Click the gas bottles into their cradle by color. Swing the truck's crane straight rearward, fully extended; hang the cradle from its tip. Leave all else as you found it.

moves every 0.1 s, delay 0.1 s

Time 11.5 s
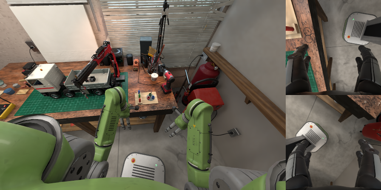C553 R554650300494599510578499563126t518426647i518574647m482574647r482426647e550618224 L476650315511599505497505400126t518574647i518426647m482426647r482574647e452617243

hold
R500497499 L500497500
R500491499e500491500 L500491500e500491500
R500483500e500483500 L500483499e500483500
R500475500e500477501 L500475499e500477500
R500472499e500475501 L500472499e500475500
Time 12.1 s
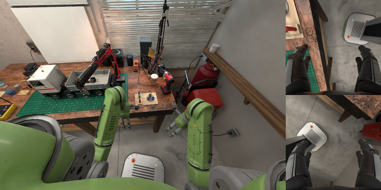C553 R554649300494599510578499563126t518426647i518574647m482574647r482426647e550619224 L476649315511599505497505400126t518574647i518426647m482426647r482574647e452618243

R500474499e500475500 L500474499e500475500
R500477500e500476500 L500477499e500477500
R500478500e500477500 L500478500e500477500
R499479500e500479500 L500479500e500478500
R499484499e499483498 L499484500e499482499
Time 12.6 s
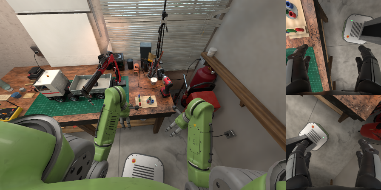C553 R554648300494599510578499563126t518426647i518574647m482574647r482426647e550618224 L476649315511599505497505400126t518574647i518426647m482426647r482574647e452618244

R500492499e499491498 Le499491499
L500498499
hold
hold
hold
B500498504
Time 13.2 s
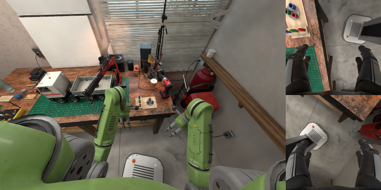C553 R554649300494599510578499563126t518426647i518574647m482574647r482426647e550617224 L476649315511599505497505400126t518574647i518426647m482426647r482574647e452616243

B499493517
B498485535
B497477551
B496472562
B496469567
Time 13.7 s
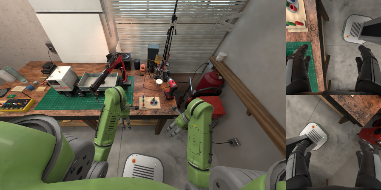C553 R555649300494599510578499563126t518426647i518574647m482574647r482426647e550617223 L477650315511599505497505400126t518574647i518426647m482426647r482574647e452616244

B496470566
B497474558
B497481545
B498488528
hold
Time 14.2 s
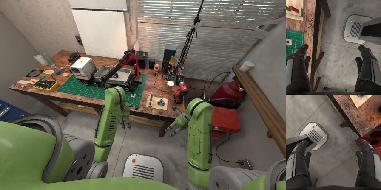C553 R553649300493599510578499563126t518426647i518574647m482574647r482426647e548617224 L476649315511599505497506400126t518574647i518426647m482426647r482574647e450616245

hold
hold
hold
hold
hold
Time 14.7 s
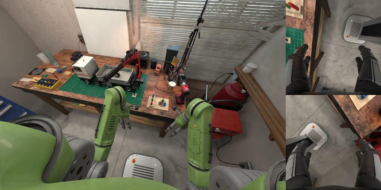C553 R554649300494599510578499563126t518426647i518574647m482574647r482426647e550617224 L477649315511599505497505400126t518574647i518426647m482426647r482574647e452616243

R498500507502490498500t500504500i500496500m500496500r500504500 L498511498501500501500
R494499515504480496500t500510500i500490500m500490500r500510500 L494524498
R491499520504474495500t500512500i500489500m500489500r500511500 L492531498501500501500
R491499522505472495500t500510500i500489500m500489500r500511500 L492532499502500501500
R492499522505472495500t500507500i500489500m500489500r500511500 L492532498502499501500
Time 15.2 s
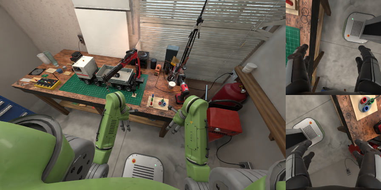C553 R552649307496599513557492582109t518437647i518563647m482563647r482437647e551618227 L474659315510599506497507400126t518574647i518426647m482426647r482574647e451622241

R492499521505472496500t500505500i500490500m500490500r500510500 L493532497502499501500
R492498521505472496500t500505500i500496500m500496500r500504500 L493532497502500501500
R492499521505472495500t500506500i500497500m500497500r500503500 L493532497502500501500
R492499521506472494500t500504501i500487500m500487500r500513500e499509516 L492532498502500501500e499506493
R492499521506472494500t500498500i500499500m500499500r500501500 L492532498503500501500
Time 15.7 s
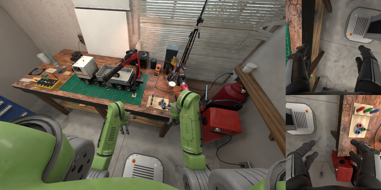C553 R548649318497598519508481598089t518447647i518552647m482552647r482448647e551618235 L470676314508599509497510400126t518574647i518426647m482426647r482574647e451631235

R492499521505472494500t500501499 L493532497503500501500
R492500521505472494500i500505499m500505499r500495499 L493531497503499501500
R492500521505472494500 L492532497502499502500
R492500521505473493500 L492532497502500502500
R492500521505473492500 L493532497502500501500
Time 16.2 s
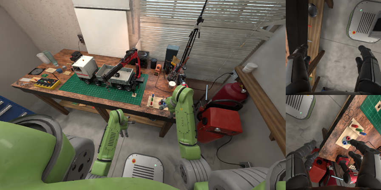C553 R543648330496597525458475587086t518449646i518551646m482551646r482449646e550619243 L466692313505599513498513401126t518574647i518426647m482426647r482574647e450633230

R492501521505472492500 L493532498502500501500
R492501521505472492500 L492532498502500501500
R492501521505473492500 L492530497503500501500
R492501520505473491500 L494526497
R492501520505473491500e498495509 L496521497502499501500
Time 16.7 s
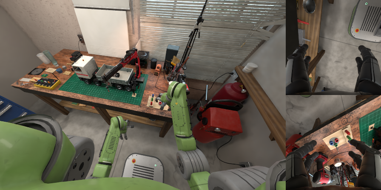C553 R539649342497595531418480554086t518449646i518551646m482551646r482449646e549619251 L462709312504599516497516401126t518574647i518426647m482426647r482574647e451636227

R492502520505473491500e498496510 L497511498
R492501521506473491500 L499503499
R493502521506473491500
R493501520506474491500
R494501516504479493500
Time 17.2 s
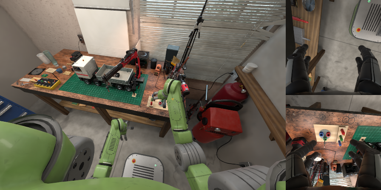C553 R535650353496593538400493506086t518449646i518551646m482551646r482449646e548617257 L461713312503598517498517402126t518574647i518426647m482426647r482574647e451637226

R495500512503484495500
R497500506502491497500
hold
hold
hold
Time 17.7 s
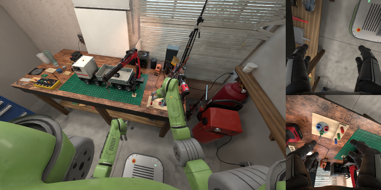C553 R533650358495592540401500486086t518449646i518551646m482551646r482449646e547617260 L461713312503598517498517402126t518574647i518426647m482426647r482574647e451637226

L500500499
hold
hold
hold
R500499498
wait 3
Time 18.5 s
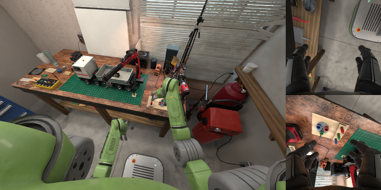C553 R533650358495591540401500487086t518449646i518551646m482551646r482449646e547617260 L461713312503598517498517402126t518574647i518426647m482426647r482574647e451637226

R497504504
R493511509501500500500
R488523515
R485533518502501500500
R484538520
R485537518
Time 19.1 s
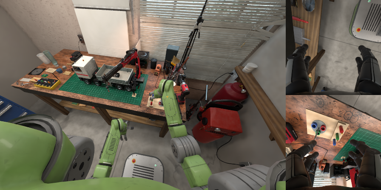C553 R529659364495591541401500487086t518449646i518551646m482551646r482449646e545620264 L461713312503598517498517402126t518574647i518426647m482426647r482574647e451637226

R489530514502500501500
R492521509
R496511503
hold
hold
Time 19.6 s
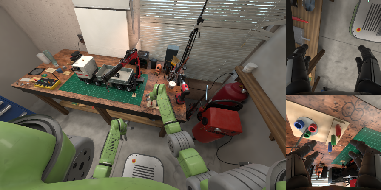C553 R524673370495591542401500487086t518449646i518551646m482551646r482449646e543623269 L461713312503598517498517402126t518574647i518426647m482426647r482574647e451637226

hold
R500506500500501500500
R500514501
R500517500
R500513499e500500500
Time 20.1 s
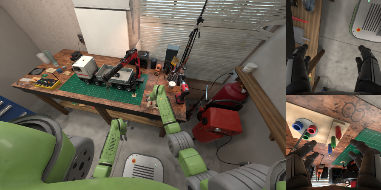C553 R524676371495591542401500488086t518449646i518551646m482551646r482449646e543624269 L461713312503598517498517402126t518574647i518426647m482426647r482574647e451637226

R500508498e500497499 Le500504500
R500502499e500499500 Le500504499
hold
hold
hold
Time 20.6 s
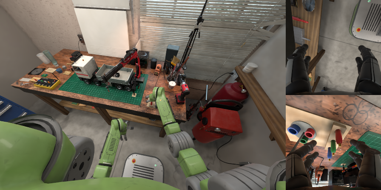C553 R524680371495590542401500488086t518449646i518551646m482551646r482449646e543623269 L461713312503598517498517402126t518574647i518426647m482426647r482574647e451638226

hold
Rm500482500r500518500
Rm500485501r500515501
Rm500487502r500513502
Rm500489502r500511502
Rm500488501r500512501
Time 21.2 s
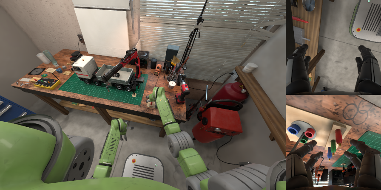C553 R524680371495590542401500488086t518449646i518551646m482537647r482463647e543623269 L461713312503598517498517402126t518574647i518426647m482426647r482574647e451638226

Rm500487500r500513500
Rm500486499r500514499
Rm500486498r500514498
Rm500486498r500514498
Rm500488498r500512498
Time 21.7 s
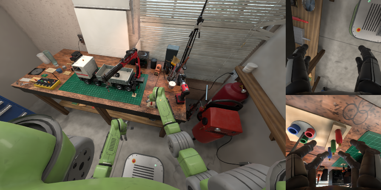C553 R524680371495590542401500488087t518448646i518551646m482519648r482481648e543623269 L461713312503598517498517402126t518574647i518426647m482426647r482574647e451638226

hold
hold
Rm500493498r500507498
Rm500490496r500510496
Rm500488495r500513495
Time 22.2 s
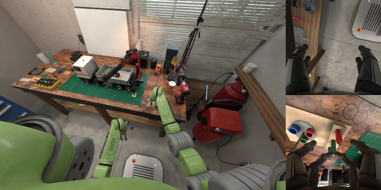C553 R524680371495590542401500488087t518448646i518551646m482509647r482491647e543623269 L461713312503598517498517402126t518574647i518426647m482426647r482574647e451638226

Rm500486494r500515494
Rm500484492r500517492
R501498499m500483491
R501489499
R501478500
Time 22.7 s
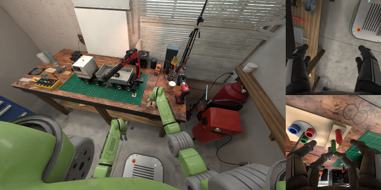C553 R524679371495590542401500488087t518448646i518551646m482509646r482491647e543623269 L461713312503598517498517402126t518574647i518426647m482426647r482574647e451638226

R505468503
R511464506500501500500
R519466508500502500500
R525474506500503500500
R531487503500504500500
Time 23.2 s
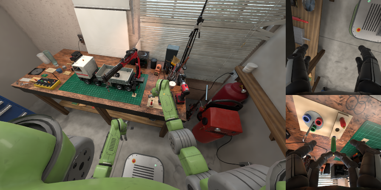C553 R530663374496590543400500490087t518448646i518551646m482509646r482491647e544619271 L461713312503598517498517402126t518574647i518426647m482426647r482574647e451638226

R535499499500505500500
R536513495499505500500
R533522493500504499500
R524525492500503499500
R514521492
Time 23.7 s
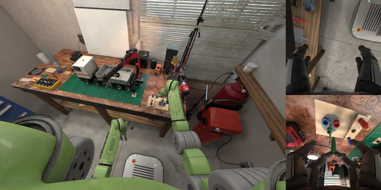C553 R546668372499590543400500498087t518448646i518551646m482507646r482493646e549620270 L461713312503598517498517402126t518574647i518426647m482426647r482574647e451638226

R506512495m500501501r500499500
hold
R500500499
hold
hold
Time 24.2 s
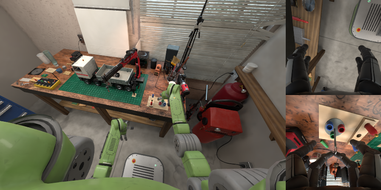C553 R549672371500590543400500498087t518448646i518551646m482507646r482492646e550623267 L461713312503598517498517402126t518574647i518426647m482426647r482574647e451638226

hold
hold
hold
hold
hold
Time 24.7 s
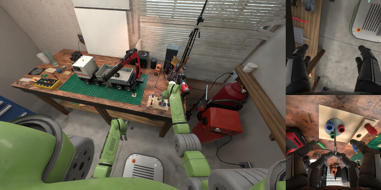C553 R549672371500590543400500498087t518448646i518551646m482507646r482492646e550623267 L461713312503598517498517402126t518574647i518426647m482426647r482574647e451638226

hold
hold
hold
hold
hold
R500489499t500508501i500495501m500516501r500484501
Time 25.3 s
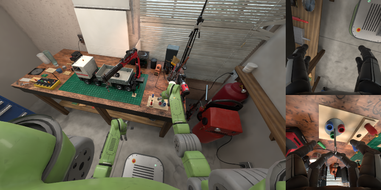C553 R549672371500590543400500498087t518448646i518551646m482507646r482492646e550623267 L461713312503598517498517402126t518574647i518426647m482426647r482574647e451638226

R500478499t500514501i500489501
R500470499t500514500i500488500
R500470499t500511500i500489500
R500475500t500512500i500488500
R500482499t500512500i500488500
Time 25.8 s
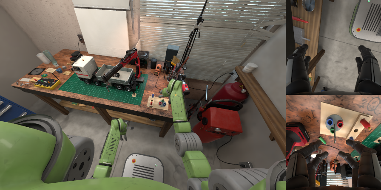C553 R549662371500590543400500498060t518464647i518540647m482522647r482477647e550620268 L461713312503598517498517402126t518574647i518426647m482426647r482574647e451638226

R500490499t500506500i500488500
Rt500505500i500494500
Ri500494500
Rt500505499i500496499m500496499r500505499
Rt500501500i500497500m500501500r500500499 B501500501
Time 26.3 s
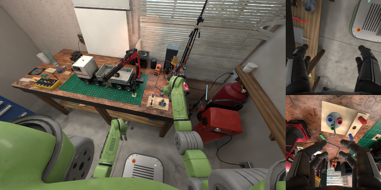C553 R549657371500590543400500498034t518476647i518526647m482523647r482477647e550618269 L461713312503598517498517402126t518574647i518426647m482426647r482574647e451638226

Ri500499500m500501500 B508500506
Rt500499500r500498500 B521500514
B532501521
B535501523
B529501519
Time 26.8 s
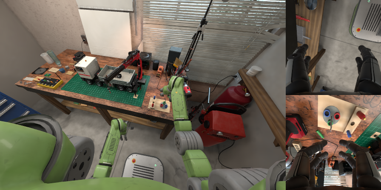C552 R549656372500590543400500498030t518477647i518523647m482523647r482477646e551618272 L462713314503598518498518402126t518574647i518426647m482426647r482574647e451638229

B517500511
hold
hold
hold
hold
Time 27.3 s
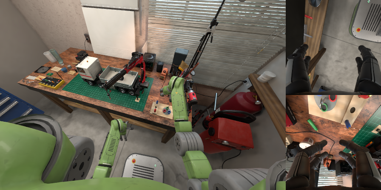C553 R549657369500590543400500498030t518477647i518523647m482523647r482477646e550618267 L461713310503598517498517402126t518574647i518426647m482426647r482574647e451637223

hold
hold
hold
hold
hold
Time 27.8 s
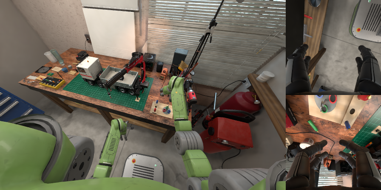C553 R549658371500591542400500498030t518477647i518523647m482523647r482477646e550618268 L461713311503599517498517401126t518574647i518426647m482426647r482574647e451638225

hold
R511505501494495499500
R522512505488490498500
R529515507485487497500
R530517506484486496500
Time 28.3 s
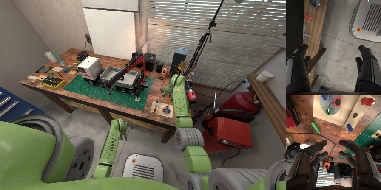C553 R553660372498594535400501492030t518477647i518523647m482523647r482477646e552615275 L462713312503598517498517402126t518574647i518426647m482426647r482574647e451638227

R531521505484486496500
R529526504485487497500
R526531502488489497500
R522533502491491497500
R517529502493494498500e508498522 Le500499501
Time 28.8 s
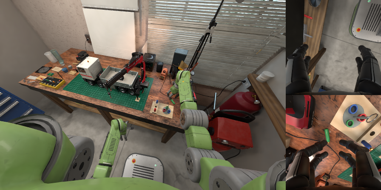C553 R568673374498600508405501468030t518477647i518523647m482523647r482477646e559606292 L461713312503598517498517402126t518574647i518426647m482426647r482574647e451638225

R511520502496496499500
R505510500499498499500
hold
hold
hold
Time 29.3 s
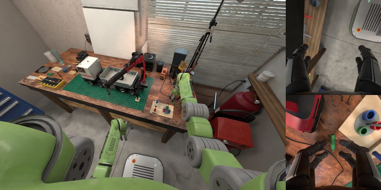C553 R573682374500600500408500461030t518477647i518523647m482523647r482477646e561604298 L461713311503598517498517402126t518574647i518426647m482426647r482574647e451637225

R500509500500500500500
R500518501
R500521501499500500500
R500518501
R499516499
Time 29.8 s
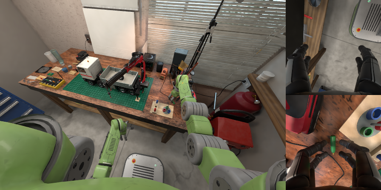C553 R573688375500600500408500461030t518477647i518523647m482523647r482477646e562605301 L461713312503598517498517402126t518574647i518426647m482426647r482574647e451637225

R499514498e500508501 Le500499501
R500508498
R500502499
hold
hold
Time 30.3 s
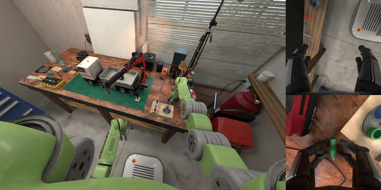C553 R573693375500600500408500461030t518477647i518523647m482523647r482477646e562606303 L461712312503598517498517402126t518574647i518426647m482426647r482574647e451636225

Rt500509500i500501500r500508500
Rt500513500i500491501m500491501r500508502
Rt500514500i500492502m500492502r500508502
Rt500510499r500508501
Rt500505500i500495501m500496501r500509501
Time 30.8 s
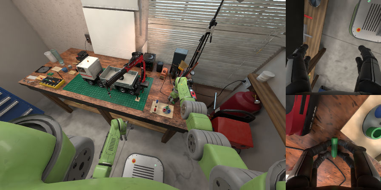C553 R573692375500600500408500461013t518489647i518519648m482517648r482484648e562606303 L461712312503598517498517402126t518574647i518426647m482426647r482574647e451636226

Rt500505498i500496500r500510499
Rr500510496
hold
Rt500501498r500501497
Rr500500497
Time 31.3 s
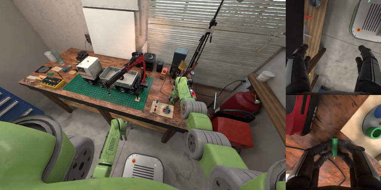C553 R573692375500600500408500461012t518490647i518519649m482517649r482489648e562606303 L461712312503598517498517402126t518574647i518426647m482426647r482574647e451636226

hold
Rt500503498r500504497
R500500498t500505498m500498500r500508497
R499489497500498499500t500507498i500497500r500511497
R497474496500497499500
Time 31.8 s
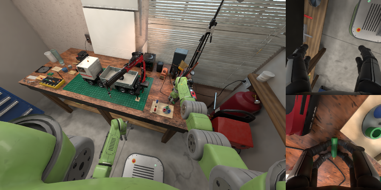C553 R573692375500600500408500461013t518489646i518518650m482517650r482488646e562606303 L461712312503598517498517402126t518574647i518426647m482426647r482574647e451636226

R494457495501495500500t500500501r500502501
R492448492500493500500t500499502r500501502
R490447488500487500500t500498502r500501502
R489451485500481500500
R488463481499476500500t500502499r500505498
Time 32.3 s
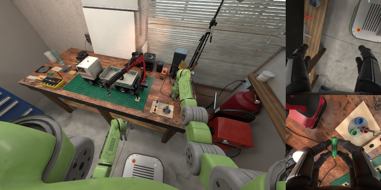C553 R570670371500600501415501447014t518488648i518518650m482518650r482488649e559605295 L461712312503598517498517402126t518574647i518426647m482426647r482574647e451636225

R487474479499472500500t500505497r500506496
R487484477498471500500
R488489477499471500500
R489492477499470500500
R489493477499470500500t500501500r500501500
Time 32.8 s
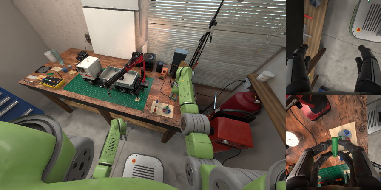C553 R563659361500600501450501414013t518490647i518519650m482518650r482490647e556604284 L461712312503598517498517402126t518574647i518426647m482426647r482574647e451636225

R490494478499471500500
R491497477499471500500r500502499
R493499477499471500500t500503499r500504498
R496501477499471500500t500504498r500505497e498505480 Le500499500
R498504477499471500500t500505497r500506497e499511481 Le500498500
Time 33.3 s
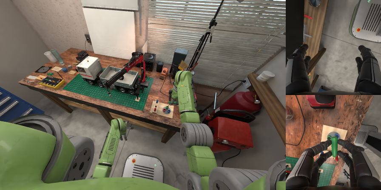C553 R559657349500600501500501400013t518489647i518519650m482518650r482489647e554603273 L461712312503598517498517402126t518574647i518426647m482426647r482574647e451636226

R500507476499471500500
R502509476499471500500
R503509476500471500500
R504511477500471500500
R505514478499472500500
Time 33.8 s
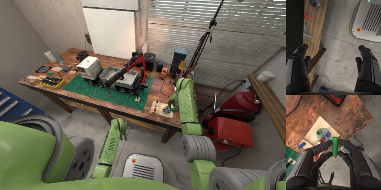C553 R559662338500600501550501414012t518491646i518520650m482519650r482490646e553607262 L461712312503598517498517402126t518574647i518426647m482426647r482574647e451636226

R509521480499472500500e500500491 Le500505500
R513527483500474500500
R515530489500479500500
R516530494500485500500
R516529499500489500500
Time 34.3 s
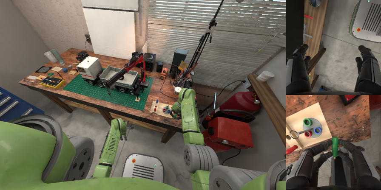C553 R565675330500600500583500444012t518491646i518520650m482519650r482490646e554610254 L461713312503598517498517402126t518574647i518426647m482426647r482574647e451637226

R515528500501491500500
R514526500501493499500
R512523500501494499500
R509518500
R507514499
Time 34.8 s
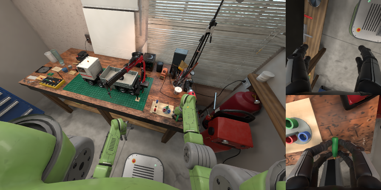C553 R572689330500600500590500456012t518491646i518520650m482519650r482490646e556615255 L461713312503598517498517402126t518574647i518426647m482426647r482574647e451637226

R505511499500500500500
R504509499
R502505499
Rt500499501r500500501
Rt500500502
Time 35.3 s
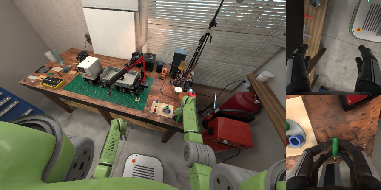C553 R575693331501600500590500456012t518490646i518519650m482518650r482490646e557617257 L462713312503598517498517402126t518574647i518426647m482426647r482574647e451637226

Ri500497500r500502502
Rt500490501i500501500m500501500r500492501
Rt500487497m500501500r500491499
Rt500489495
Rt500493498i500502501m500502501r500494498
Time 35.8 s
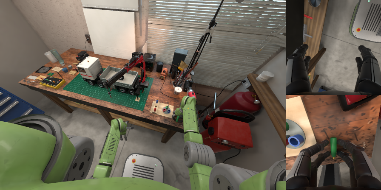C553 R575693331501600500590499456023t518478647i518518649m482517649r482482648e557617257 L461713312503598517498517402126t518574647i518426647m482426647r482574647e451637226

Rt500499501r500498500
Rt500501502i500503502m500503502r500501500
hold
hold
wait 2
R500495499504499499500i500500499m500500499
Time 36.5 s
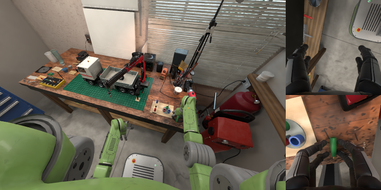C553 R575692331501600500590499456026t518476647i518518650m482518650r482480647e557617257 L462713312503598517498517402126t518574647i518426647m482426647r482574647e451637226

R500487498509499497500i500499500m500499500e494504477
R499484496514500494500t500497500i500502499m500502499r500498500e490510463 Le500500500
R498486493518500491500t500495500i500507498m500507498r500495500
R497490492521500490500t500497500i500507497m500508497r500497500
R496493493521500490500t500501500i500504498m500505498
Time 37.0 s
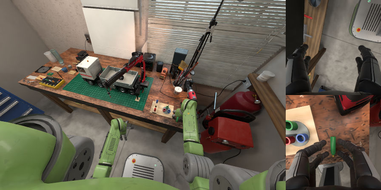C553 R574687329509598518590500457030t518474647i518520649m482520649r482479647e553619243 L461712312503598517498517401126t518574647i518426647m482426647r482574647e451637225

R497496494521500490500t500503500i500501499m500501499
R497497494522500490500t500504500
R498498494522500491500
R497498493521500491500
R497498494518500492500i500499500
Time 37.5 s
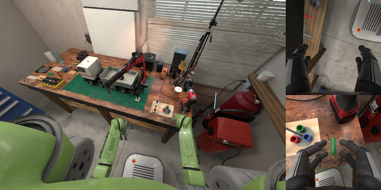C553 R574684328525582552590500457031t518477647i518524647m482524647r482477647e549623219 L461712312503598517498517402126t518574647i518426647m482426647r482574647e451637226

R498498495515500493500
hold
hold
R500499501501500500500
hold
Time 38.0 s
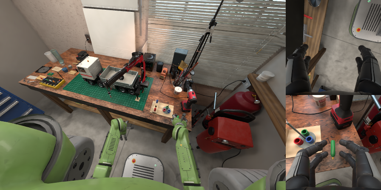C553 R573683327532567567590500457030t518477647i518523647m482524647r482477647e550624210 L461712312503598517498517402126t518574647i518426647m482426647r482574647e451637226

hold
R501506502500500499500
R502511505e500512506 Le500499500
R502513506
R502511506
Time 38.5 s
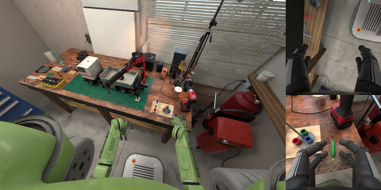C553 R574685328532567567590500457030t518477647i518523647m482524647r482477647e550626211 L461712312503598517498517402126t518574647i518426647m482426647r482574647e451637226

R502510504
R502508504 L500500500
R501506501
R500502500
hold
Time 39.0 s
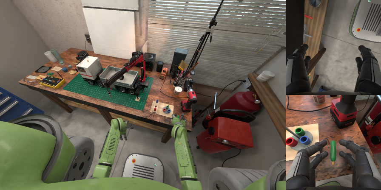C553 R575689330532567567590500457030t518477647i518523647m482524647r482477647e550629213 L461712312503598517498517402126t518574647i518426647m482426647r482574647e451636226

hold
Rm500491500r500508500
Rm500491502r500508502
Rm500493502
Rm500500502r500500502
Rm499504501r499495501
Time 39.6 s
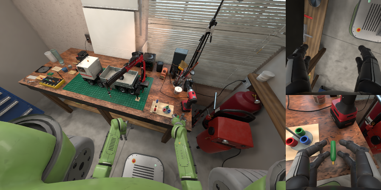C553 R575689330533566567590500457030t518477647i518523647m482518649r482483649e550629213 L461712312503598517498517402126t518574647i518426647m482426647r482574647e451636226

Rm499506501r499493501
Rm499508502r499491502
hold
hold
R501500500497500501500
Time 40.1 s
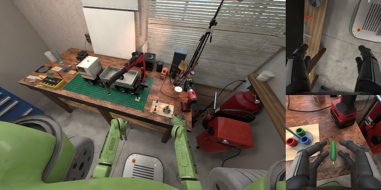C553 R575689330532566567590500457030t518477647i518523647m482521650r482479650e550629213 L462712312503598517498517402126t518574647i518426647m482426647r482574647e451636226

R501498501494500503500
R501499502493500503500m500502501
R501501502493500503500m500499501r500500501
R500502501m500497500r500502500
R500503499m500496500
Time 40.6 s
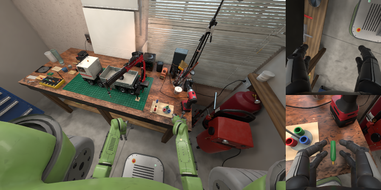C553 R575688330530573561590499457030t518477647i518523647m482525651r482475651e550628217 L461712312503598517498517402126t518574647i518426647m482426647r482574647e451636226

R500504499r500501500
hold
hold
Rm500484495r500518495
Rm500483495r500519494
Rm500488497r500514496
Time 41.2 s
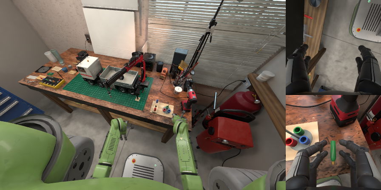C553 R575688331530574560590499457030t518477647i518523647m482522651r482478651e550628218 L461712312503598517498517402126t518574647i518426647m482426647r482574647e451636227

Rm500492498r500509497
hold
Rm500493498
hold
Rm499493498
Rm499493498
Rm499493498
Rm499494498
Rm499494498
R499501499m499494498
R498494497m499494499
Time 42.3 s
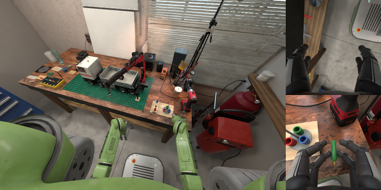C553 R575689330530574560590499457030t518477647i518523647m482516649r482487648e550628218 L461712312503598517498517402126t518574647i518426647m482426647r482574647e451636226

R497485494500501501500m499494498
R496475494503506504500m499492497e501500490 Le500499500
R495472494505511508500m499490497r501507498e501504490 Le500498500
R494472496507516512500m498489496
R494473499509520515500m498489496r501507497
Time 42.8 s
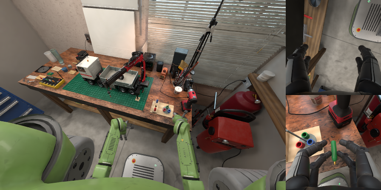C553 R573679328530574560585508448030t518477647i518523647m482516649r482488648e550627213 L461711312503598517498517402126t518574647i518426647m482426647r482574647e451635226

R494475500510522516500m498489496r501508497
R493477501510522516500
R492478503510522515500
R492479504510521515500
R492481505510521516500
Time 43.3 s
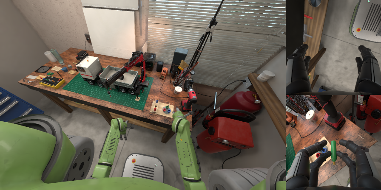C553 R569666328533572561552540425030t518477647i518523647m482515649r482487648e552626213 L461711312503598517498517402126t518574647i518426647m482426647r482574647e451635226

R491482507509522516500
R491482508509522516500
R491482508510521516500
R491483508510521516500
R490483508510522515500
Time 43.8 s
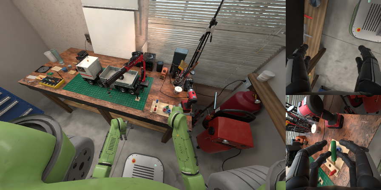C553 R565657332536571561507563423030t518477647i518523647m482515649r482487648e553628218 L461711312503598517498517402126t518574647i518426647m482426647r482574647e451635226

R491484508510522515500
R491486508510521516500
R492489509510521516500
R493492509511521516500
R494495508511520515500
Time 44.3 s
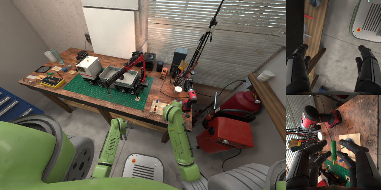C553 R560650336539570559461571442030t518477647i518523647m482515649r482487648e552629227 L461711312503598517498517402126t518574647i518426647m482426647r482574647e451635226

R494497508512520515500
R494500508512521515500
R495501509512521516500
R495502509512520516500
R495503508513520515500
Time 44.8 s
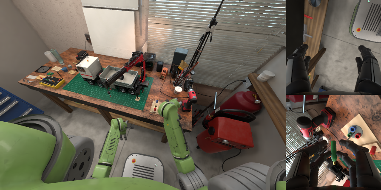C553 R558649341542569559426564478030t518477647i518523647m482515649r482487648e551632233 L461711312503598517498517402126t518574647i518426647m482426647r482574647e451635226

R495502508513520515500
R495502508513520515500
R495502509512520515500
R495502509512520516500
R496501509513521516500
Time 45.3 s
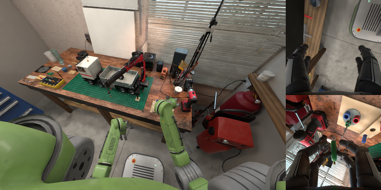C553 R555651346545567559411541521030t518477647i518523647m482515649r482487648e549634239 L461711312503598517498517402126t518574647i518426647m482426647r482574647e451635226

R495502508513521515500
R495502508512520515500
R495502508512519515500
R496501507511517513500
R497501505508513509500
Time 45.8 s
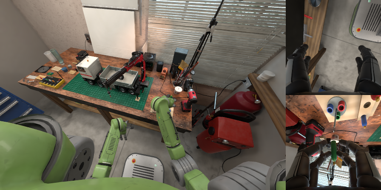C553 R553652350548567557419509558030t518477647i518523647m482515649r482487648e547636246 L461711312503598517498517402126t518574647i518426647m482426647r482574647e451635226

R499500502504506505500
R500499500501502502500
hold
R500499499
Rt500489500i500511499
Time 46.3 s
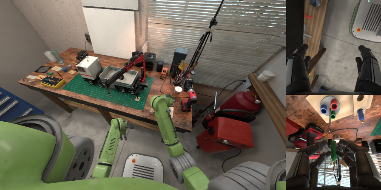C553 R552652352549567556424501565030t518477647i518523647m482515649r482487648e546636248 L461711312503598517498517402126t518574647i518426647m482426647r482574647e451635226

Rt500472500i500518501
Rt500473500i500518501
Ri500518500
Ri500515498
Ri500510499
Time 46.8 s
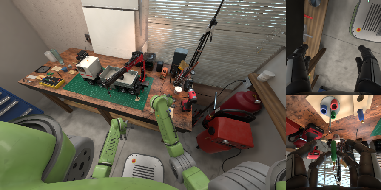C553 R552652352549567556424501565080t518448647i518545648m482515649r482487648e546636248 L461711312503598517498517402126t518574647i518426647m482426647r482574647e451635226

hold
hold
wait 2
R505509503501500501500
R510519507502500501500
R510526506
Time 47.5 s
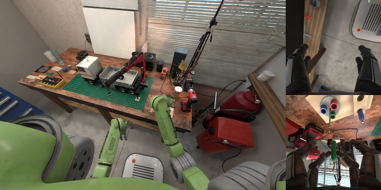C553 R553654352548567556424500565088t518448647i518552647m482515649r482487648e546636248 L462711312503598517498517402126t518574647i518426647m482426647r482574647e451635226

R506529503
R502531500
R500531499
R498528497
R497523495
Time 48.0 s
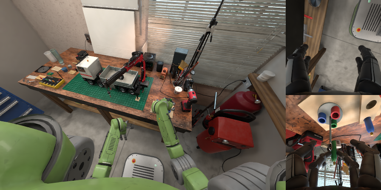C553 R556669354548567557424499565088t518448647i518552647m482515649r482487648e547640246 L461711312503598517498517402126t518574647i518426647m482426647r482574647e451635226

R496518494
R496514494
R498508496
hold
hold
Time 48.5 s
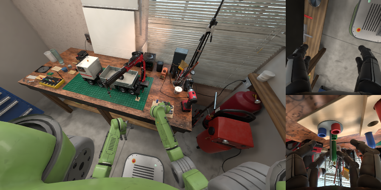C553 R554678352548567557424499565088t518448647i518552647m482515649r482487648e547641244 L461711312503598517498517402126t518574647i518426647m482426647r482574647e451635226

hold
R500502499500500501500
R499505500
R499507500
R500507499
R500505499
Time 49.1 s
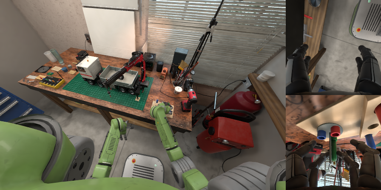C553 R554680353548567557424498565088t518448647i518552647m482515649r482487648e547642244 L461711312503598517498517402126t518574647i518426647m482426647r482574647e451635226

hold
hold
hold
R500504499
R500508499
hold
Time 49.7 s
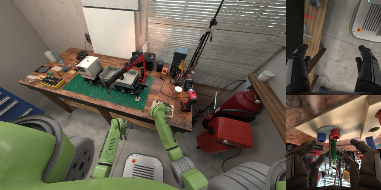C553 R554682353547567557424498565088t518448647i518552647m482515649r482487648e547642244 L461711312503598517498517402126t518574647i518426647m482426647r482574647e451635226

R500501499
hold
hold
Rm500508500r500489500
Rm500511500r500491499
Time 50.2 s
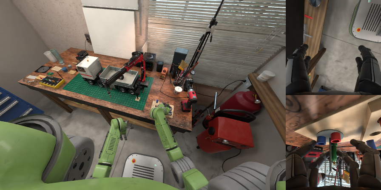C553 R554684352547567557424498565088t518448647i518552647m482515649r482487648e547642243 L461711312503598517498517402126t518574647i518426647m482426647r482574647e451635226

Rm500511500r500492498
Rm500506500r500494500
Rm500500499r500497500
Rr500499500
Rm500498499
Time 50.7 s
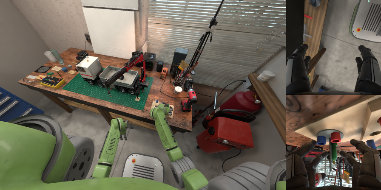C553 R554684352547567557424498565088t518448647i518552647m482524648r482477647e547642243 L461711312503598517498517402126t518574647i518426647m482426647r482574647e451635226

Rm500499499
Rm500499499
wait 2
R501490499
R501481499
R500477499
R500478499
R501479499497496502500
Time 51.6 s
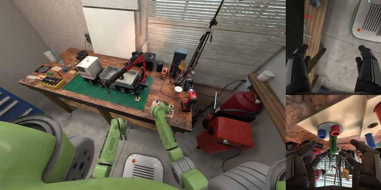C553 R554678352547567557424498565088t518448647i518552647m482523647r482477647e548641243 L461711312503598517498517402126t518574647i518426647m482426647r482574647e451635226

R503481499493492504500
R504486499489489505500
R503490499488487505500
R503492499488486505500
R503494500488486506500
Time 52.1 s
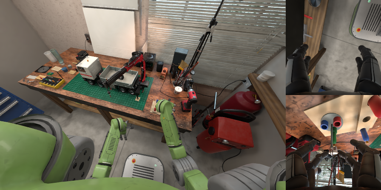C553 R554670352535577553415501553088t518448647i518552647m482523647r482477647e548639245 L461711312503598517498517402126t518574647i518426647m482426647r482574647e451635226

R503496500488486506500
R503497500488487506500
R503501499489488505500
R502504499491490504500
R501503499495494503500
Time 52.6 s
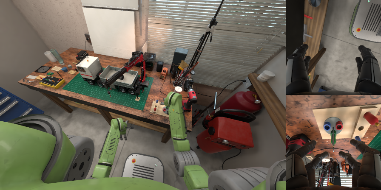C553 R555669352514590542405501531088t518448647i518552647m482523647r482477647e550635252 L461711312503598517498517402126t518574647i518426647m482426647r482574647e451635226

hold
R501499499
hold
R500500499
R500507499500499499500
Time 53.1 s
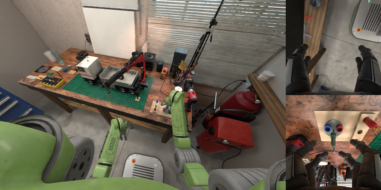C553 R556670352510592538403500526088t518448647i518552647m482523647r482477647e551634254 L461711312503598517498517402126t518574647i518426647m482426647r482574647e451635226

R500513499499499499500
R500515499
R500512499
R500507498
hold
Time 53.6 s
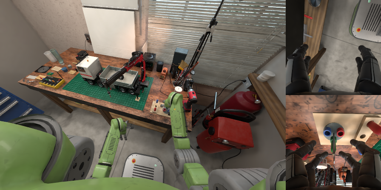C553 R555676352510592537403501525088t518448647i518552647m482523647r482477647e550635253 L461711312503598517498517402126t518574647i518426647m482426647r482574647e451635226

hold
hold
Rm500491500r500508500
Rm500489500r500511500
Rm500489500r500511500
Rm500490499r500511499
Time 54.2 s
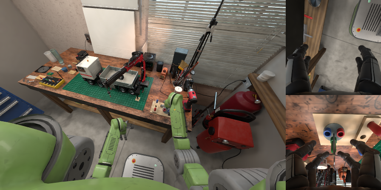C553 R555676352510592537403501525088t518448647i518552647m482517647r482483647e551636253 L461711312503598517498517402126t518574647i518426647m482426647r482574647e451635226

hold
Rm500495499r500505499
Rm500493497r500507497
Rm500490495r500510495
Rm500487494r500513494
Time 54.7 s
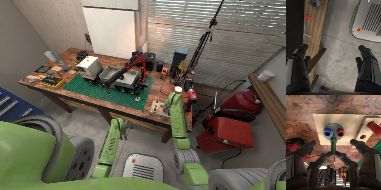C553 R555676352510592538403501525088t518448647i518552647m482509647r482490647e551636253 L461711312503598517498517402126t518574647i518426647m482426647r482574647e451635226

Rm500485493r500515493
Rm500483492r500516492
Rm500483491r500517491
R500500499
R500504499
R500508499
R499512498m500496499r500504499
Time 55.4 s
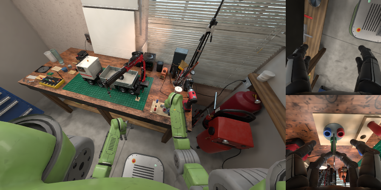C553 R556676352510592538403501525088t518448647i518552647m482509646r482491646e551636253 L461711312503598517498517402126t518574647i518426647m482426647r482574647e451635226

R499515497m500494499r500506499
R500515497m500491498r500509498
R501512497m500488497r500512497
R501507498m500487497r500514496
R501502498m500487496r500515495
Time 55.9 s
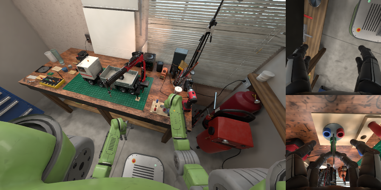C553 R556677353511591540403501525088t518448647i518552647m482509646r482490647e551637253 L462711313503598518498518402126t518574647i518426647m482426647r482574647e451635227

R501497499
R500494500
R500494500
R500495499m500496496r500504496
hold
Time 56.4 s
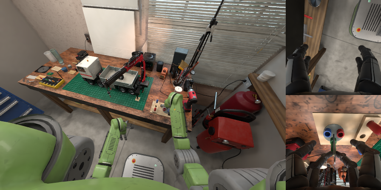C553 R555675352510592538403500525088t518448647i518552647m482509648r482492648e550636253 L461711312503598517498517402126t518574647i518426647m482426647r482574647e451635226

hold
Rm500492495r500508495
R500500500m500490495r500510495
R502503503m500487495r500513495
R503505506
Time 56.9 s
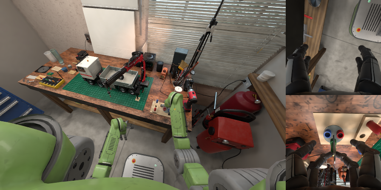C553 R555675352510592537403501525088t518448647i518552647m482509645r482491645e550635253 L461711312503598517498517402126t518574647i518426647m482426647r482574647e451635226

R502504504
hold
Rm500495499r500505499
Rm500493499r500508499
R500500499m500506500r500494500
R500500499m500508499r500492499
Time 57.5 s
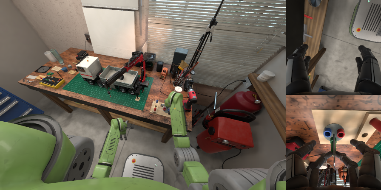C553 R556677354510592538403501525088t518448647i518552647m482509647r482491647e551636255 L461711312503598517498517402126t518574647i518426647m482426647r482574647e451635226

Rm500508499r500492499
Rm500509499r500491499
Rm500507500r500493500
Rm500504501r500496501
hold
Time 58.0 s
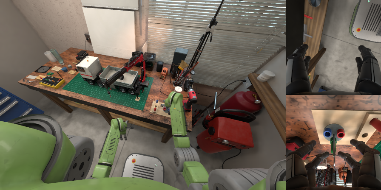C553 R556677354510592537403501525088t518448647i518552647m482520646r482479646e551636255 L461711312503598517498517402126t518574647i518426647m482426647r482574647e451635226

hold
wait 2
R500488499
R498475498
R494467497500499500500
R488465495500498500500
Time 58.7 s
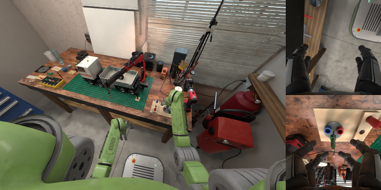C553 R556670353510592538403501525088t518448647i518552647m482521647r482478647e551634255 L461711312503598517498517402126t518574647i518426647m482426647r482574647e451635226

R480468492500496500500
R473474489500495500500
R466484486500494500500
R462493485500494501500
R462504485500493501500
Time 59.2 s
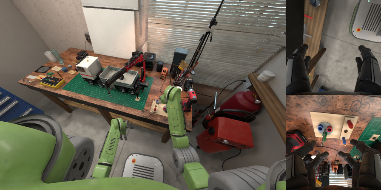C553 R542658349507592539401501517088t518448647i518552647m482521647r482478647e548631255 L461711312503598517498517402126t518574647i518426647m482426647r482574647e451635226

R466513486500494500500
R473522489500495500500
R480526492500496501500
R488525495
R495519497
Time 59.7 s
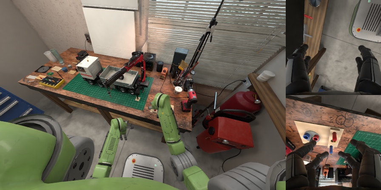C553 R528667343503592539400500508088t518448647i518552647m482521647r482478647e546634250 L462711312503598517498517402126t518574647i518426647m482426647r482574647e451635226

R499510498
hold
hold
hold
R500506500
R500513500499499500500
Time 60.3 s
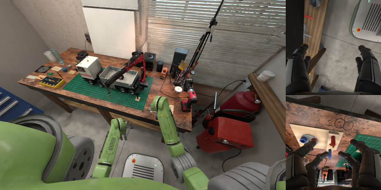C553 R527671343503592539400500508088t518448647i518552647m482521647r482478647e546636248 L461711312503598517498517402126t518574647i518426647m482426647r482574647e451635226

R500516499
R500513499500500500500
R500508499
hold
hold
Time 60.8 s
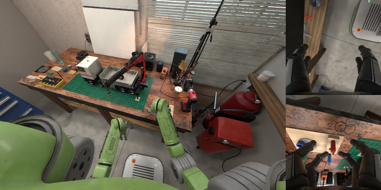C553 R527677343503592538400500507088t518448647i518552647m482521647r482478647e547638247 L461711312503598517498517402126t518574647i518426647m482426647r482574647e451635226

hold
Rm500489500r500511500
hold
Rm500489499r500512499
Rm500492499r500508499
Rm500495499r500505499
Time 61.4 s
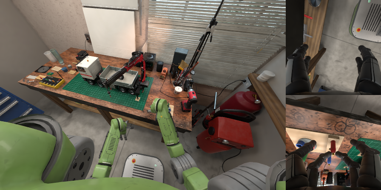C553 R527677343503592539400500507088t518448647i518552647m482511647r482489647e547638247 L461711312503598517498517402126t518574647i518426647m482426647r482574647e451635226

Rm500494498r500507498
Rm500491497r500510496
Rm500488495r500513494
Rm500486494r500514493
Rm500484493r500516492
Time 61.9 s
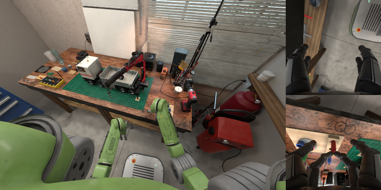C553 R527677343503592539400500507088t518448647i518552647m482509647r482491647e547638247 L461711312503598517498517402126t518574647i518426647m482426647r482574647e451635226

Rm500483492r500517492
hold
R500498499
R500490499
R501481500500501500500
R504479501500505500500
R508483502500510500500
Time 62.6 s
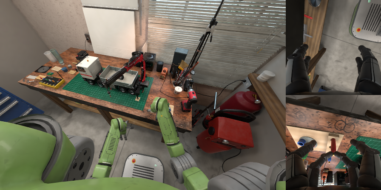C553 R527674343503592539400500508088t518448647i518552647m482509647r482491647e546637248 L461711312503598517498517402126t518574647i518426647m482426647r482574647e451635226

R511488503500514500500
R513492503500516499500
R513495504500518499500
R513496504500518500500
R514498504500518500500
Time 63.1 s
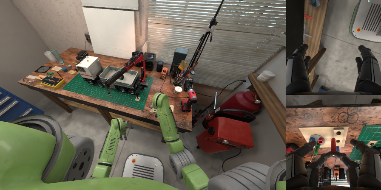C553 R533668345513592537405500532088t518448647i518552647m482509647r482491647e545635252 L461711312503598517498517402126t518574647i518426647m482426647r482574647e451635226

R514499504500518500500
R513499504500518500500
R513500503500518499500
R514501503501517499500
R513502504501517500500
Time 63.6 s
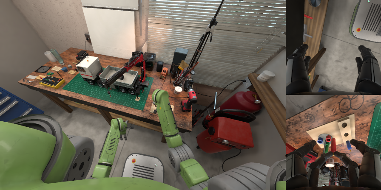C553 R540668347524592531421500561088t518448647i518552647m482509647r482491647e544633257 L461711312503598517498517402126t518574647i518426647m482426647r482574647e451635226

R512504503500515500500
R510505502500513500500
R506505500500508500500
hold
hold
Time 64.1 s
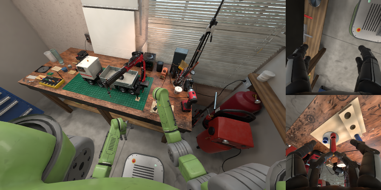C553 R546670349530592524438500578088t518448647i518552647m482509647r482491647e544633261 L461711312503598517498517402126t518574647i518426647m482426647r482574647e451635226

hold
R500502500
R500505500
R500507500
R500507499
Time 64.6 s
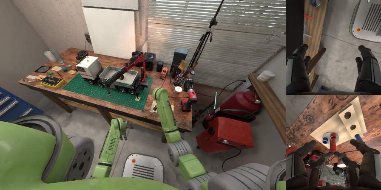C553 R546671349531592524438500578088t518448647i518552647m482509647r482491647e544633261 L461711312503598517498517402126t518574647i518426647m482426647r482574647e451635226

R500504499
hold
hold
R500504499
R500509499
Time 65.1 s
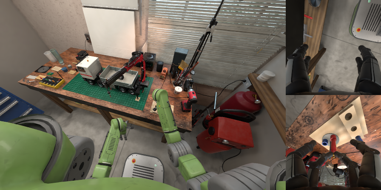C553 R546673349530592524438500578088t518448647i518552647m482509647r482491647e544634261 L461711312503598517498517402126t518574647i518426647m482426647r482574647e451635226

R500512498
R500511498
R500511498
R500515497m500495498r500504498
Rm500493497r500507497
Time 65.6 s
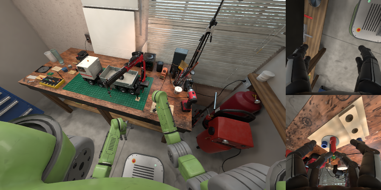C553 R546677350531591526438499578088t518448647i518552647m482509646r482491646e544635261 L462711313503598517498517402126t518574647i518426647m482426647r482574647e451635227

Rm500491496r500510496
R501506498m500489496r500513496
R501500498m500487495
R501495499m500486495r500513497
R501492499
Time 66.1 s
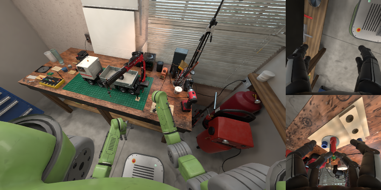C553 R546677349531592525438500578088t518448647i518552647m482509646r482491647e544635260 L461711312503598517498517402126t518574647i518426647m482426647r482574647e451635226

R501492499m500497499r500504498
Rm500495498r500506496
Rm500493496
Rm500490495r500509495
Rm500489494r500511494
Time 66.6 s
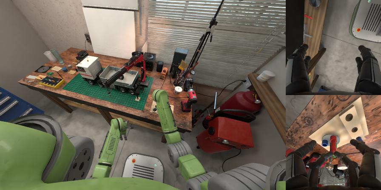C553 R546675349530592524438500578088t518448647i518552647m482508646r482490647e544635261 L461711312503598517498517402126t518574647i518426647m482426647r482574647e451635226

Rm500487493r500514493
hold
hold
hold
R498502497
R495505495
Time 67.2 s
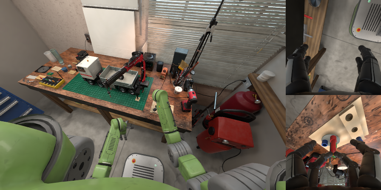C553 R546675349530592524438500578088t518448647i518552647m482508646r482490646e544634261 L461711312503598517498517402126t518574647i518426647m482426647r482574647e451635226

hold
R498501498
hold
hold
Rm500510500r500490500
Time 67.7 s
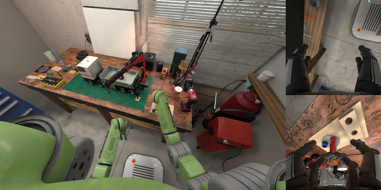C553 R544676348530592524438500578088t518448647i518552647m482508646r482490646e544635260 L461711312503598517498517402126t518574647i518426647m482426647r482574647e451635226

Rm500508499r500492499
Rm500508499r500492499
Rm500511500r500490500
Rm500507501r500494501
Rm500504502r500497502
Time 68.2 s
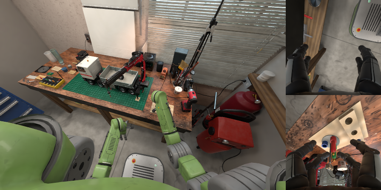C553 R544676348530592524438500578088t518448647i518552647m482520645r482480645e544635260 L461711312503598517498517402126t518574647i518426647m482426647r482574647e451635226

Rr500500501
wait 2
R499491499
R498483500500499500500
R493481505500495500500
R488484508500490500500
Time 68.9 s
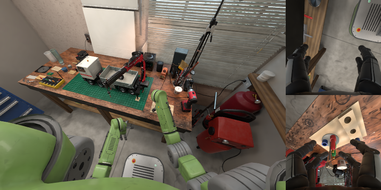C553 R544673348530592525437500578088t518448647i518552647m482522647r482478646e544634260 L461711312503598517498517402126t518574647i518426647m482426647r482574647e451635226

R488487511501485499500
R491491512501483499500
R494494513501482500500
R496495512500482500500
R497496511501482500500
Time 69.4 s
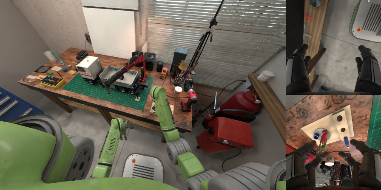C553 R539667354524592532420500560088t518448647i518552647m482522647r482478646e543632263 L462711312503598517498517402126t518574647i518426647m482426647r482574647e451635226

R497497511501482500500
R498498510501482500500
R498498510501481500500
R498500510501481500500
R498501510501482500500e504496502
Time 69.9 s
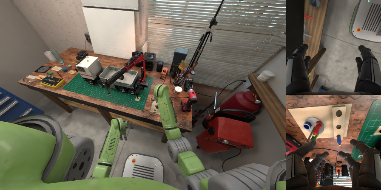C553 R537666361513591539405500530088t518448647i518552647m482522647r482478646e544632265 L461711312503598517498517402126t518574647i518426647m482426647r482574647e451635226

R498503508501482500500e502495501 Le500503500
R498505506501483501500e504499501 Le500503500
R497509502501485500500
R496509499501489500500
R498508497500494500500
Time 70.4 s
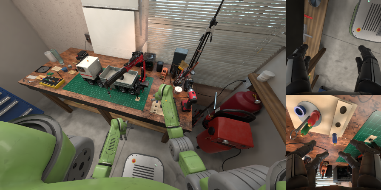C553 R535669365500591542400500500088t518448647i518552647m482522647r482478646e546632265 L461711312503598517498517402126t518574647i518426647m482426647r482574647e451636226

hold
hold
hold
R500507499
R499514499500501500500
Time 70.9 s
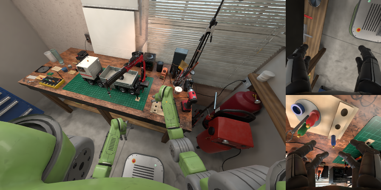C553 R534671365498591542400500494088t518448647i518552647m482522647r482478646e546632264 L461711312503598517498517402126t518574647i518426647m482426647r482574647e451636226

R499517498
R500513498
R501508499
hold
R500499499
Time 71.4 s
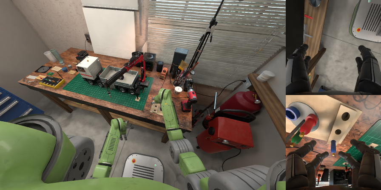C553 R534678365498591541400500495088t518448647i518552647m482522647r482478646e546634263 L461711312503598517498517402126t518574647i518426647m482426647r482574647e451636226

hold
hold
hold
Rm500489500r500510500
hold
Rm500489500r500511500
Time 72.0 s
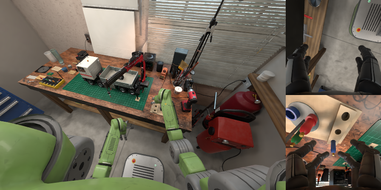C553 R534678365498591542400500495088t518448647i518552647m482517647r482483647e546634263 L461711312503598517498517402126t518574647i518426647m482426647r482574647e451636226

Rm500491499r500509499
hold
R500500499m500495498r500506498
Rm500492497r500509497
Rm500490495r500512495
Rm500488494r500514494
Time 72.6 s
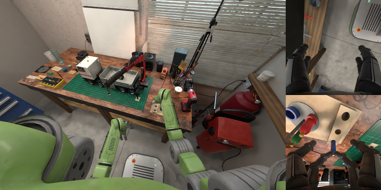C553 R534678365498591542400500495088t518448647i518552647m482509647r482491647e546634263 L461711312503598517498517402126t518574647i518426647m482426647r482574647e451636226

Rm500486493r500516493
Rm500484492r500517492
hold
R500498499
R500490499
R502480500
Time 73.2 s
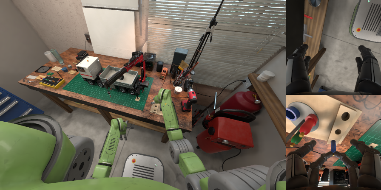C553 R534678364498591541400500495088t518448647i518552647m482509646r482491647e546634263 L461711312503598517498517402126t518574647i518426647m482426647r482574647e451636226

R509476500
R518477499500499501500
R526475495500497501500
R532472492500496500500
R535473487500495500500
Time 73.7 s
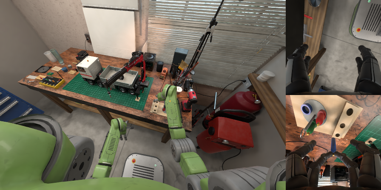C553 R541667364497591542400499493088t518448647i518552647m482509646r482491647e549632264 L462712312503598517498517402126t518574647i518426647m482426647r482574647e451636226

R535477482500494500500
R532483478500494499500
R528490476500494499500
R521502476499495500500
R514513476499496500500
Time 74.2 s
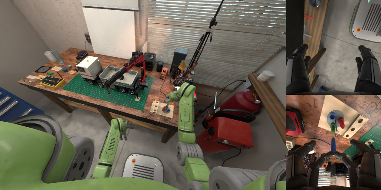C553 R557657355493590542401500483088t518448647i518552647m482509646r482491647e554631258 L461711312503598517498517402126t518574647i518426647m482426647r482574647e451636226

R505523476
R499529478500498500500
R495528483
R495521489
R497511494
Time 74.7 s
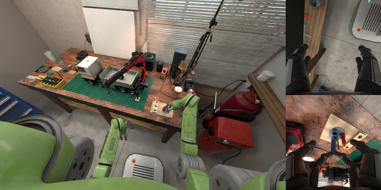C553 R560668344490591541402499478088t518448647i518552647m482509646r482491647e553636247 L461711312503598517498517402126t518574647i518426647m482426647r482574647e451636226

hold
hold
hold
R499502499500500499500
R499505498
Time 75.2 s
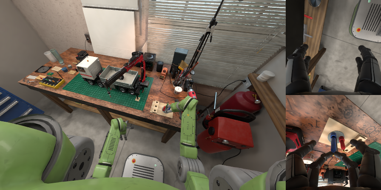C553 R559671343491591541402499478088t518448647i518552647m482509646r482491647e553637245 L461711312503598517498517402126t518574647i518426647m482426647r482574647e451636226

R499507498501500499500
R500506498
R500504499
hold
hold
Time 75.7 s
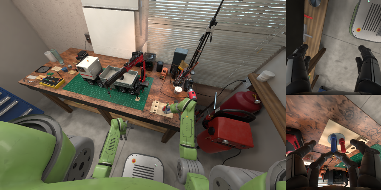C553 R559674343492591541402501478088t518448647i518552647m482509646r482491647e553637243 L461711312503598517498517402126t518574647i518426647m482426647r482574647e451636226

hold
R500504499
R500509498
R500511498
R500510499
R500512498
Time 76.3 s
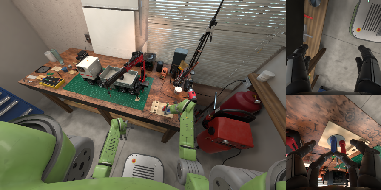C553 R559677343492590542402501478088t518448647i518552647m482509646r482491647e552638243 L461711312503598517498517402126t518574647i518426647m482426647r482574647e451636226

R500515498m500495499r500505498
R500514498498500500500m500493498r500507497
Rm500490497r500509496
R500507499m500488497r500512496
R500501499m500487497r500514495
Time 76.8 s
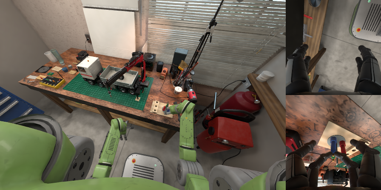C553 R559678344492590543402501478088t518448647i518552647m482509646r482490646e553639243 L462712313503598517498518402126t518574647i518426647m482426647r482574647e451636227

R500496499
R500493499
R500493500
Rm500497497r500505498
Rm500499497r500508496
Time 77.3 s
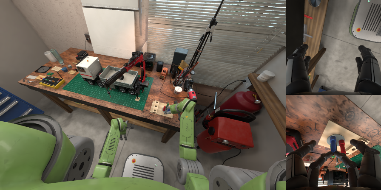C553 R559676343492591541402501478088t518448647i518552647m482508648r482491647e552638243 L461711312503598517498517402126t518574647i518426647m482426647r482574647e451636226

Rm500499497r500510495
Rm500495496r500512494
Rm500490495r500512494
Rm500484493r500511494
hold
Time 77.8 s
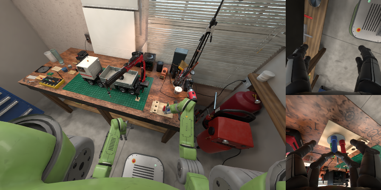C553 R559675343492591541402501478088t518448647i518552647m482512646r482494645e552638243 L461711312503598517498517402126t518574647i518426647m482426647r482574647e451636226

R500499498
R501502496m500491499r500501500
R502504494m500489499
R502504495m500489498r500504500
Rm500486495r500508498
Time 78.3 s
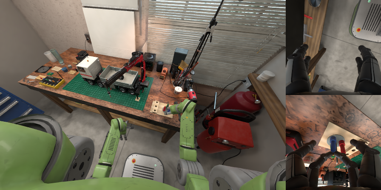C553 R559677342492591541402501478088t518448647i518552647m482508648r482490647e552638242 L461711312503598517498517402126t518574647i518426647m482426647r482574647e451636226

Rm500486493r500512496
Rm500489494r500516494
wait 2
Rm500509499r500490500
Rr500492499
R499500499m500508499r500492499
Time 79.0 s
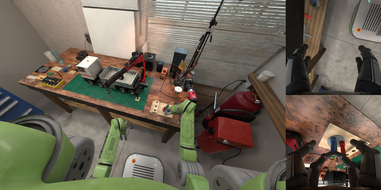C553 R559677341492591541402501478088t518448647i518552647m482509647r482491647e552638242 L461711312503598517498517402126t518574647i518426647m482426647r482574647e451636226

Rm500511500r500490500
Rm500507501r500494500
Rm500504501
hold
hold
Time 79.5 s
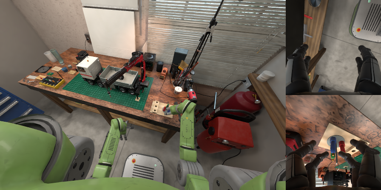C553 R559677341492591541402501478088t518448647i518552647m482522647r482479647e552638242 L461711312503598517498517402126t518574647i518426647m482426647r482574647e451636226

hold
R500486499t500509500i500495500m500510500r500490500
R500471499t500515500i500490500
R498457499t500514500i500489500
R496451498500501501500t500512500i500489500
R488451496499502503500t500505500i500488500
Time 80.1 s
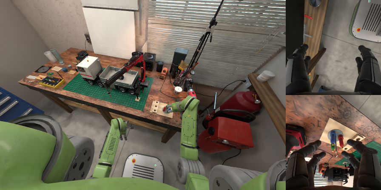C553 R559664341492591541402501479064t518462647i518543647m482531647r482469647e553636244 L461711312503598517498517402126t518574647i518426647m482426647r482574647e451636226

R479454493499504505500t500501500i500499500m500499500r500501500
R468458489499505508500t500506499i500492499m500491498r500509498
R460459486498507511500t500502500i500497500m500500499r500499500
R455458484498508512500t500504499i500494499m500498499r500502499
R455458484498508512500t500499500i500499500m500505501r500495501
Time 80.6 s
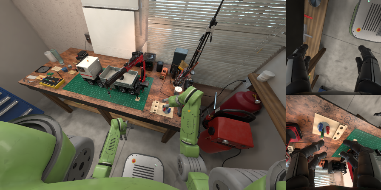C553 R544642336484590541401488488048t518469647i518533647m482528646r482472646e552630247 L461711312503598517498517402126t518574647i518426647m482426647r482574647e451636226

R455458484498508512500
R455459484498508512500
R454459483498508512500e492482503 Le501500500
R454459483498508512500e492477499 Le500501500
R455458483498508513500e492477500 Le500502500
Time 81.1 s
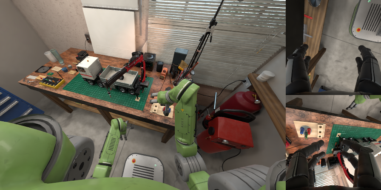C553 R521621328473586542405468503047t518468646i518532647m482531647r482469647e548624249 L461712312503598517498517402126t518574647i518426647m482426647r482574647e451637226

R455459484499508513500e490481505 Le500503500
R455459484499507512500e486486512
R455459484499507512500
R456458484498508512500
R456459484498508512500
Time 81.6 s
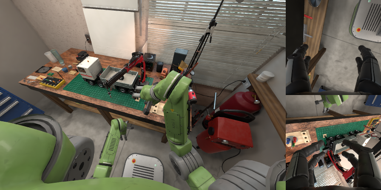C553 R497600321462580545415450518047t518468646i518532647m482531647r482469647e542614253 L461713312503598517498517402126t518574647i518426647m482426647r482574647e451638226

R457460484499507512500
R459462486499507511500
R462467494497507508500
R464473504494506505500
R466479516491506501500
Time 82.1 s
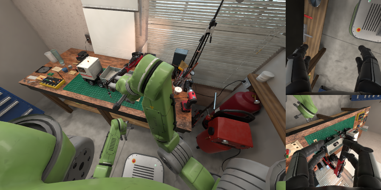C553 R475581316455576547428438531047t518468646i518532647m482531647r482469647e529603258 L462713312503598517498517402126t518574647i518426647m482426647r482574647e451638226

R468484524490505498500
R475488523491504498500
R484492516494503499500
R494495507
R500498501500500500500
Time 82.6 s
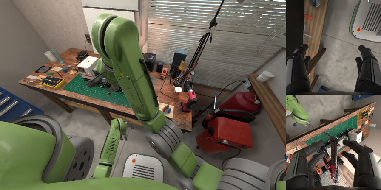C553 R463575325461584538430446546047t518468646i518532647m482532647r482469647e518586267 L462713312503598517498517402126t518574647i518426647m482426647r482574647e451638225

hold
hold
hold
hold
R501500500
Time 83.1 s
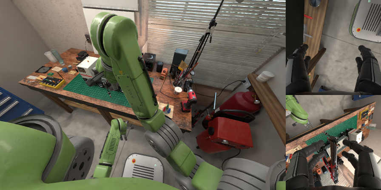C553 R462575325461584538430446546047t518468646i518532647m482532647r482469647e517585269 L462713312503598517498517402126t518574647i518426647m482426647r482574647e451638226

hold
R501500499
hold
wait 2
R498509504
R495519510e497515505
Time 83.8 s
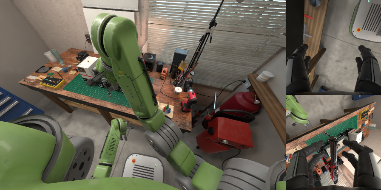C553 R462575325461584538430446546047t518468646i518532647m482532647r482469647e517586269 L462713312503598517498517402126t518574647i518426647m482426647r482574647e451638226

R493525514e498517505 Le500499500
R494524514e500515503
R499519508502500501500e503514499
R505513502503499501500e506516496 Le500499500
R513505495505498501500
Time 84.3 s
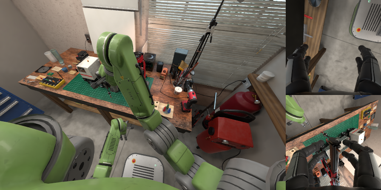C553 R459586332461583539429446546047t518468646i518532647m482532647r482469647e517592270 L462712312503598517498517402126t518574647i518426647m482426647r482574647e451638226

R519501490506497501500
R524500488507496500500i500498500
R526499488507496500500
R529499488507496499500
R533499487508496498500
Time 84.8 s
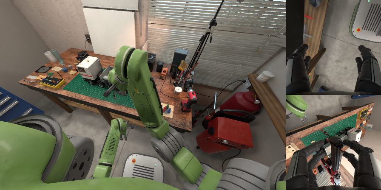C553 R469587328457578545428440535048t518468646i518533647m482532647r482468647e524601265 L462712312503598517498517402126t518574647i518426647m482426647r482574647e451637226

R539499487510496497500i500497500e520519485 Le500499500
R544499487512495496500e522520484 Le500498500
R547499488513495494500i500497499
R548498490513496492500
R549498494514496489500
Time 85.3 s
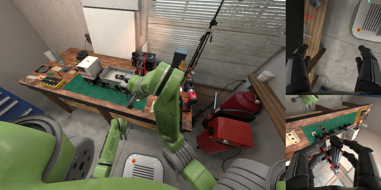C553 R489586322457570556423439517048t518468646i518532647m482532647r482469647e536610256 L462712312503598517498517402126t518574647i518426647m482426647r482574647e451636226

R549499496514495486500
R547499499514494482500e516507486 Le500499500
R543498501513493480500e511504490
R538499504512492478500e509501491
R534499505510492477500e507500493
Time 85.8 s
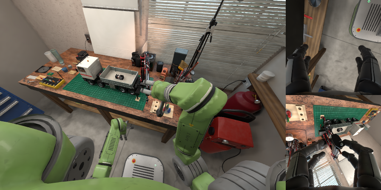C553 R513585321467564570409459495047t518468646i518532646m482532647r482468647e545615248 L461712312503598517498517402126t518574647i518426647m482426647r482574647e451636226

R531499506509492477500e505499497
R528499507508491477500e503499500
R527499508506491476500e503498502
R527499509505491476500e502496504
R527499511504491476500e502496507
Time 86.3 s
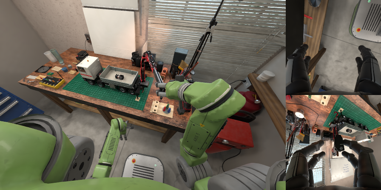C553 R529584325482563575403501475047t518468646i518531646m482532647r482468647e548615247 L461711312503598517498517402126t518574647i518426647m482426647r482574647e451636226

R529499514502491476500i500499500e502496512
R531497517500491476500e503493517
R534497520498491476500e504490519 Le500502499
R537497525497492477500e506489524
R538498528495493479500e507487528 Le500502500
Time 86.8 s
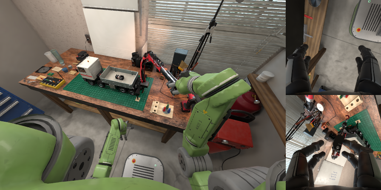C553 R545584333496567574418540460047t518468646i518532646m482532647r482469647e550612254 L462713312503598517498517402126t518574647i518426647m482426647r482574647e451636226

R537498531493494482500i500499501e509484530 Le500501500
R536500533492494484500e510484531 Le500503500
R534500535492494486500e511483533 Le500503500
R532500537492495488500i500498500
R530501538491495490500
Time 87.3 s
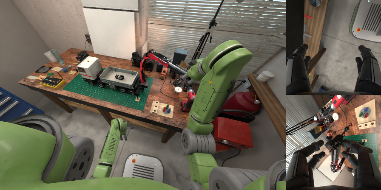C553 R564584349510575565439556444048t518468646i518532647m482532647r482468647e555603269 L461713312503598517498517402126t518574647i518426647m482426647r482574647e451638226

R528501539490494491500i500498499
R526501540491493492500
R522501541492492493500
R519501538494492493500
R515500535496493494500
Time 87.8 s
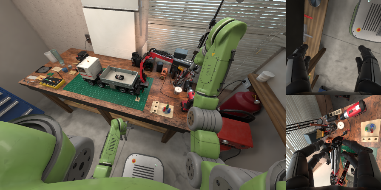C553 R579586369515585551455552427047t518468646i518532647m482532647r482468647e561590287 L461713312503598517498517402126t518574647i518426647m482426647r482574647e451638226

R511500531497493495500
R508500527498494495500
R507500524499495496500
R505500521500495497500
R504500519500495497500
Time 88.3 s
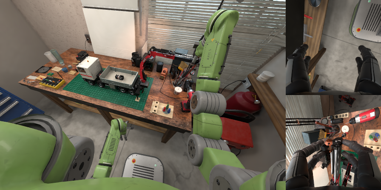C553 R585586385517587546469549419047t518468646i518532647m482532647r482468647e564581298 L461713312503598517498517402126t518574647i518426647m482426647r482574647e451638225

R503500516500496497500
R502500509
Ri500499500
R499499499
hold
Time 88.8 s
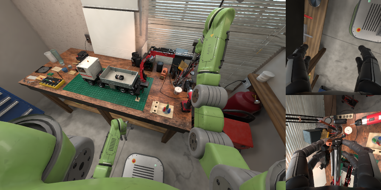C553 R587587392517587546475549416047t518468646i518531646m482532647r482468647e564578302 L461713312503598517498517402126t518574647i518426647m482426647r482574647e451638225

hold
R506501495
R513502491
R517502489i500501500
R516501489i500501500
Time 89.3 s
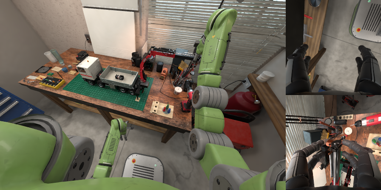C553 R590587390517587546475549417046t518468646i518531647m482532647r482468647e566579301 L461713312503598517498517402126t518574647i518426647m482426647r482574647e451638225

R514502490
R511501491
hold
R502499498
hold
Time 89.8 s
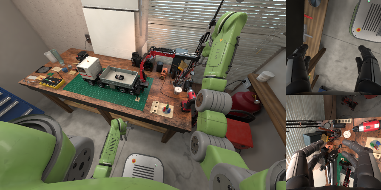C553 R596588386517587546475549417047t518468646i518532647m482532647r482468647e569581299 L461713312503598517498517402126t518574647i518426647m482426647r482574647e450638225

hold
R499499498
hold
Rm500489501r500511501
Rm500482495r500518495
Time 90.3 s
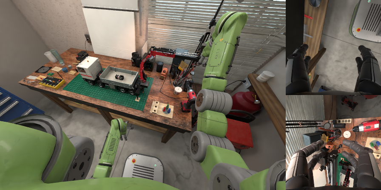C553 R596588386517587546475549417047t518468646i518532647m482532647r482468647e569581299 L461713312503598517498517402126t518574647i518426647m482426647r482574647e451638225

Rm500482495r500518495
Rm500482494r500518494
Rm500483493r500517493
Rm500483493r500517493
hold
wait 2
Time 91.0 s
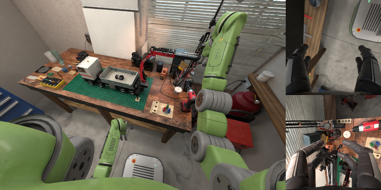C553 R596588386517587546475549417047t518468646i518532647m482518644r482482645e569581299 L461713312503598517498517402126t518574647i518426647m482426647r482574647e451638225

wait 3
R499497498
hold
R499497498
hold
hold
R509497496
R520497493
R528497491
R531498491e515495495 Le500501501
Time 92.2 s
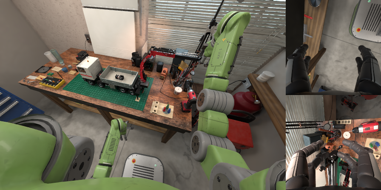C553 R599588385517587546475549416047t518468646i518532647m482518644r482482645e571581298 L462713312503598517498517402126t518574647i518426647m482426647r482574647e451638225

R532498491
R532498491
R532498491
R532498491
R531497492
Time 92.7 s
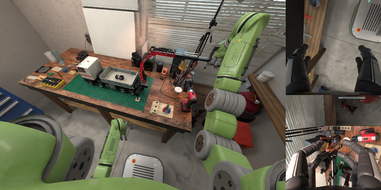C553 R614588382517587546475549416047t518468646i518532647m482518644r482482645e579579296 L461713312503598517498517402126t518574647i518426647m482426647r482574647e451638225

R530498492
R528497491
R524498492
R519498493
R515497494
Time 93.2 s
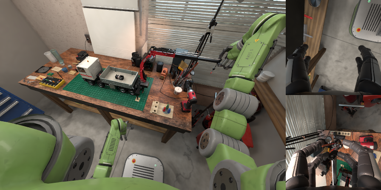C553 R627588379517587546475549416047t518468646i518532647m482518644r482482645e586577294 L461713312503598517498517402126t518574647i518426647m482426647r482574647e451638225

R509498495
hold
hold
hold
hold
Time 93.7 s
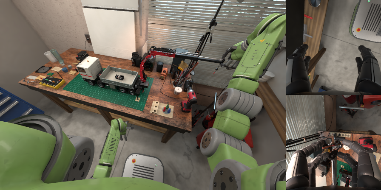C553 R631588378517587546475549416047t518468646i518532647m482518644r482482645e588576294 L461713312503598517498517402126t518574647i518426647m482426647r482574647e451638225

Rm500488495r500513495
Rm500496499r500504499
Rm500501500r500499500
Rt500498500i500502500m500501500r500499500
Rt500497500i500503500m500501500r500498500
Rt500496500i500504500m500502500r500498500
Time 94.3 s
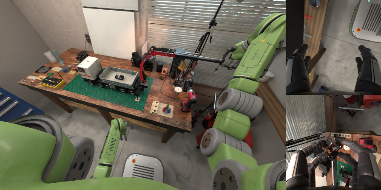C553 R631588378517587546475549417049t518467646i518532647m482519644r482480645e587576294 L461713312503598517498517402126t518574647i518426647m482426647r482574647e450638225

Rt500494500i500506500m500508501r500493500
Rt500490500i500511500m500519502r500481501
Rt500486500i500515500m500524502r500477501
Rt500485500i500515500m500523501r500477501
Rt500491500i500509500m500515500
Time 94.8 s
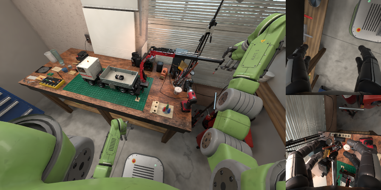C553 R631588378517587546475549417077t518453647i518546647m482540647r482460647e588577294 L461713312503598517498517402126t518574647i518426647m482426647r482574647e450638225

Rt500498500i500503500m500508500r500492500
Rm500504500
hold
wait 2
R498497498
R497488493
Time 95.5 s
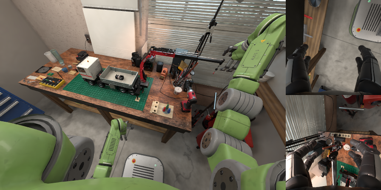C553 R631588378517587546475549417087t518449647i518552647m482551647r482449647e588577294 L461713312503598517498517402126t518574647i518426647m482426647r482574647e450638225

R495478488
R492476484501502501500
R488482482502506503500
R483494480503512506500
R478504479504518509500
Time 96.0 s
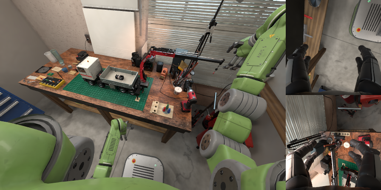C553 R628579371518586547469551420087t518449647i518552647m482551647r482449647e586574292 L461713312503598517498517402126t518574647i518426647m482426647r482574647e450638225

R475514478506523512500
R473517478507525513500
R472519477506526513500
R471519477506526513500
R471520476506526514500
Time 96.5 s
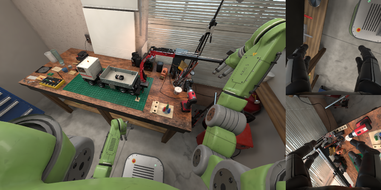C553 R615587360521584550430548448087t518449647i518552647m482551647r482449647e578589284 L461713312503598517498517402126t518574647i518426647m482426647r482574647e450638225

R471520476507526514500
R472520477507526513500e478523477 Le500501501
R472520478506526513500e477519475
R471520478506526513500e478519476 Le500498501
R471522479507527513500
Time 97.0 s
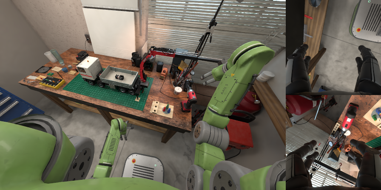C553 R601596349525582551406533492087t518449647i518552647m482551647r482449647e568603273 L461712312503598517498517402126t518574647i518426647m482426647r482574647e451638226

R470524481507527512500
R469527483506527511500
R468529486506528510500
R467531488507529508500
R465535492507529507500
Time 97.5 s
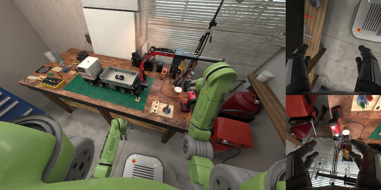C553 R586610340534581548410513542087t518449647i518552647m482551647r482449647e557617263 L461713312503598517498517402126t518574647i518426647m482426647r482574647e451638226

R463538496506528505500
R462541501505528503500
R462544506504529501500
R463547511503528500500
R463547514503526498500
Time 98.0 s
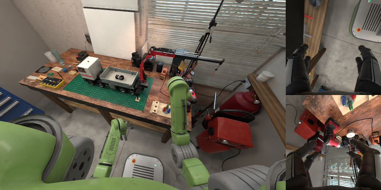C553 R567631341551579534443502582087t518449647i518552647m482551647r482449647e547628260 L461713312503598517498517402126t518574647i518426647m482426647r482574647e451638226

R463547515502525497500
R464546515502524497500
R467543514502523498500
R472537512503520498500
R480527508502515499500
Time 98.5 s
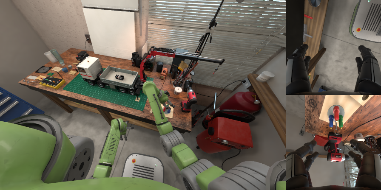C553 R550654348566575510484501599087t518449647i518552647m482551647r482449647e536629271 L462713312503598517498517402126t518574647i518426647m482426647r482574647e451638226

R487518505501509501500
R494508502501504501500
hold
R501500498
hold
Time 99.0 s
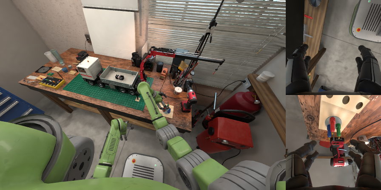C553 R545661350568574503496500600087t518449647i518552647m482551647r482449647e532627278 L462713312503598517498517402126t518574647i518426647m482426647r482574647e451638226

R501501499
R504508500500499501500
R508515500500498501500
R510520500500497501500
R509521499500497501500
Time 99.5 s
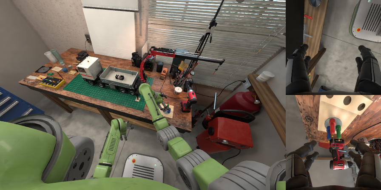C553 R547666350567574504494500600087t518449647i518552647m482551647r482449647e533629277 L462713312503598517498517402126t518574647i518426647m482426647r482574647e451638226

R508520499500497500500
R507518499
R505515499
R503512499
R502507499
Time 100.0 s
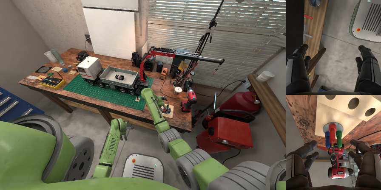C553 R550675351567574506491500600087t518449647i518552647m482551647r482449647e535633275 L462713312503598517498517402126t518574647i518426647m482426647r482574647e451638226

R501503499
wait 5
R501500499
hold
hold
hold
Rm500481500r500518500
Rm500484501r500516501
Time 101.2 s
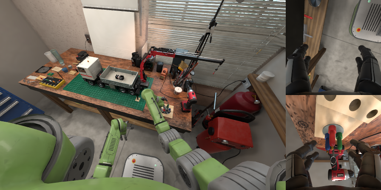C553 R550677351566574506491500600087t518449647i518552647m482551647r482449647e535634274 L462713312503598517498517402126t518574647i518426647m482426647r482574647e451638226

Rm500488502r500513502
Rm500490502r500511502
Rm500489501r500512501
Rm500487500r500513500
Rm500487499r500514499
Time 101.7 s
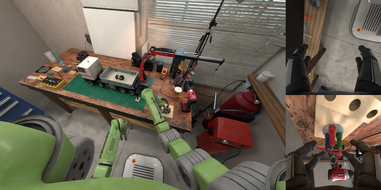C553 R550677351566574506491500600087t518449647i518552647m482531649r482470649e535634274 L462713312503598517498517402126t518574647i518426647m482426647r482574647e451638226

Rm500487499r500514499
Rm500487499r500514498
Rm500487498r500510498
Rm500487497
Rm500493498r500506498
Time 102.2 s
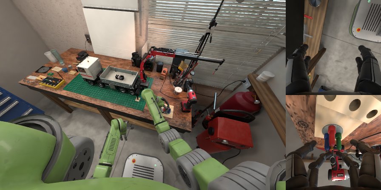C553 R550677351566574506491500600087t518449647i518552647m482512648r482489647e535634274 L462713312503598517498517402126t518574647i518426647m482426647r482574647e451638226

Rm500497499r500507498
Rr500509497
Rm500497499r500510497
Rm500495498r500510496
Rm500493497
Rm500491496
R501492500
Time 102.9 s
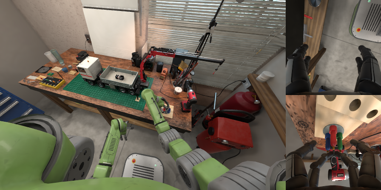C553 R550677351566574506491500600087t518449647i518552647m482510647r482492647e535634274 L462713312503598517498517402126t518574647i518426647m482426647r482574647e451638226

R501483499
R500480499
R500482499
R500489499500500500500
R500495499
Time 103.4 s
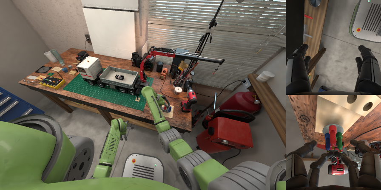C553 R550670351566575506491500600087t518449647i518552647m482510647r482492647e535633275 L461713312503598517498517402126t518574647i518426647m482426647r482574647e451638226

R500499499500500500500
hold
R501497499
R502486498500496500500
R503471496500492500500
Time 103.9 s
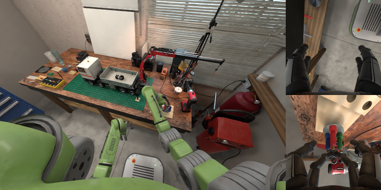C553 R550669351566575506490500600087t518449647i518552647m482510647r482492647e535632275 L461713312503598517498517402126t518574647i518426647m482426647r482574647e451638225

R504456494500488500500
R505447494500485499500
R505442494500484499500
R506441494500484499500
R511443495500483500500
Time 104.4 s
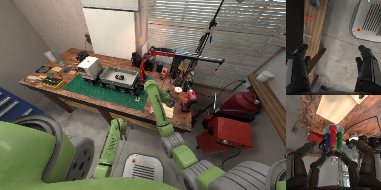C553 R552645349562575523466499594087t518449647i518552647m482510647r482492647e537631269 L461713312503598517498517402126t518574647i518426647m482426647r482574647e451638226

R517446495500482500500
R526453497500482499500e513489495 Le500501500
R535461498500482499500
R545473500500483499500
R552483502500483500500
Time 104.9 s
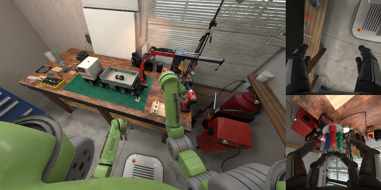C553 R565621348551575542437500578087t518449647i518552647m482510647r482492647e543626267 L462713312503598517498517402126t518574647i518426647m482426647r482574647e451638226

R556492504500484500500
R558496504501485499500
R558499504501486499500
R557499503501486500500
R556498503501486500500
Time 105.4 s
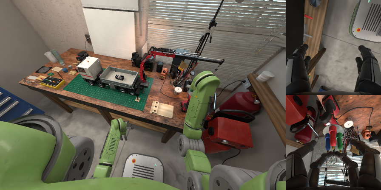C553 R593618351538575554418500558087t518449647i518552647m482510647r482492647e557629267 L461713312503598517498517402126t518574647i518426647m482426647r482574647e451638226

R555499504501487500500
R547502508501488500500
R537506512501490500500
R525511518501492499500
R515514523500494500500
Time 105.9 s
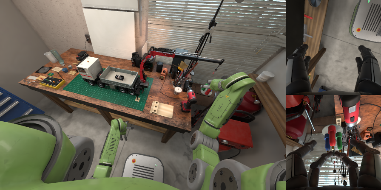C553 R617620356525575562408499539087t518449647i518552647m482510647r482492647e572627269 L461713312503598517498517402126t518574647i518426647m482426647r482574647e450638226

R508514523500495500500
R505511519501496500500
R502507510
hold
hold
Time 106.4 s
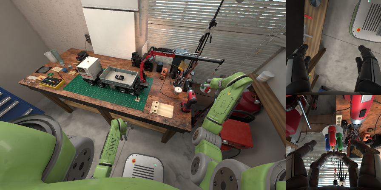C553 R622626365521575563405499532087t518449647i518552647m482510647r482492647e576626273 L461713312503598517498517402126t518574647i518426647m482426647r482574647e450638225

hold
R498499500
hold
R499499503
R501497510
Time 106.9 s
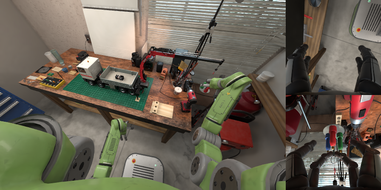C553 R621626365521574564405499532087t518449647i518552647m482510647r482492647e576626273 L461713312503598517498517402126t518574647i518426647m482426647r482574647e450638226

R502496516
R503497518
R504497518
R506497517
R507497516
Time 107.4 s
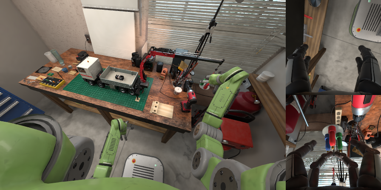C553 R623625374521575563405499532087t518449647i518552647m482510647r482492647e578622279 L461713312503598517498517402126t518574647i518426647m482426647r482574647e450638225

R508497515
R508495513
R506491510
R503487505
R500485501
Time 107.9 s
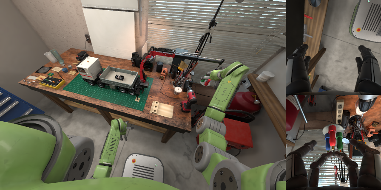C553 R628623381521575563405499532087t518449647i518552647m482510647r482492647e581617284 L461713312503598517498517402126t518574647i518426647m482426647r482574647e450638225

R499486499
R498491496
R496495494
R495497493
R495498493
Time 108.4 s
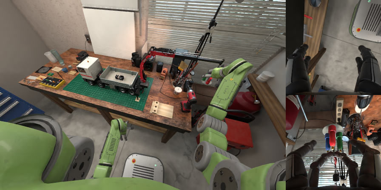C553 R627619380521574564405499532087t518449647i518552647m482510647r482492647e582615285 L461713312503598517498517402126t518574647i518426647m482426647r482574647e450638225

R495499492
R494500491
R494500491
R495500493
R497501496
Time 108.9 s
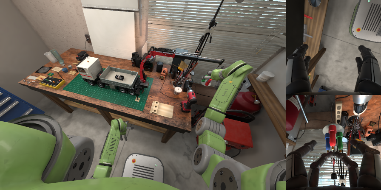C553 R625619377521574564405499532087t518449647i518552647m482510647r482492647e580618283 L461713312503598517498517402126t518574647i518426647m482426647r482574647e450638225

R499503499
R500503500
R501503500
R501501500
R500501500
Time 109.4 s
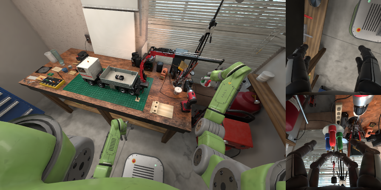C553 R625621377521574563405499532087t518449647i518552647m482510647r482492647e580619282 L461713312503598517498517402126t518574647i518426647m482426647r482574647e450638225

hold
hold
hold
hold
hold
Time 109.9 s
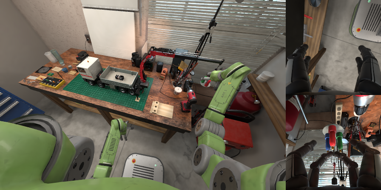C553 R625622377521574564405499532087t518449647i518552647m482510647r482492647e580619282 L461713312503598517498517402126t518574647i518426647m482426647r482574647e450638225

R498498499
hold
hold
hold
Rm500510500r500492499
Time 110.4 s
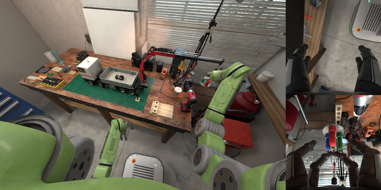C553 R625622377521574564405499532087t518449647i518552647m482510647r482492647e580619282 L461713312503598517498517402126t518574647i518426647m482426647r482574647e450638225

Rm500508499
Rm500508499r500492499
R499500498m500508500r500489500
Rm500505501r500492501
R499500499r500495501
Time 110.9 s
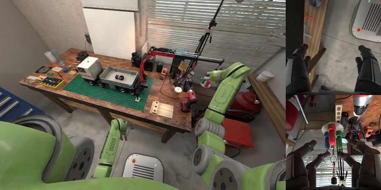C553 R625622377521574564405499532087t518449647i518552647m482520646r482481646e580619282 L461713312503598517498517402126t518574647i518426647m482426647r482574647e451638226

hold
hold
hold
hold
hold
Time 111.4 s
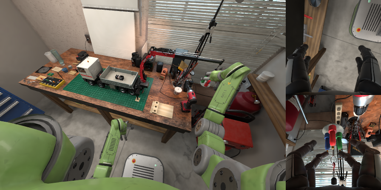C553 R625622377521574564405499532087t518449647i518552647m482522647r482478647e580619282 L461713312503598517498517402126t518574647i518426647m482426647r482574647e450638226

hold
hold
R496497491t500508500i500492500m500522500r500478500
R494494482t500502500i500498500m500528500r500472500
R491492472t500498500i500501500m500526499r500474500
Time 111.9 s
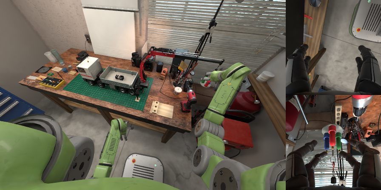C553 R624621375521574564405499532080t518453647i518548647m482532648r482468647e579619281 L461713312503598517498517402126t518574647i518426647m482426647r482574647e450638225

R489491466r500486499
R486491460
R485490457
R485490456
R487490459
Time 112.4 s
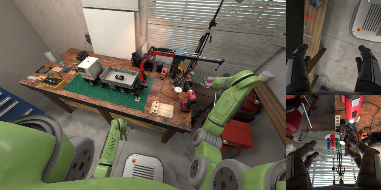C553 R618617356521574564405499532086t518449647i518551647m482551647r482449646e576625272 L461713312503598517498517402126t518574647i518426647m482426647r482574647e451638226

R490492467
R492495477
R496497488
hold
hold
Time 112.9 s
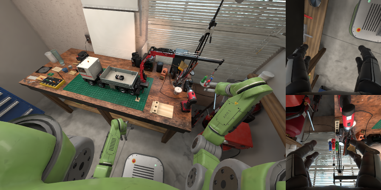C553 R614614344521574564405499532086t518449647i518551647m482551647r482449646e573627264 L461713312503598517498517402126t518574647i518426647m482426647r482574647e451638226

R499500499
hold
R499499498
hold
hold
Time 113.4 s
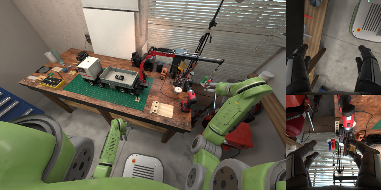C553 R614614344521574564405499532086t518449647i518551647m482551647r482449646e573627264 L461713312503598517498517402126t518574647i518426647m482426647r482574647e451638226

hold
hold
hold
hold
hold
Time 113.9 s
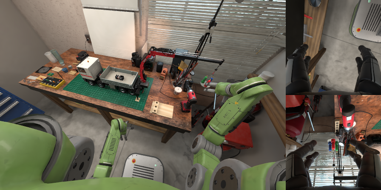C553 R614614344521574564405499532086t518449647i518551647m482551647r482449646e573627264 L461713312503598517498517402126t518574647i518426647m482426647r482574647e451638226

hold
hold
hold
hold
hold
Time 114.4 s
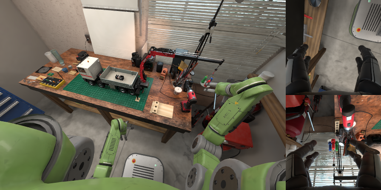C553 R614614344521574564405499532086t518449647i518551647m482551647r482449646e573627264 L461713312503598517498517402126t518574647i518426647m482426647r482574647e451638226

hold
hold
hold
hold
hold
hold
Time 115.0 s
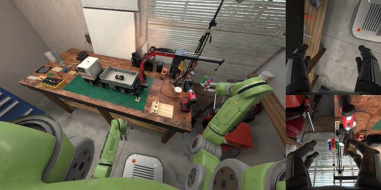C553 R614614344521574564405499532086t518449647i518551647m482551647r482449646e573627264 L461713312503598517498517402126t518574647i518426647m482426647r482574647e451638226

hold
hold
hold
hold
hold
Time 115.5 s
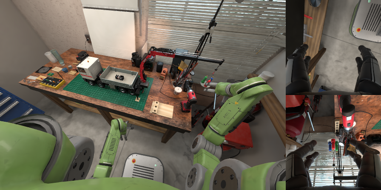C553 R614614344521574564405499532086t518449647i518551647m482551647r482449646e573627264 L461713312503598517498517402126t518574647i518426647m482426647r482574647e451638226

hold
hold
hold
hold
hold
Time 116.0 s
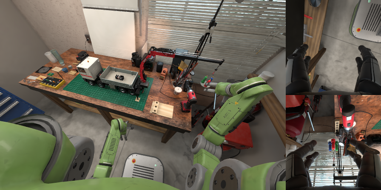C553 R614614344521574564405499532086t518449647i518551647m482551647r482449646e573627264 L461713312503598517498517402126t518574647i518426647m482426647r482574647e451638226

done
